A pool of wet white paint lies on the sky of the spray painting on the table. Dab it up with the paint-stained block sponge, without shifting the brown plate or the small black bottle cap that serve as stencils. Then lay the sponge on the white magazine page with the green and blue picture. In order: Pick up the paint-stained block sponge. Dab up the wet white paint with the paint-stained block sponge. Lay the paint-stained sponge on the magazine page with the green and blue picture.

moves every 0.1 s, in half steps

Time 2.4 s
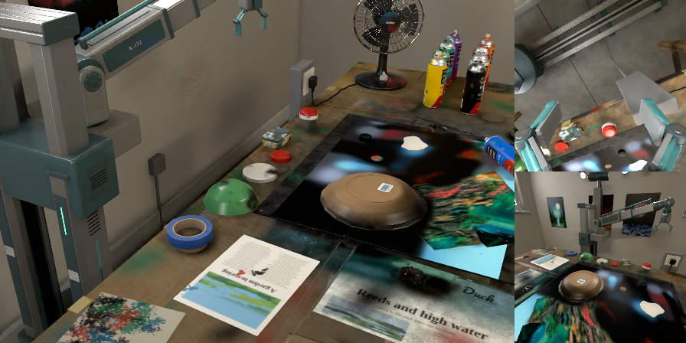C529 R492643761501600506578496563096e476593740

hold
R503504490502504499500
R506512478504510500500
R511524453510518503500
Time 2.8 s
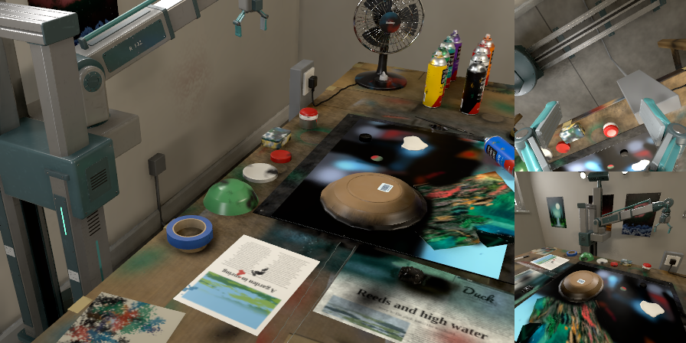C529 R493644759501600507580495560096e476594739

R517538429514528503500
R522548408519536503500
R526554397520542503500
R528556390523546504500
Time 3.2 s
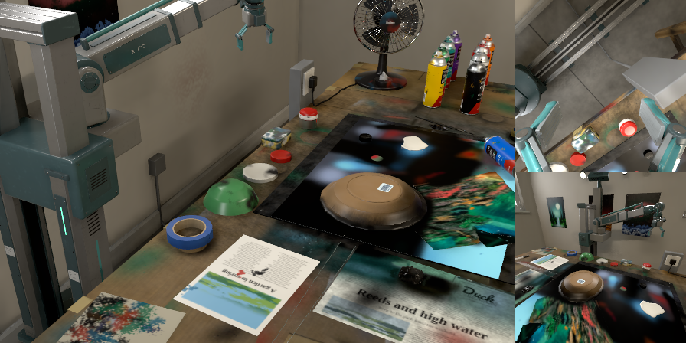C529 R497652744501598518591491541096e478601721

R529558388523548504500
R529558388523548504500
R529558388523548504500
R529558388523546504500
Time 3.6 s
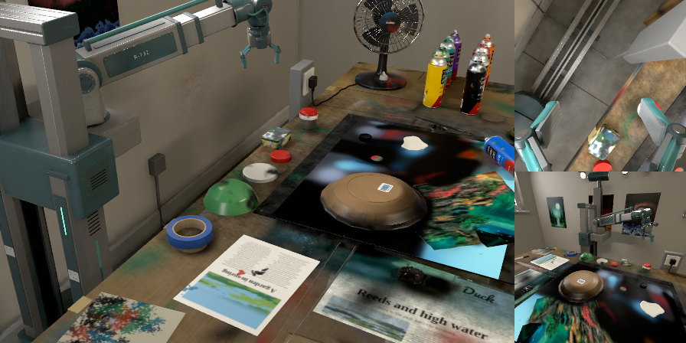C529 R502662725505595531599490513096e478612697

R529558388522546502500
R529558388520544503500
R529558388520542503500
R529556388520542503500
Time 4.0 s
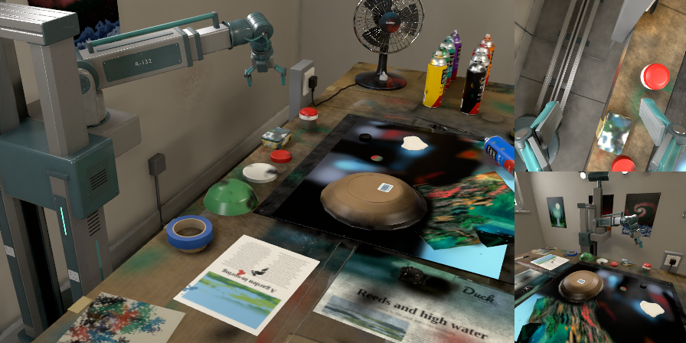C529 R506671708512591539599492489096e477622676

R529558388520542503500
R528556390519542503500
R527554395519540503500
R523544411516536502500
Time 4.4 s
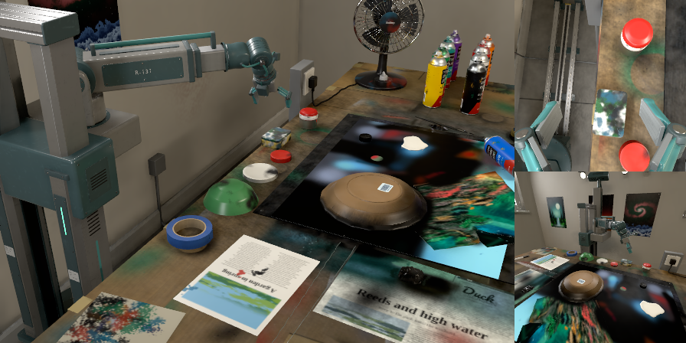C529 R511681689520586546594497465096e476633656

R517534433511528502500
R512520459506518500500
hold
hold
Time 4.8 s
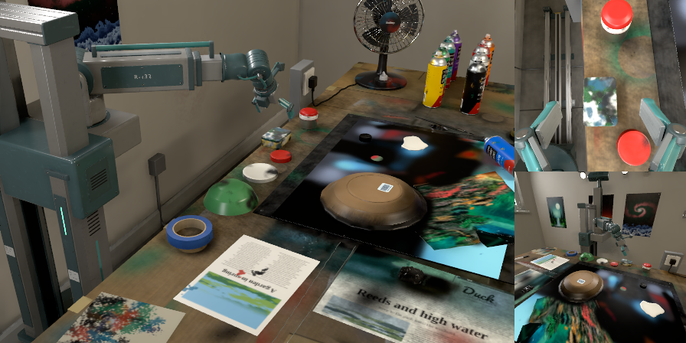C529 R514685680526584548588500453096e474638648

R499500498
hold
hold
R501516502
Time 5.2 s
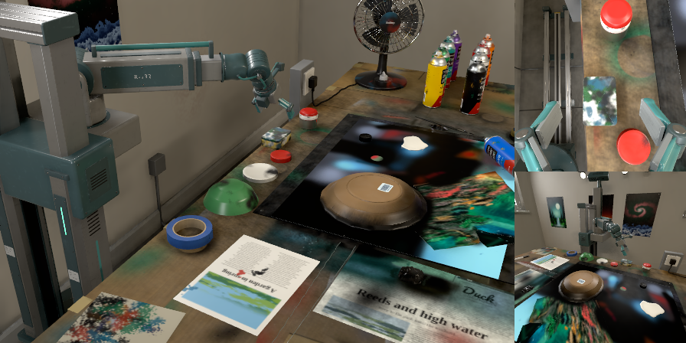C529 R513685680526584548588500453096e474637648

R499536503
R500558504499502503500
R498572505499504503495
R500572506
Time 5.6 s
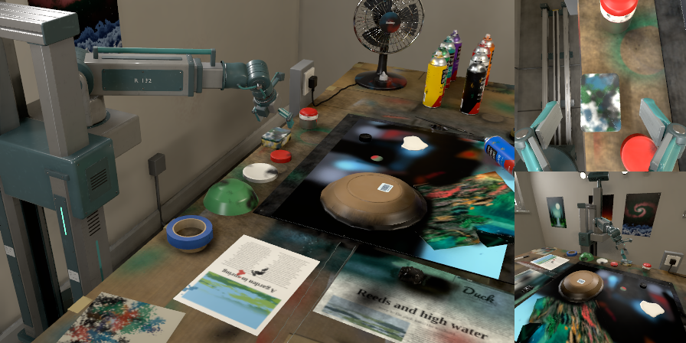C529 R513694681526584548588500452096e474644649

R501566508500502500492
R503556507
R502546506
R501530504
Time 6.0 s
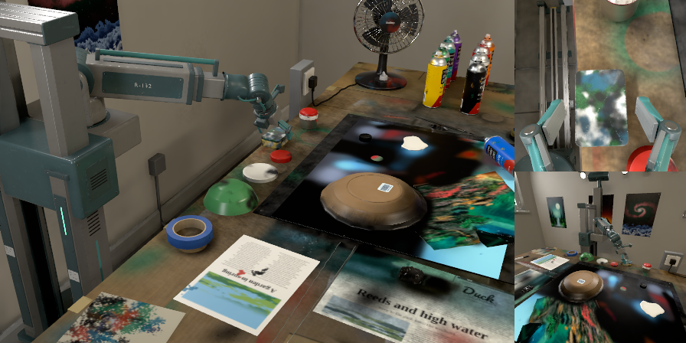C529 R514705682526584547587500451088e475652650

hold
hold
R500500500500500500465
hold
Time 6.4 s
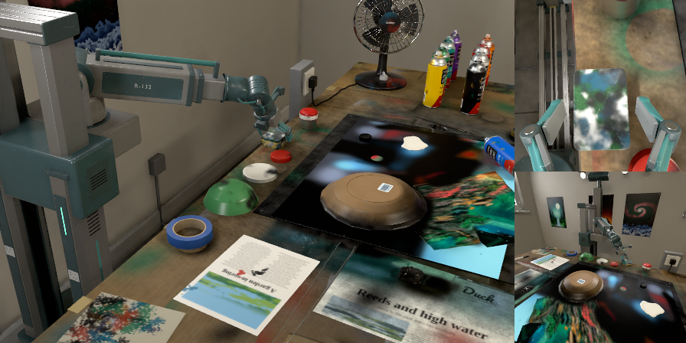C529 R514706682526584547587500451087e475654650

hold
hold
hold
hold
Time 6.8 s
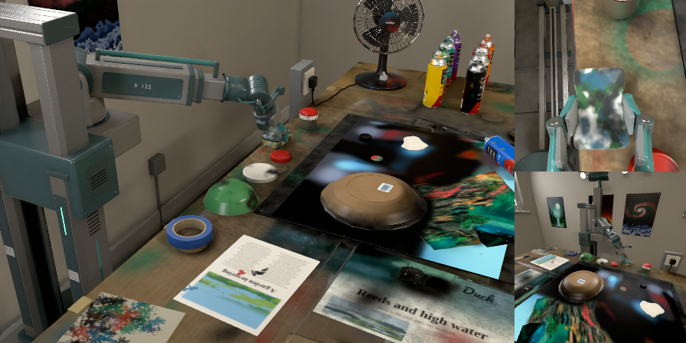C529 R514705682526584547587500451054e475654650

hold
hold
R500482500
R501460502
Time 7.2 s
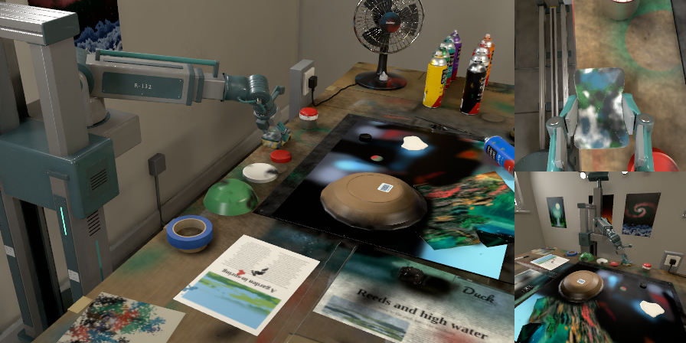C529 R514704682526584547587500451054e475653650

R507426502
R520402501500502500500
R553400503502504499500
R586416505502506499500
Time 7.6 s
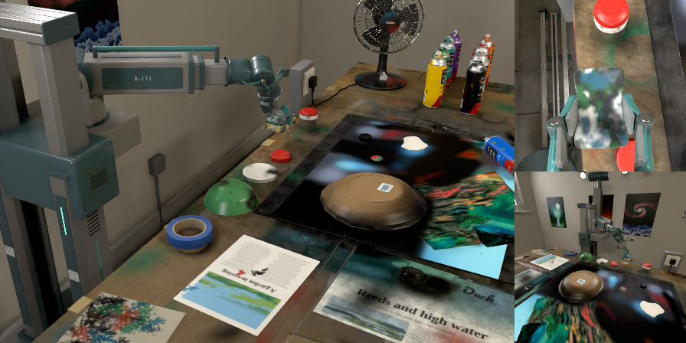C529 R519689683527584547586500450054e477642651

R617448508503506497500
R634472508503506497500
R640488507503506497500
R642494507504506499500
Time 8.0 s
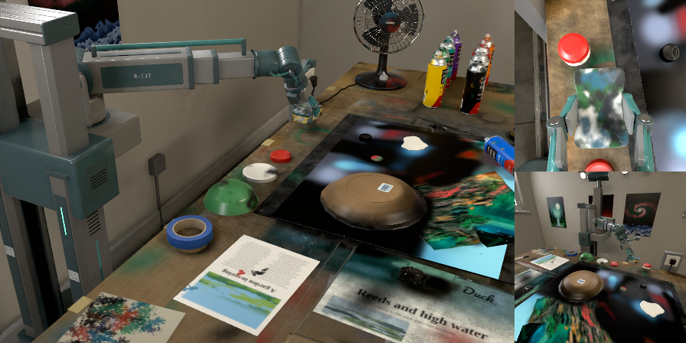C529 R541684684530583547585500447054e497637652

R643496508504506499500
R643496508504508499500
R643496508503508497500
R640496507503508497500
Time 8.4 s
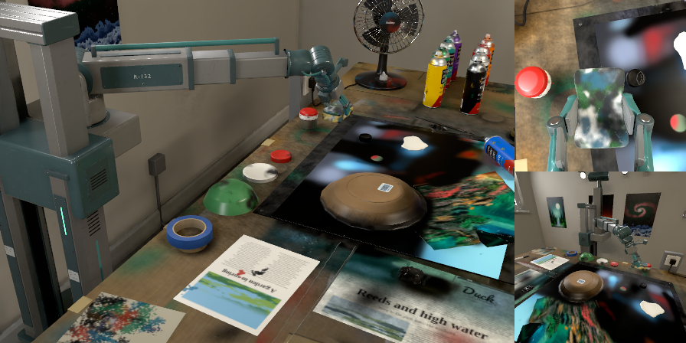C529 R562683685532582548583501444054e519636654

R636496507503506497500
R627496506503506497500
R603496505
R576498502
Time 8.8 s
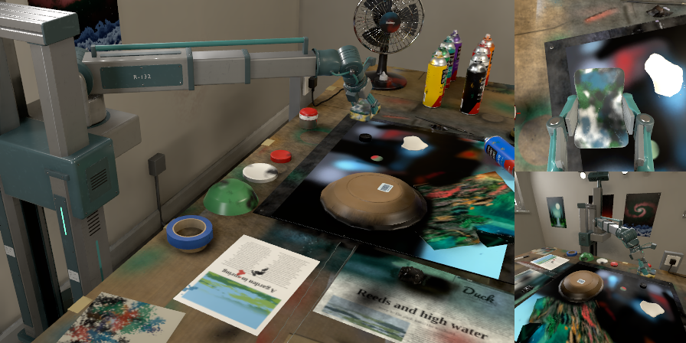C529 R586682686535581548581500441054e540637655

R544498502
hold
hold
R500500500500502500500
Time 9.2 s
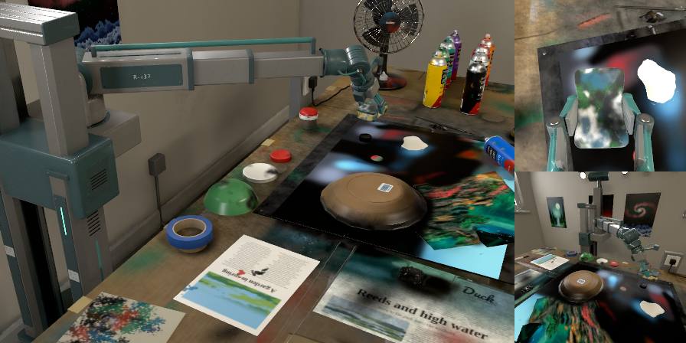C529 R590682686535580548581500441054e545636655

hold
hold
hold
R514508492
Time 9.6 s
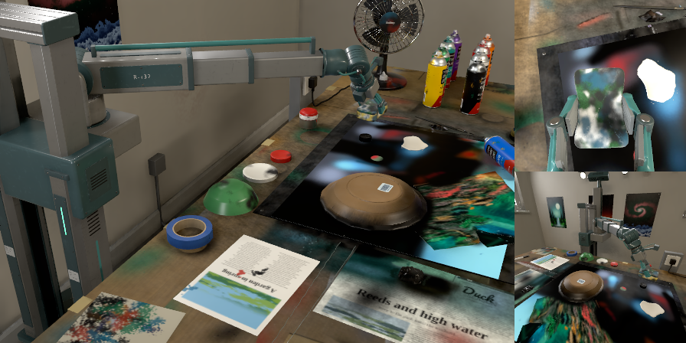C529 R590682686535580548580500440054e545636655

R534516482498504501500
R564530466497506503500
R586540456495510504500
R602548447493512505500
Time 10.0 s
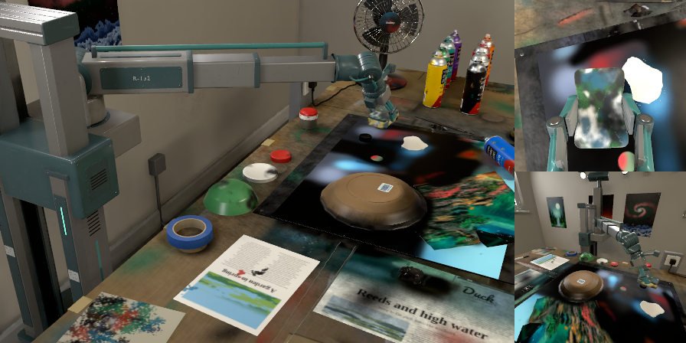C529 R600687681536582545578500437054e553640653

R603552445493512505500
R583556455495510504500
R559560468497506503500
R531560481
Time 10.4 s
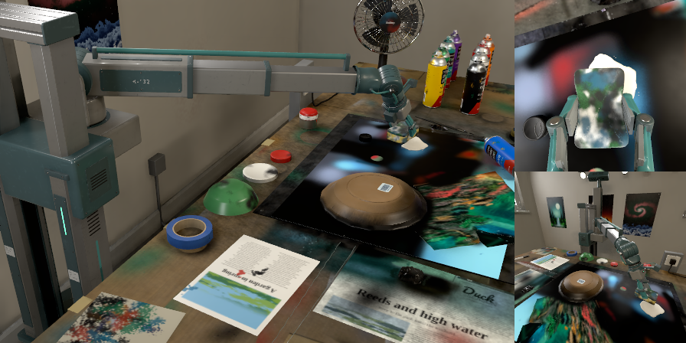C529 R613696674536584541575501433054e568647648

R514554492
R504538499
R500520500
R500508500
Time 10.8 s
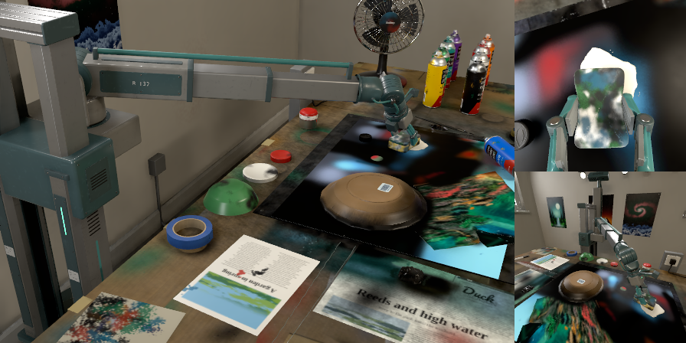C529 R615703673536584540574500433054e570653648

hold
R500504500
hold
R500504500
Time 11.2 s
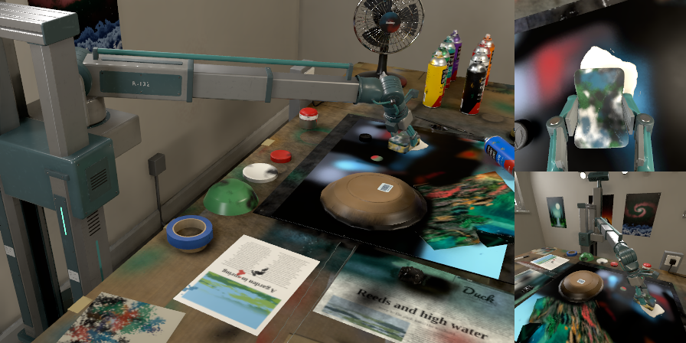C529 R615704673536584540574500433054e570654648

hold
R500504500
hold
R500504500
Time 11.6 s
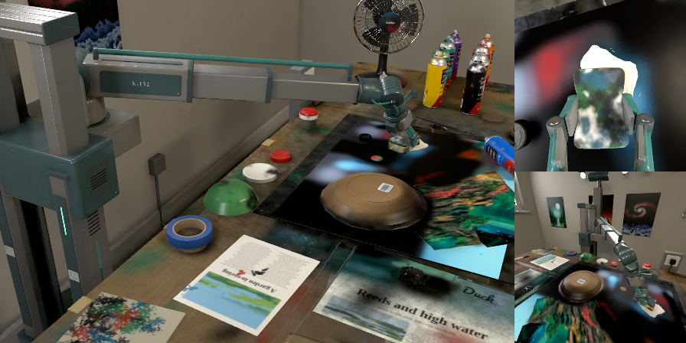C529 R615704673536584540574500433054e570654648

hold
hold
hold
R500502500
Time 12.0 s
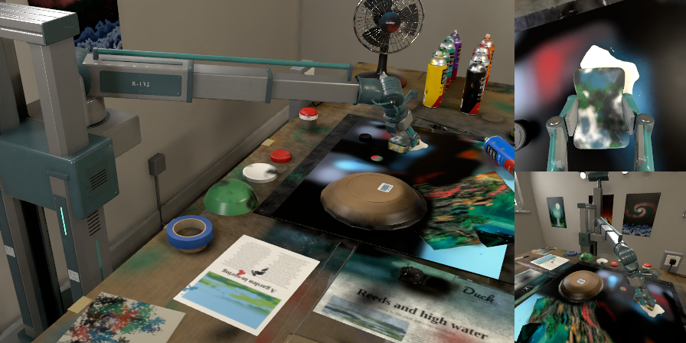C529 R615704673536584540574500433054e570654648

hold
hold
R501488502
R501472504
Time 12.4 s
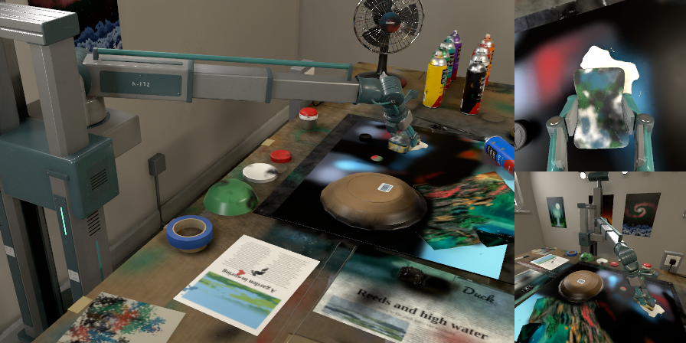C529 R615704673536584540574500433054e570654648

R508466516500510500500
R516470530500522500500
R527482547500534500500
R533490558500542500500
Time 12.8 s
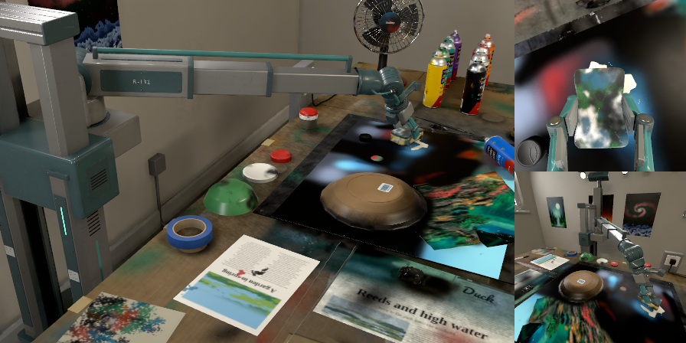C529 R618699678541584535565501424054e570650653

R535496562500544500500
R530502555499542498500
R523514543499532498500
R512528525
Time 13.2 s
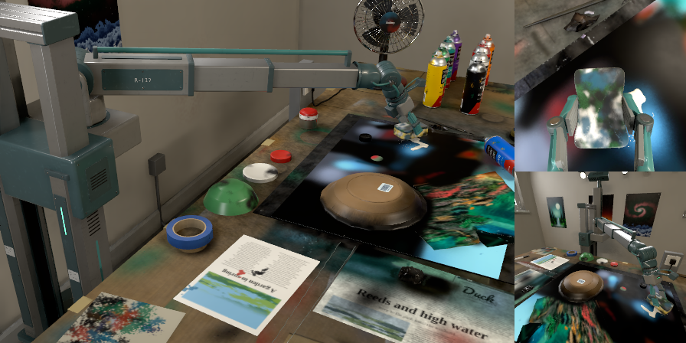C529 R623699686548584526547500412054e571650667

R507530512
hold
R501508502
R498504501
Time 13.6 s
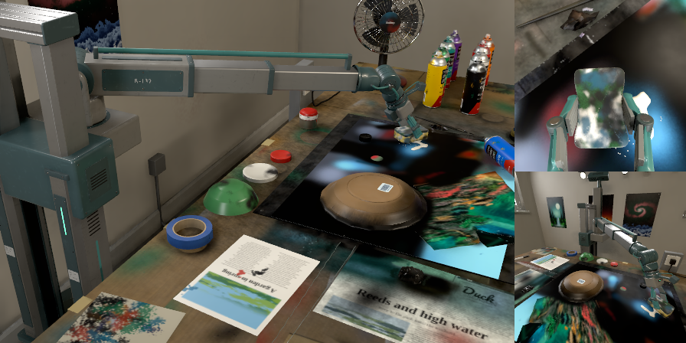C529 R624703688549584524545500411054e572653669

R500504500
R500504500
hold
R500502500
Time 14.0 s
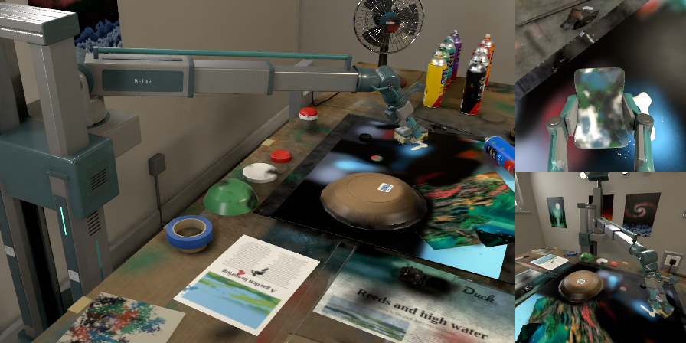C529 R623704688549584524545500411054e572654669

R500502500
R500504500
hold
R500504500
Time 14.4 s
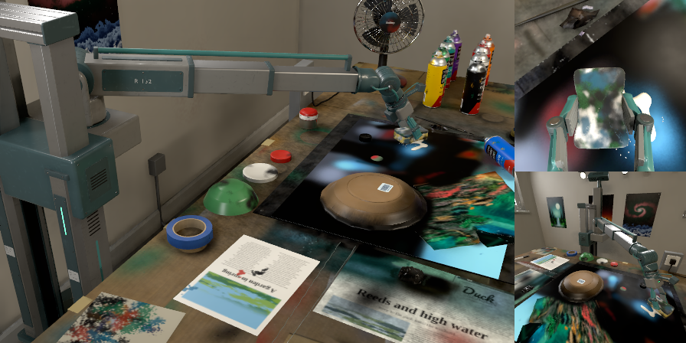C529 R623704688549584524545500411054e572654669

hold
hold
hold
hold
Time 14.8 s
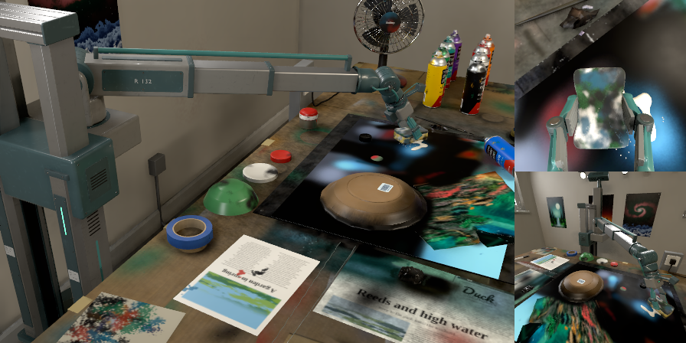C529 R623704688549584524545500411054e572655669

hold
R500500500
R501484497
R505468491
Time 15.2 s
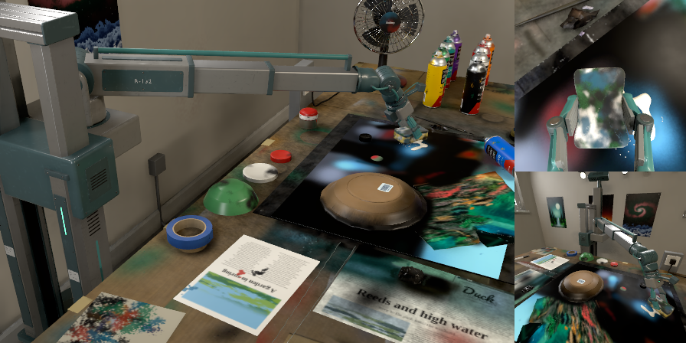C529 R624703688548584524545500411054e572654669

R519466471500502500500
R532478451
R531504453500502500500
R521522470
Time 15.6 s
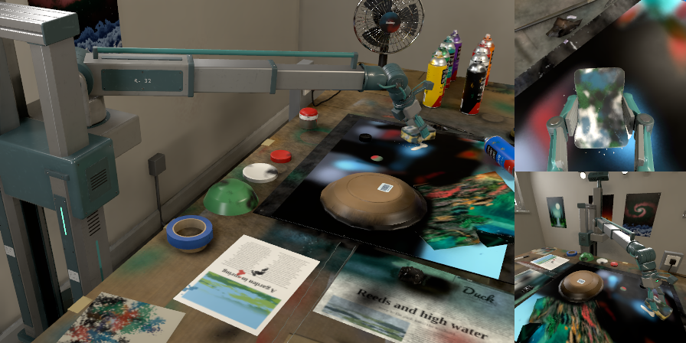C529 R628701681549584524544500410054e575651664

R506524489
R502516495500502500500
R501508497
hold
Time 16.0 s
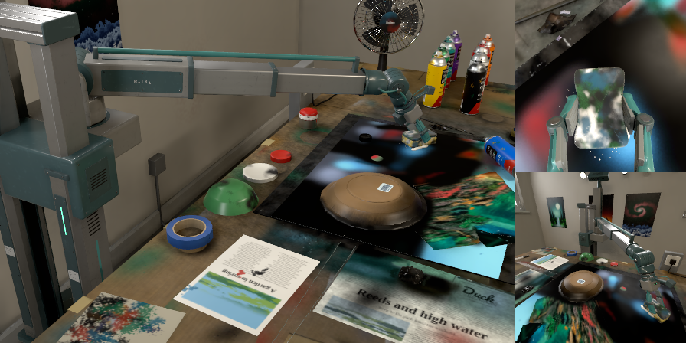C529 R628703680549584523543500410054e576654663

R500504500
hold
hold
R500502500
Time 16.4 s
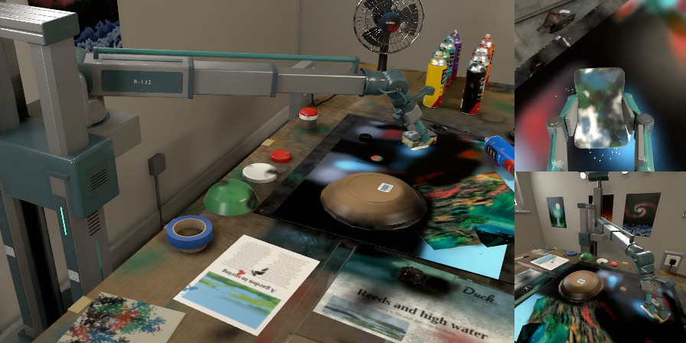C529 R628704680549584523543500410054e576654663

R500504500
hold
R500504500
hold
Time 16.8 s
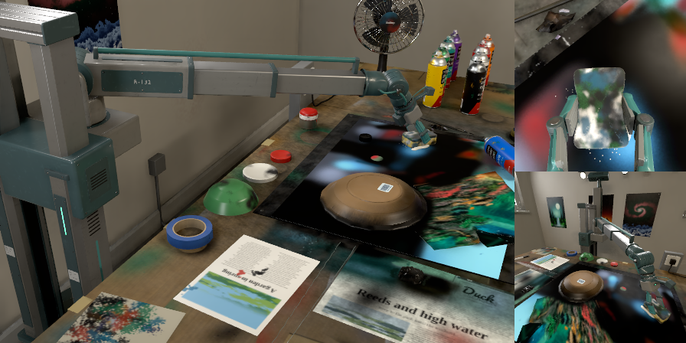C529 R628704680549584523543500410054e576654663

hold
hold
hold
hold
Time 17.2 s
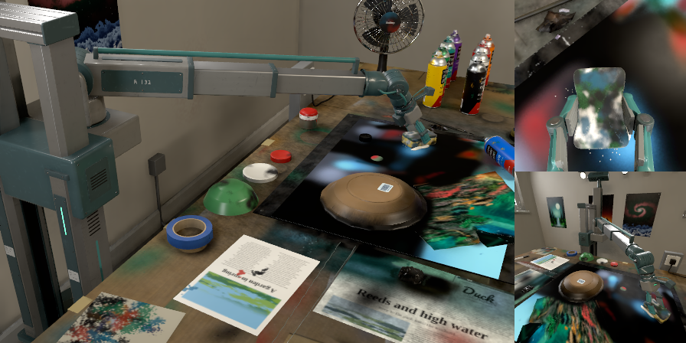C529 R628704680549584523543500410054e576654663

R500500500
R499484498
R501468491
R501464463
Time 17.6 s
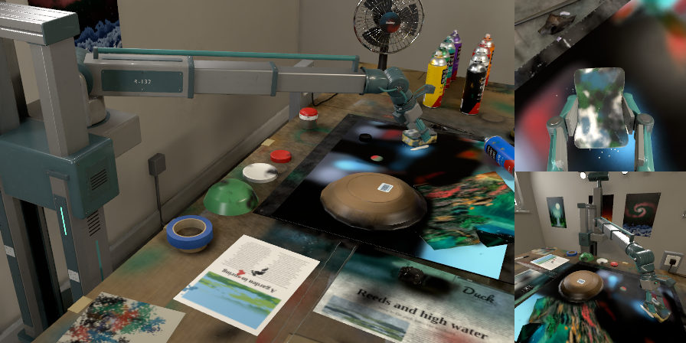C529 R628701679549584523543500410054e576653663

R499476438
R497502439
R497524458
R498528479500502500500
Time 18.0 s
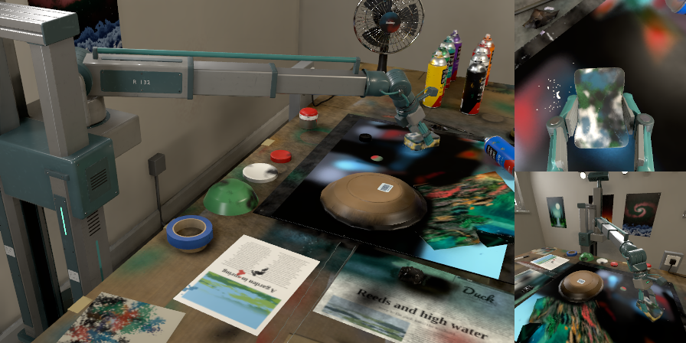C529 R628702670549584523543500410054e576651655

R501518491
R501508497
hold
R501504502
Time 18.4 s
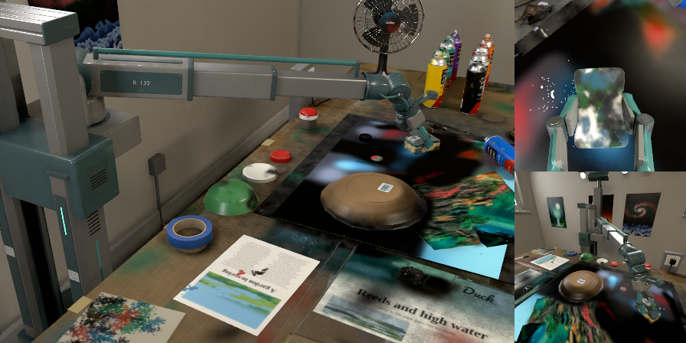C529 R628704670549584523542500409054e576654654

hold
hold
R500504500
hold
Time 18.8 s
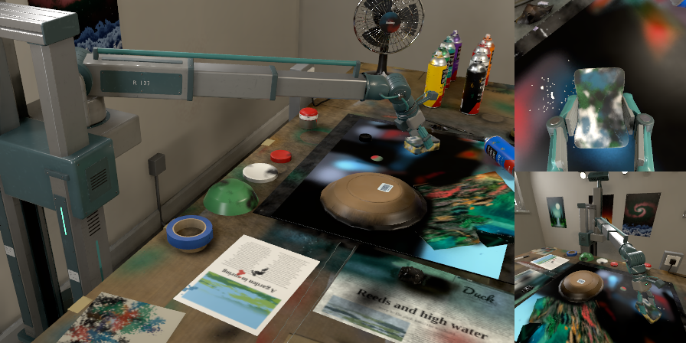C529 R628704670549584523542500409054e576654654

hold
R500504500
hold
hold
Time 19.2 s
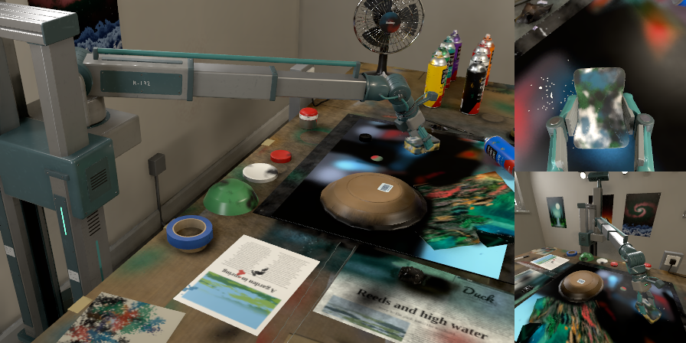C529 R628704670549584523542500409054e576654654

hold
hold
hold
R500488500
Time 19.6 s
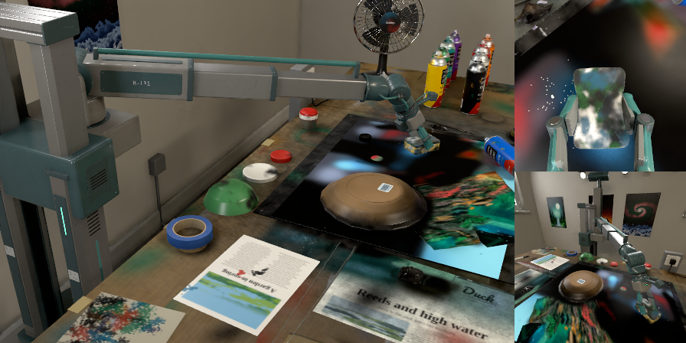C529 R628704670549584523542500409054e576655654

R499470498
R501446491
R503430480
R505428453501498497500
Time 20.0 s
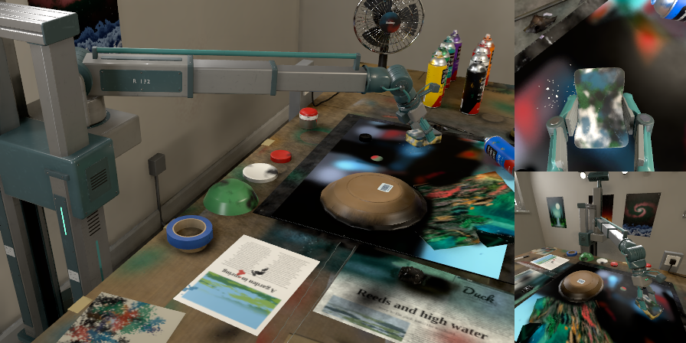C529 R628696668549584523542500409054e576648653

R506436429502496495500
R510448404503496492500
R509456391505496491500
R509464391505498491500
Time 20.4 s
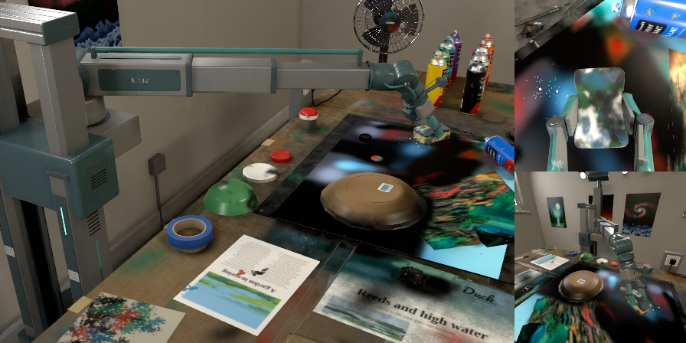C529 R630687652552581526545500410054e575640639

R508468400503498492500
R508474422502498493500
R506482444502498495500
R503490469
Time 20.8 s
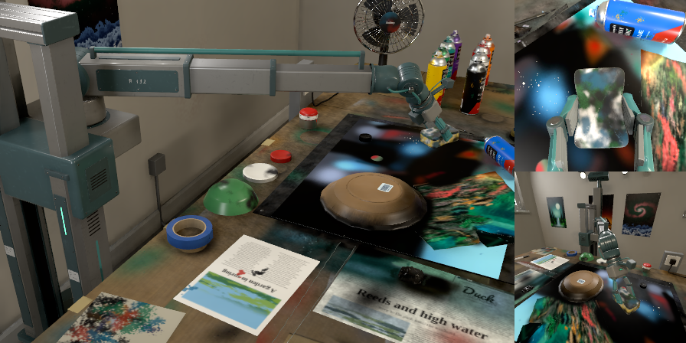C529 R631682639555579528546500411054e575638625

hold
R500500496
hold
hold
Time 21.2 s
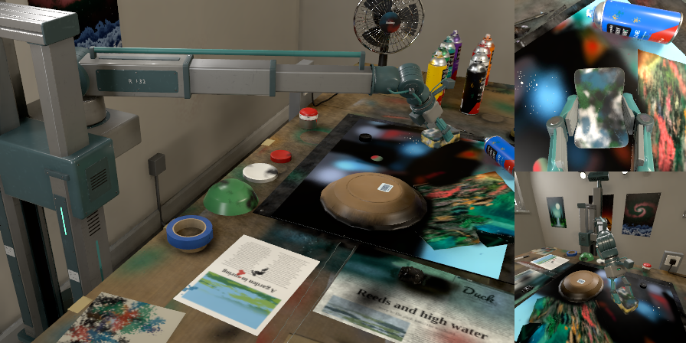C529 R631682638555579528546500411054e575637623

hold
R498504518
R498508537499500503500
R497516570497500503500
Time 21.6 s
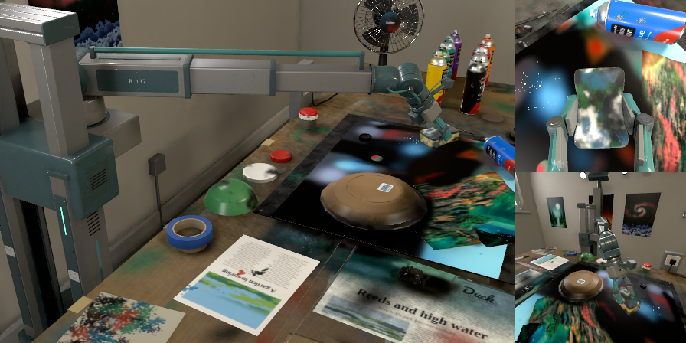C529 R631683642554579528546500411054e575638625

R496522594498500505500
R494526616498498505500
R493528625498498505500
R493530630496498506500
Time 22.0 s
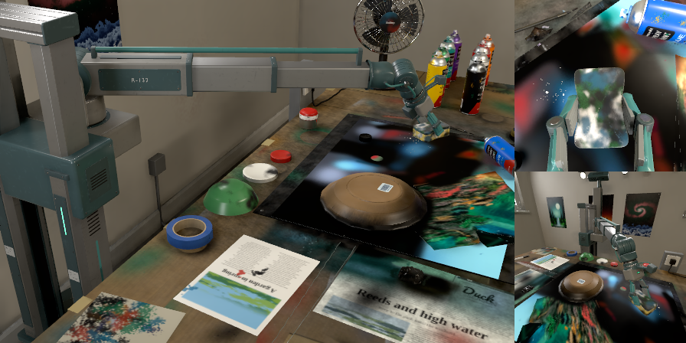C529 R630688661552581527546500411054e576640641

R493530630496498506500
R492530628496498506500
R494532621498498505500
R494540599
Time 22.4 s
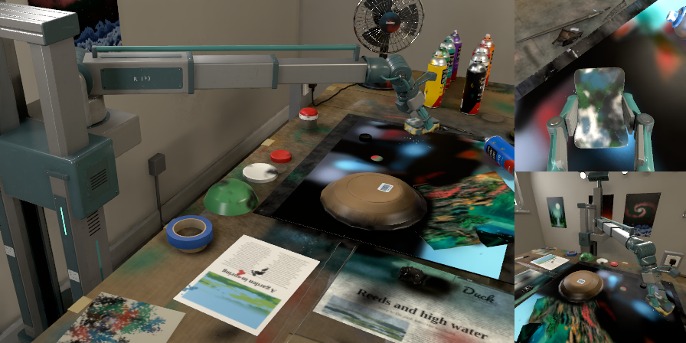C529 R629693682549584526547500412054e576644661

R495548571500500504500
R498552539
R498550518
R500538504
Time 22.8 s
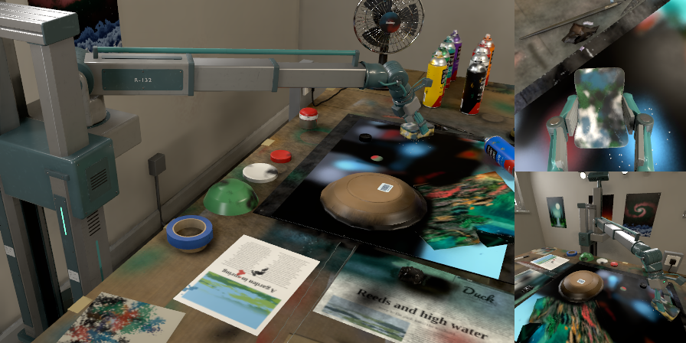C529 R628700689547584525547500412054e577651670

R498522501
R500508500
R500504500
R500504500
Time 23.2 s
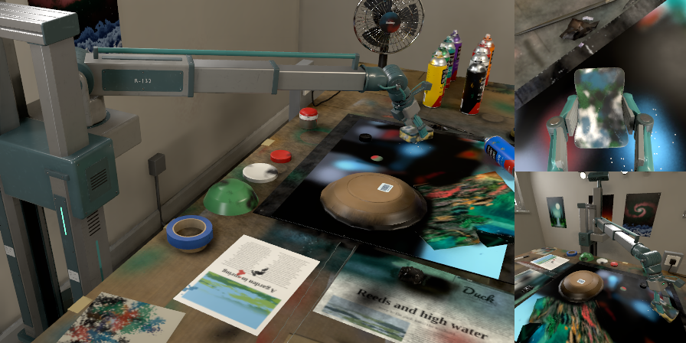C529 R628704689547584526547500412054e577653670

hold
R500502500
R500502500
R500504500
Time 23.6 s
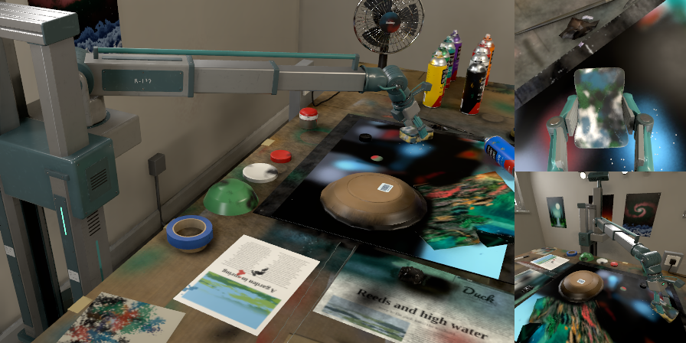C529 R628704689547584526547500412054e577654670

hold
R500504500
hold
hold
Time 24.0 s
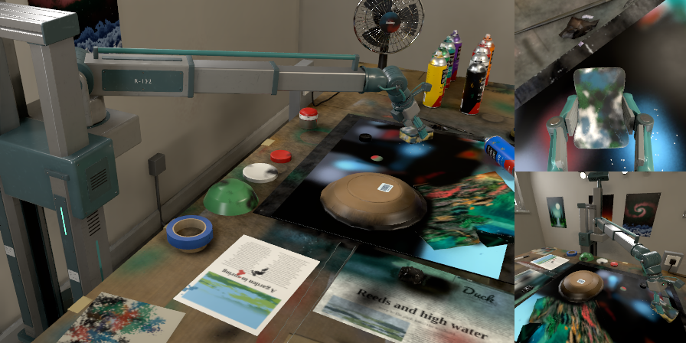C529 R628704689547584526547500412054e577654670

hold
hold
hold
R499484496
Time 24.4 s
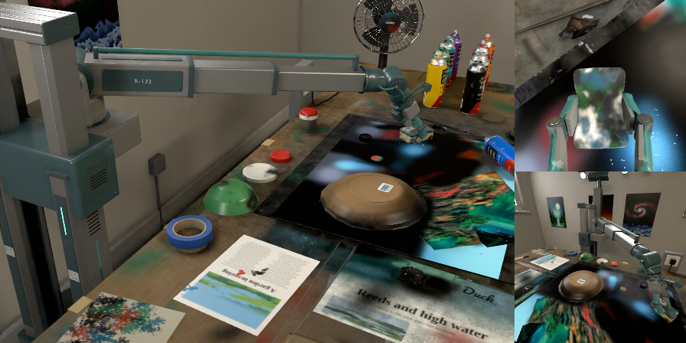C529 R628704689547584526547500412054e577654670

R495468493500498500500
R486464480500486500500
R472472468500472500500
R463486454500462500500
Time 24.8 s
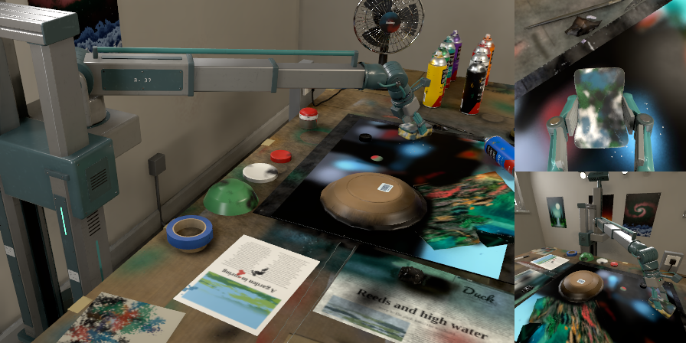C529 R626700686545584529553500415054e576650666

R457496450500458500500
R461510455500464500500
R472522466500472500500
R484526481
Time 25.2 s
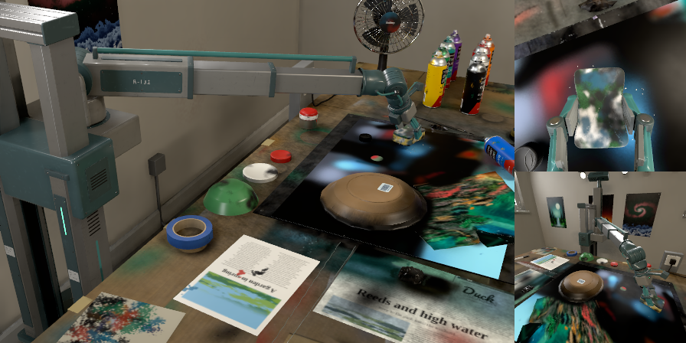C529 R620700679539584537570500428054e573651655

R494522491
R497514499500498500500
R500508500
hold
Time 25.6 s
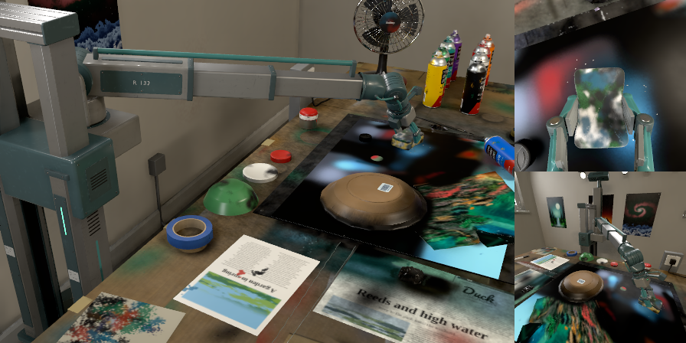C529 R619703678537584539572500431054e573653653

R500504500
hold
R500504500
hold
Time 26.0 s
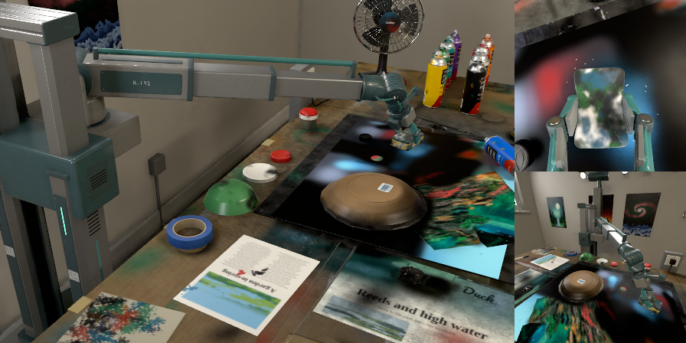C529 R619704678537584539572500431054e573654653

R500504500
hold
hold
hold
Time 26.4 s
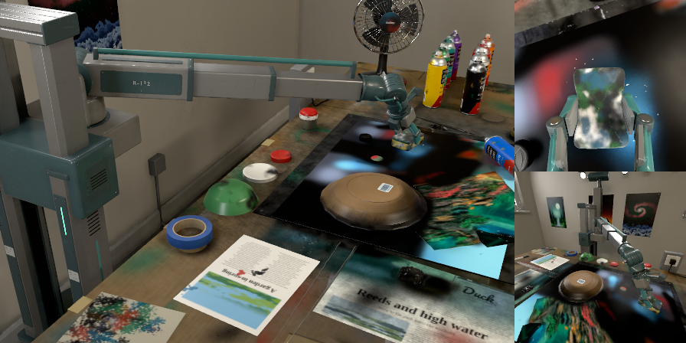C529 R619704678537584539572500431054e573654653

R500502500
hold
hold
R502484499
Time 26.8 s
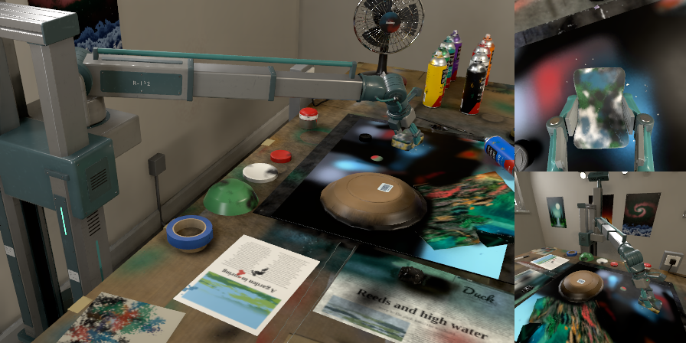C529 R619704678537584539572500431054e573654653

R506470493
R523464472500504500500
R539474451500510500500
R542500449500510500500
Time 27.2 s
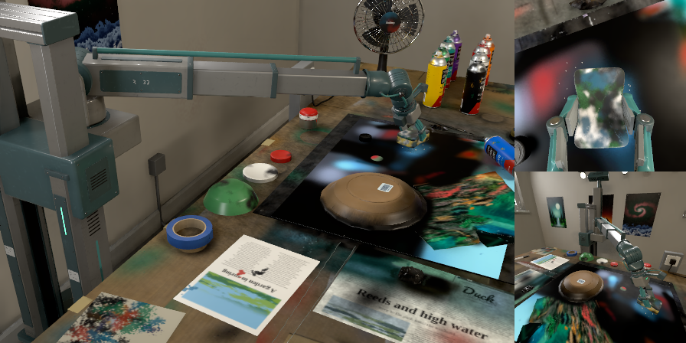C529 R623699673538584538570500428054e575650650

R532522462500508500500
R517526478
R507518491
R501510497
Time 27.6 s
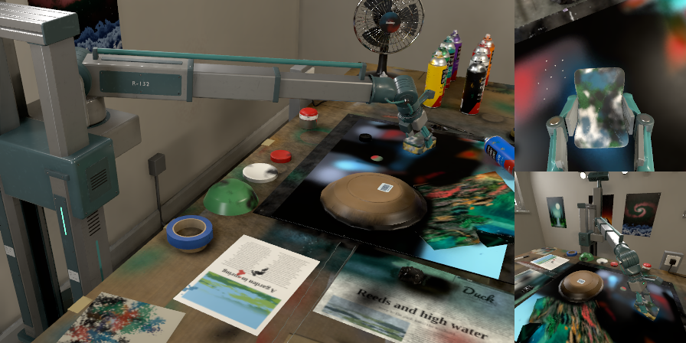C529 R626703669539584537568500427054e579653646

hold
hold
R500502500
R500502500
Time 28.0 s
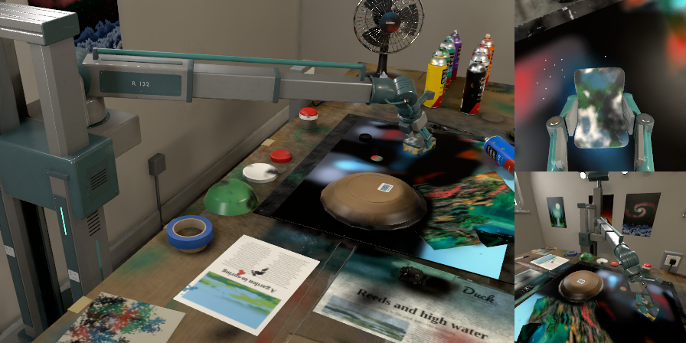C529 R626704669539584537568500427054e579654646

R500504500
hold
R500504500
hold
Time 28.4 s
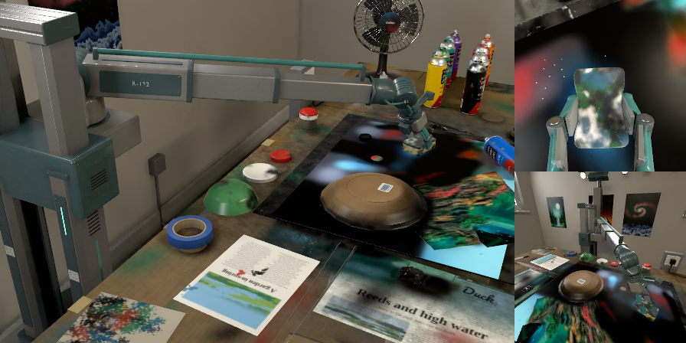C529 R626704669539584537568500427054e579654646

R500504500
hold
hold
hold
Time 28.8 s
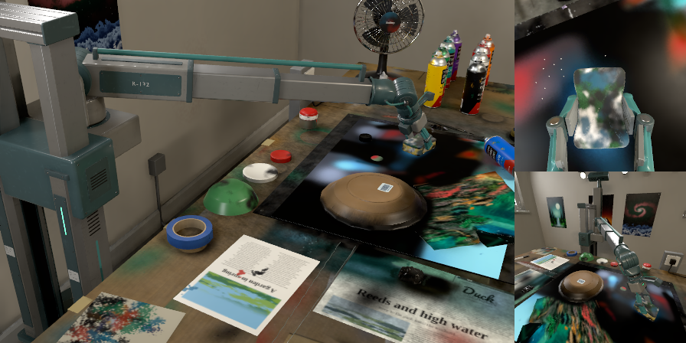C529 R626704669539584537568500427054e579654646

hold
hold
R500486500
R500470500
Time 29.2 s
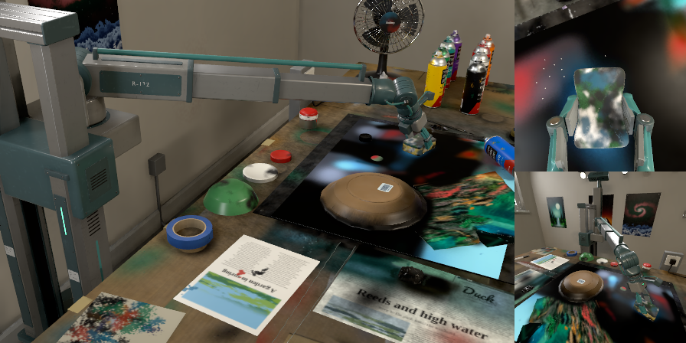C529 R626703669539584537568500427054e579654646

R502446493
R503432481502502499500
R508428456503510497500
R511436429504520494500
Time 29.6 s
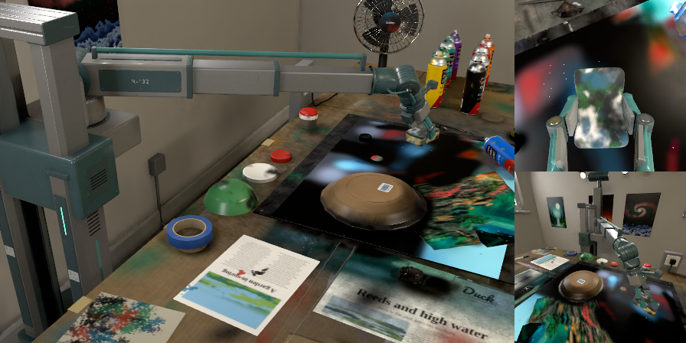C529 R627693665541584536566500425054e579645644

R515446406506526493500
R517456395505528491500
R519464394505528491500
R518470403503526492500
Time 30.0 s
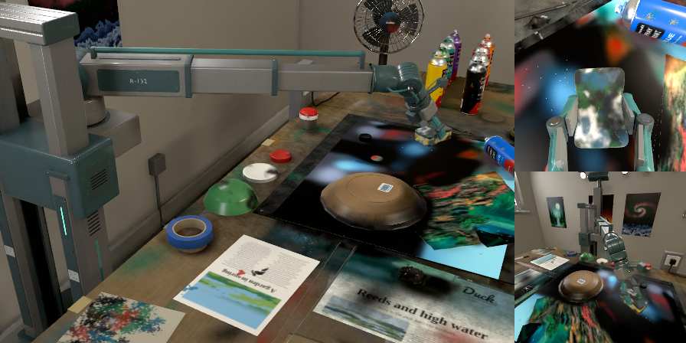C529 R629685647550580531553500415054e576640631

R513476424504520494500
R509482445503514497500
R505490468
hold
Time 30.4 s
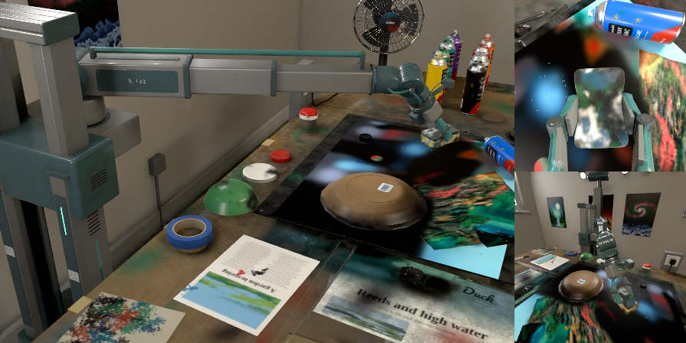C529 R631682638554579529546500411054e575637623

hold
hold
hold
R500506517498498501500
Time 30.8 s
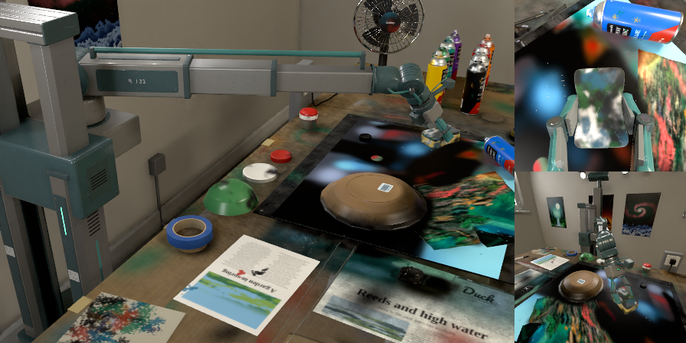C529 R631682638554579528546500411054e575637623

R500514539497494503500
R501526568497490503500
R502536592496486506500
R501542613495482509500
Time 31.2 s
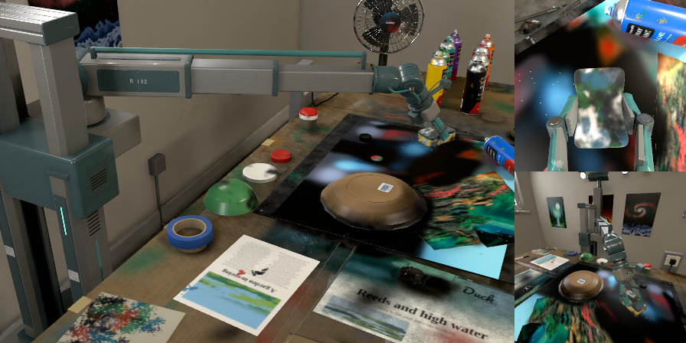C529 R631687650551581530551500414054e577640631

R502546620495480509500
R501550607495482509500
R499554584496486506500
R500558554
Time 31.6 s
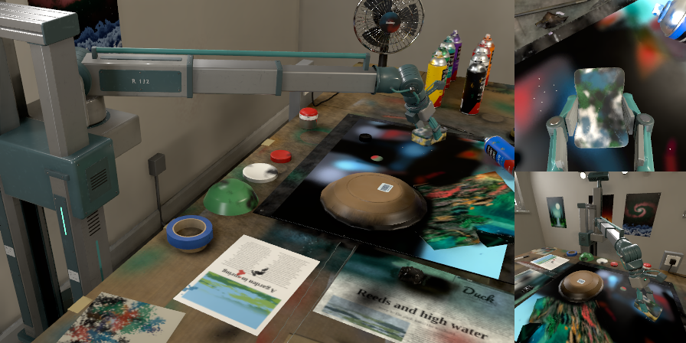C529 R631695667544584532559500420054e581646646

R500558528499496503500
R500546511
R500532504
R498516501
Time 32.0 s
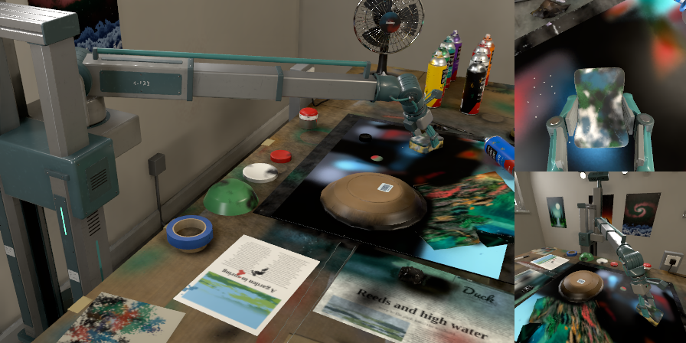C529 R631703670543584532560500420054e582653649

hold
R500504500
hold
R500502500
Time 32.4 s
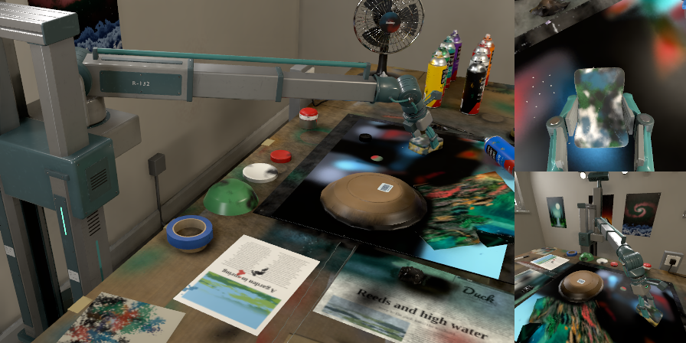C529 R631704670543584532560500420054e582654649

R500502500
R500502500
R500504500
hold
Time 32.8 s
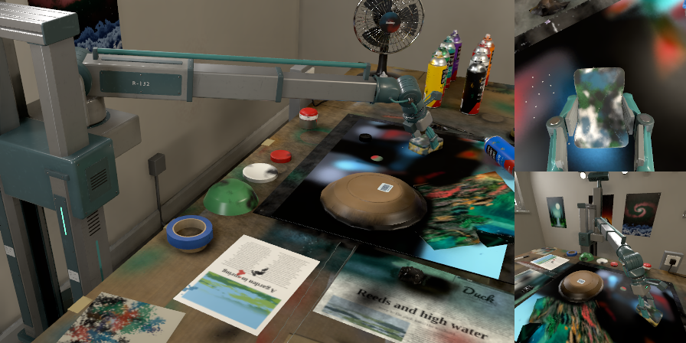C529 R631704670543584532560500420054e582654649

R500504500
hold
hold
hold
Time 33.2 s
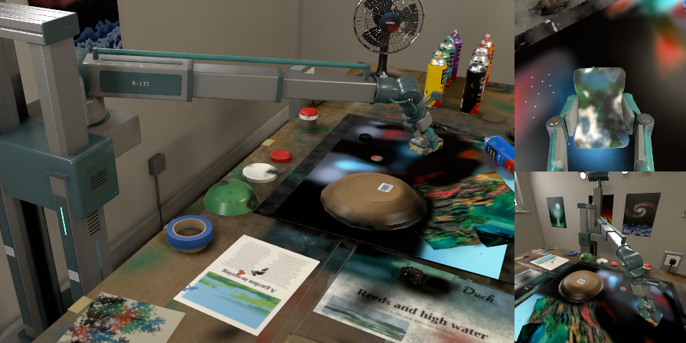C529 R631704670543584532560500420054e582654649

hold
hold
R501484502
R497470508500498500500
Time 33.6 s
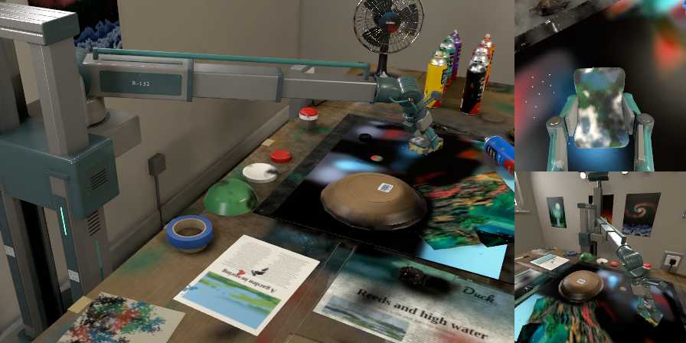C529 R631703670543584532560500420054e582654649

R481466533500494500500
R464472561500490500500
R451484588500488500500
R445494597500486500500
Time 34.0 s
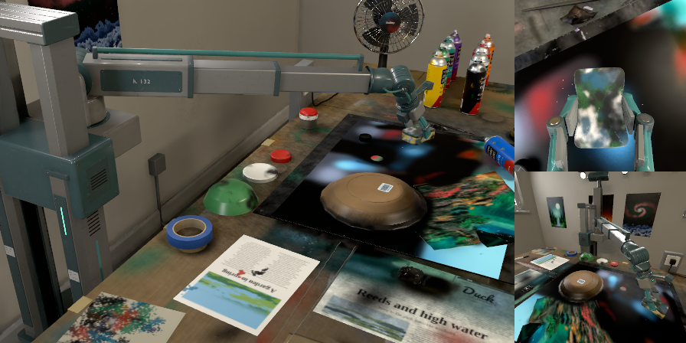C529 R625699680541584535565500424054e578650655

R453512583502488499500
R466526556502492499500
R484528530
R494520513500498500500
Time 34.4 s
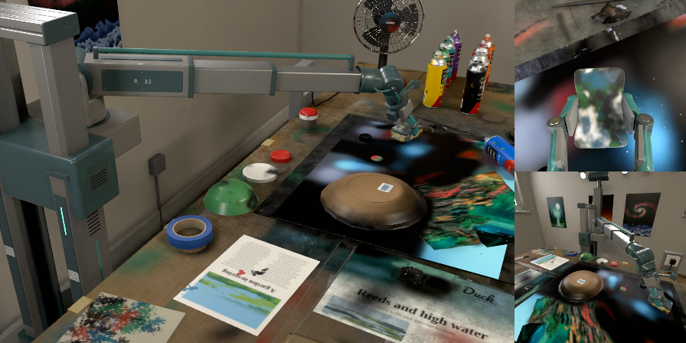C529 R620703689540584537568500427054e573652664

R498510505
R498506501
R500504500
hold
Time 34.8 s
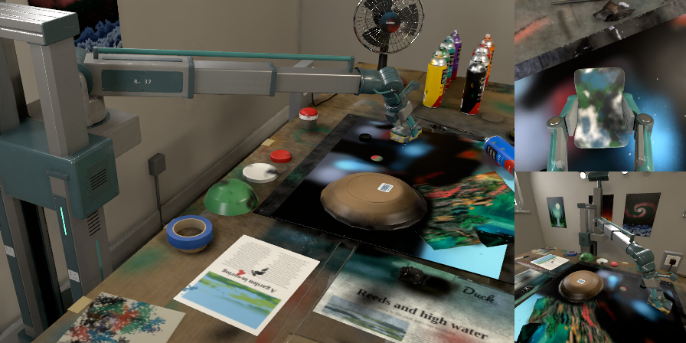C529 R620704690540584537568500427054e573654665

R500502500
R500504500
hold
R500504500
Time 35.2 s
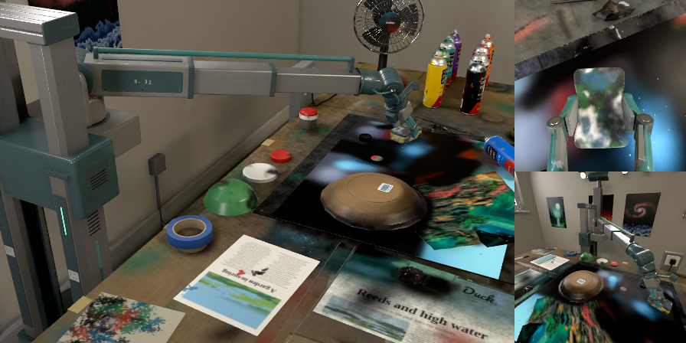C529 R620704690540584537568500427054e573654665

hold
hold
R500502500
hold
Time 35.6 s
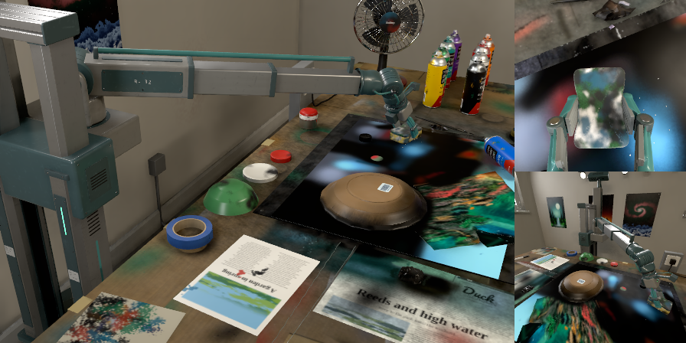C529 R620704690540584537568500427054e573654665

hold
hold
hold
hold
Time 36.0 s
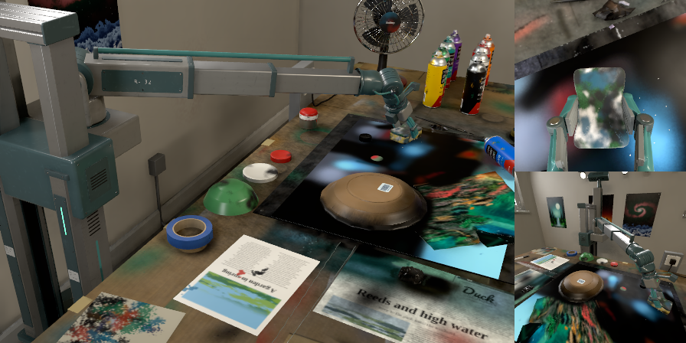C529 R620704690540584537568500427054e573654665

hold
R500484500
R501464497
R503438486500502500500
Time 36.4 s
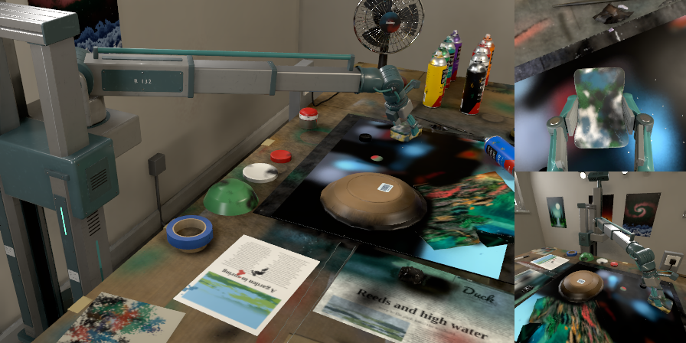C529 R620702690539584537568500427054e573652665

R508424467502504499500
R514432432503510497500
R521448401503516497500
R525462378502520495500
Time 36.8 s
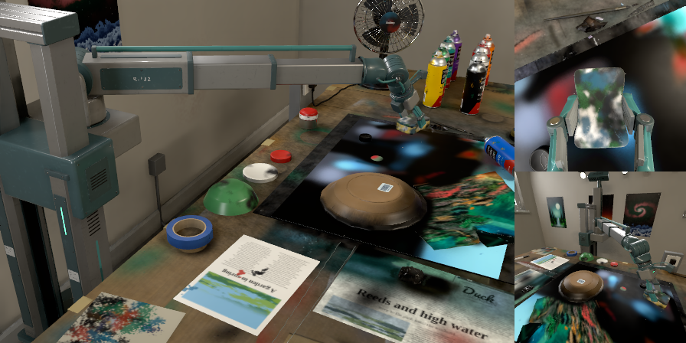C529 R622690678543583535563500423054e573643657

R529470371504520494500
R529474366504520494500
R529474366504520494500
R529476371504520494500
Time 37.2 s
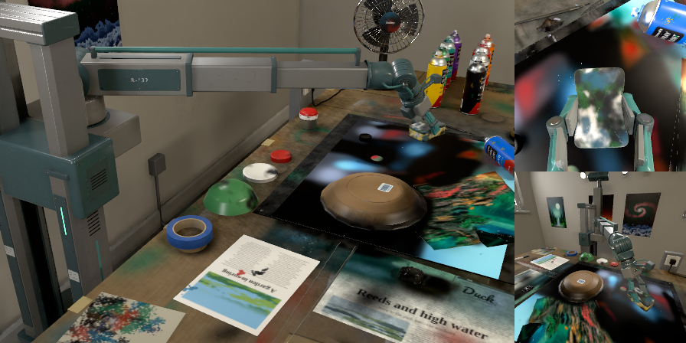C529 R627685655550581532554500416054e574640638

R526476380502518495500
R520482404502516495500
R515486430501512497500
R509494462
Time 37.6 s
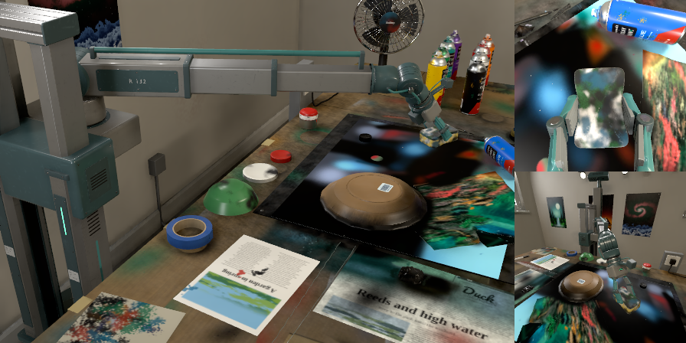C529 R631682639554579529546500411054e575638625

hold
R500500496
hold
hold
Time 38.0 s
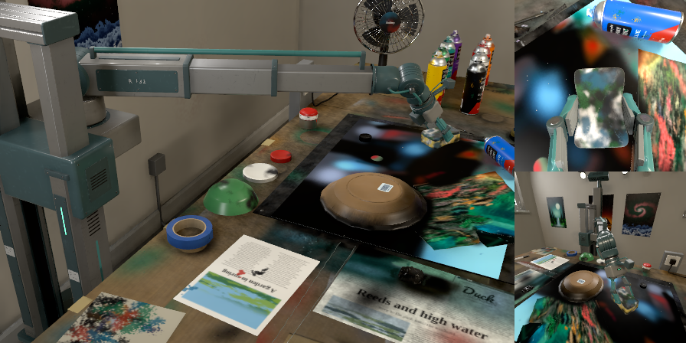C529 R631682638554579528546500411054e575637623

R486500486500504500500
R469500471500506500500
R443498447500512500500
R423498429500516500500
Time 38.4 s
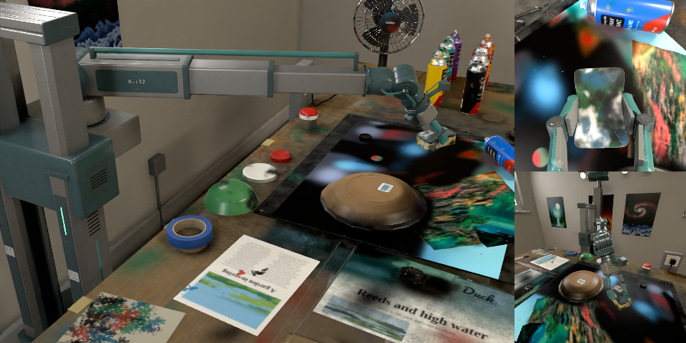C529 R625682632556579526542500409054e570637620

R406498414501520502500
R399498406499522503500
R394498404499522503500
R393498402499522503500
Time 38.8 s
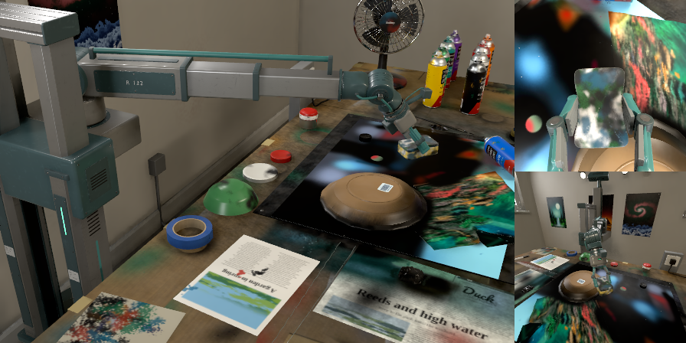C529 R608682617557580518530500405054e553637611

R394500404499522503500
R395500402500524504500
R396500403500526504500
R395500402500526504500
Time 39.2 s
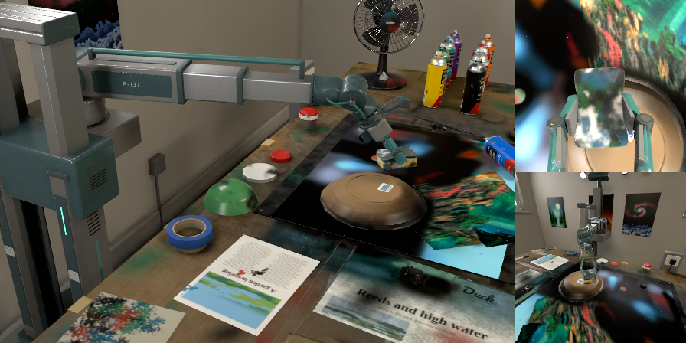C529 R590682600558581510516501401054e534636600

R396502403499526503500
R394502404499526503500
R394502404499526503500
R394502404501524502500
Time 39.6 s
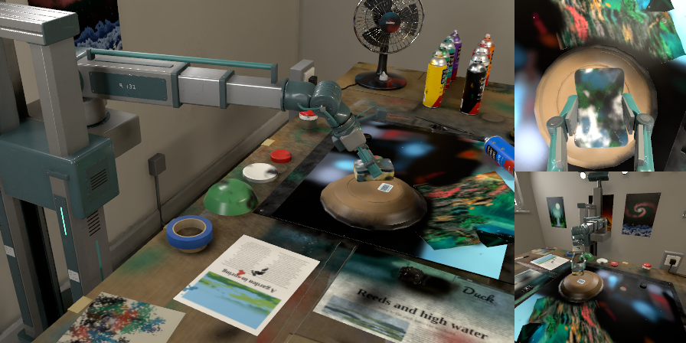C529 R572682584558582501501501400054e517636591

R396502403501520502500
R395502402499516503500
R396504403499516503500
R394504404499516503500
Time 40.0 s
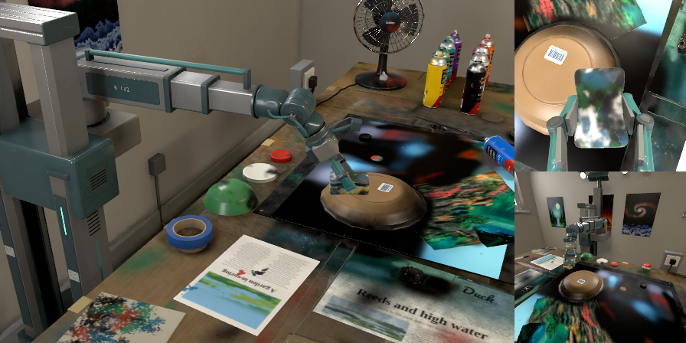C529 R554682567557582496491501400054e500636580

R394506404499518503500
R394506404499518503500
R394508404500518504500
R394510404500520504500
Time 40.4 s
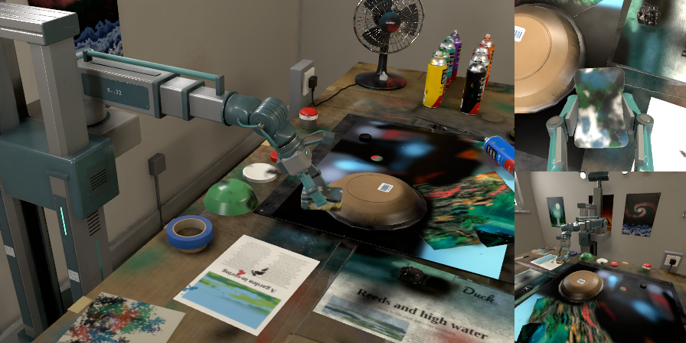C529 R535684551555583490481501402054e484636570

R396510403499522503500
R396510403499522503500
R396510403499522503500
R396514405499522503500
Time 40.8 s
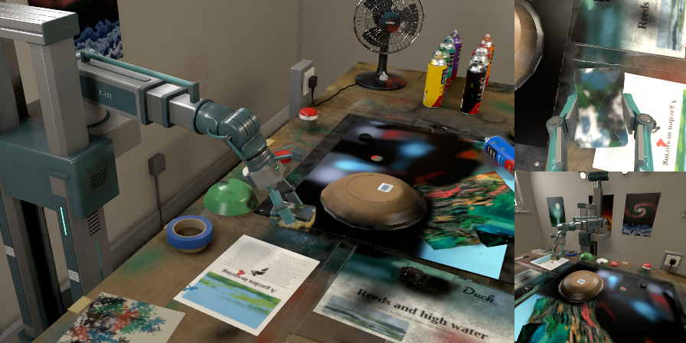C529 R517685534552584483468501405054e470637560

R404522413499520503500
R416534423499518503500
R433550438
R449564453
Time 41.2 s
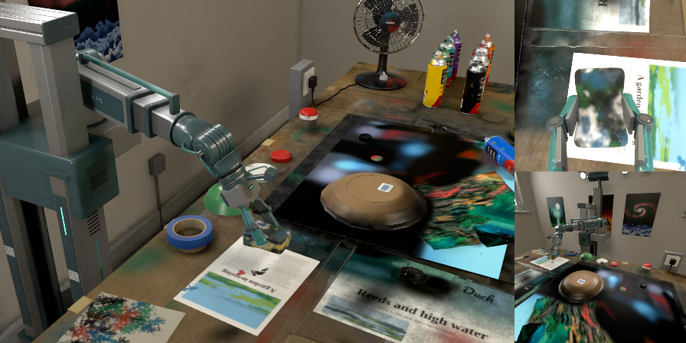C529 R504692522550584478460500408054e458641552

R463570467
R473570476
R483558485
R491544493
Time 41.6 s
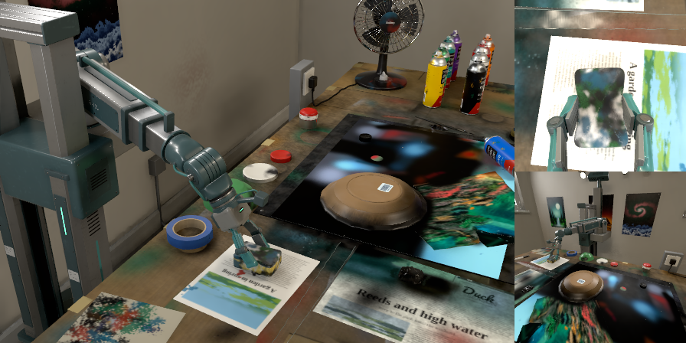C529 R499703518550584478460500409054e454651548

R497528499
hold
hold
hold
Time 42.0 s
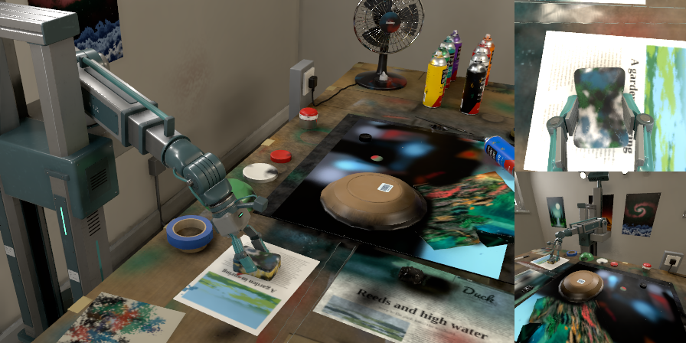C529 R499705518549584478460500409054e454654548

R500502500500500500527
hold
hold
hold
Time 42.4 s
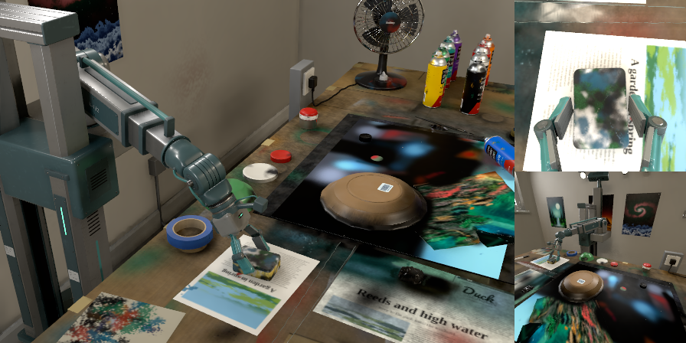C529 R499706518550584478460500409072e454654548

hold
hold
R498496501
R495484504
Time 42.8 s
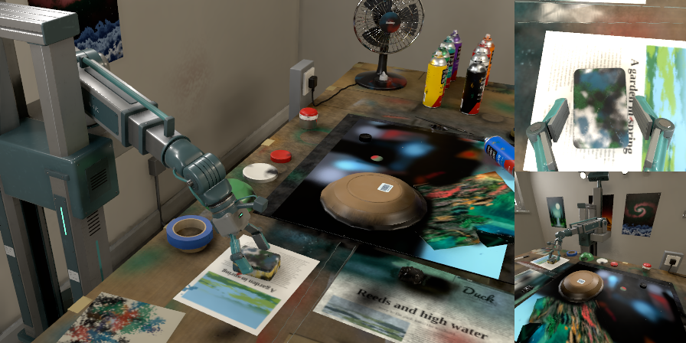C529 R499705518550584478460500409081e454654548

R492464507500500500505
R486436514
R480412521499500498509
R477398524
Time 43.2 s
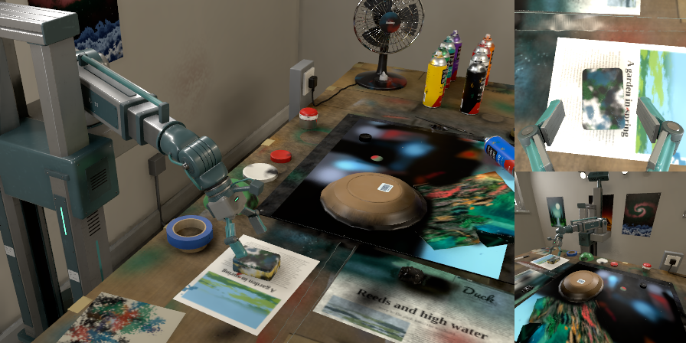C529 R496694520550584478460500409090e452646550

R475398525499500496500
R480416521
R487438516
R493464509
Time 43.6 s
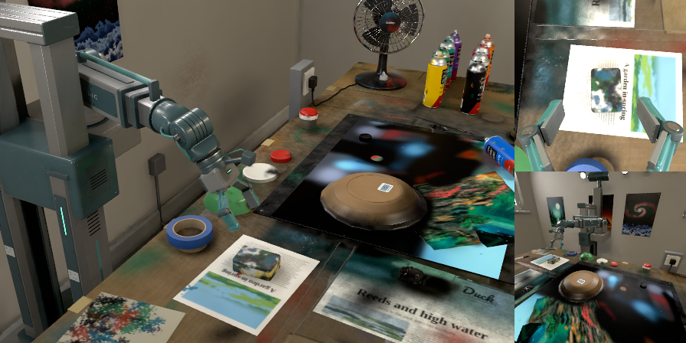C529 R493680524551583477460500409090e447634554

R497484503500500500504
hold
hold
hold
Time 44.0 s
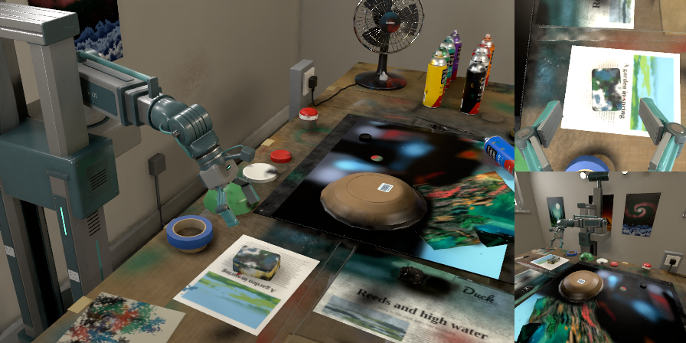C529 R493679524551583477460500409094e447633555

R500500500500500500497
hold
hold
hold
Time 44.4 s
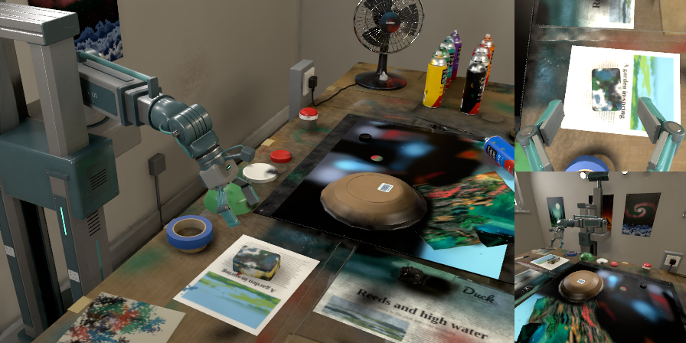C529 R493679524551583477460500409092e447633555

hold
hold
hold
hold
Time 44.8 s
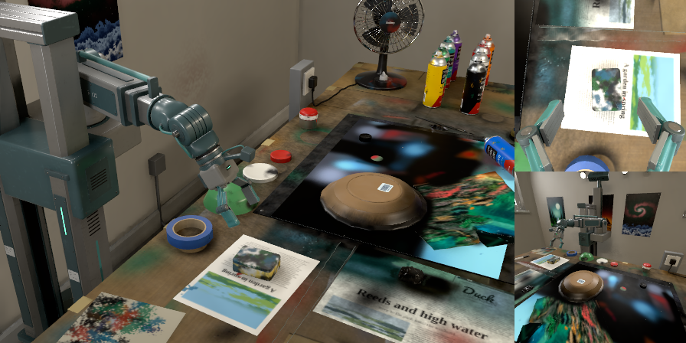C529 R493679524551583477460500409091e447633555

hold
hold
hold
hold
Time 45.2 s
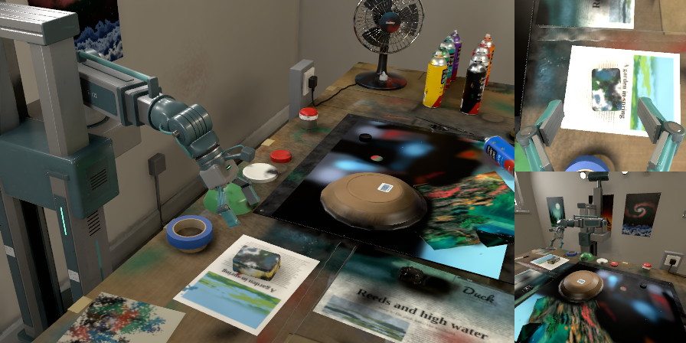C529 R493679524551583477460500409092e447633555

hold
hold
hold
hold
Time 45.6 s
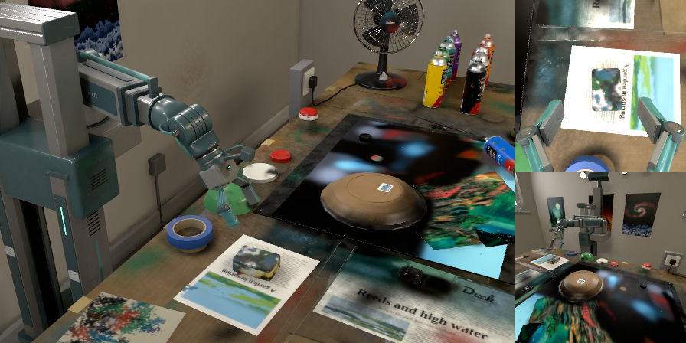C529 R493679524551583477460500409092e447633555

done
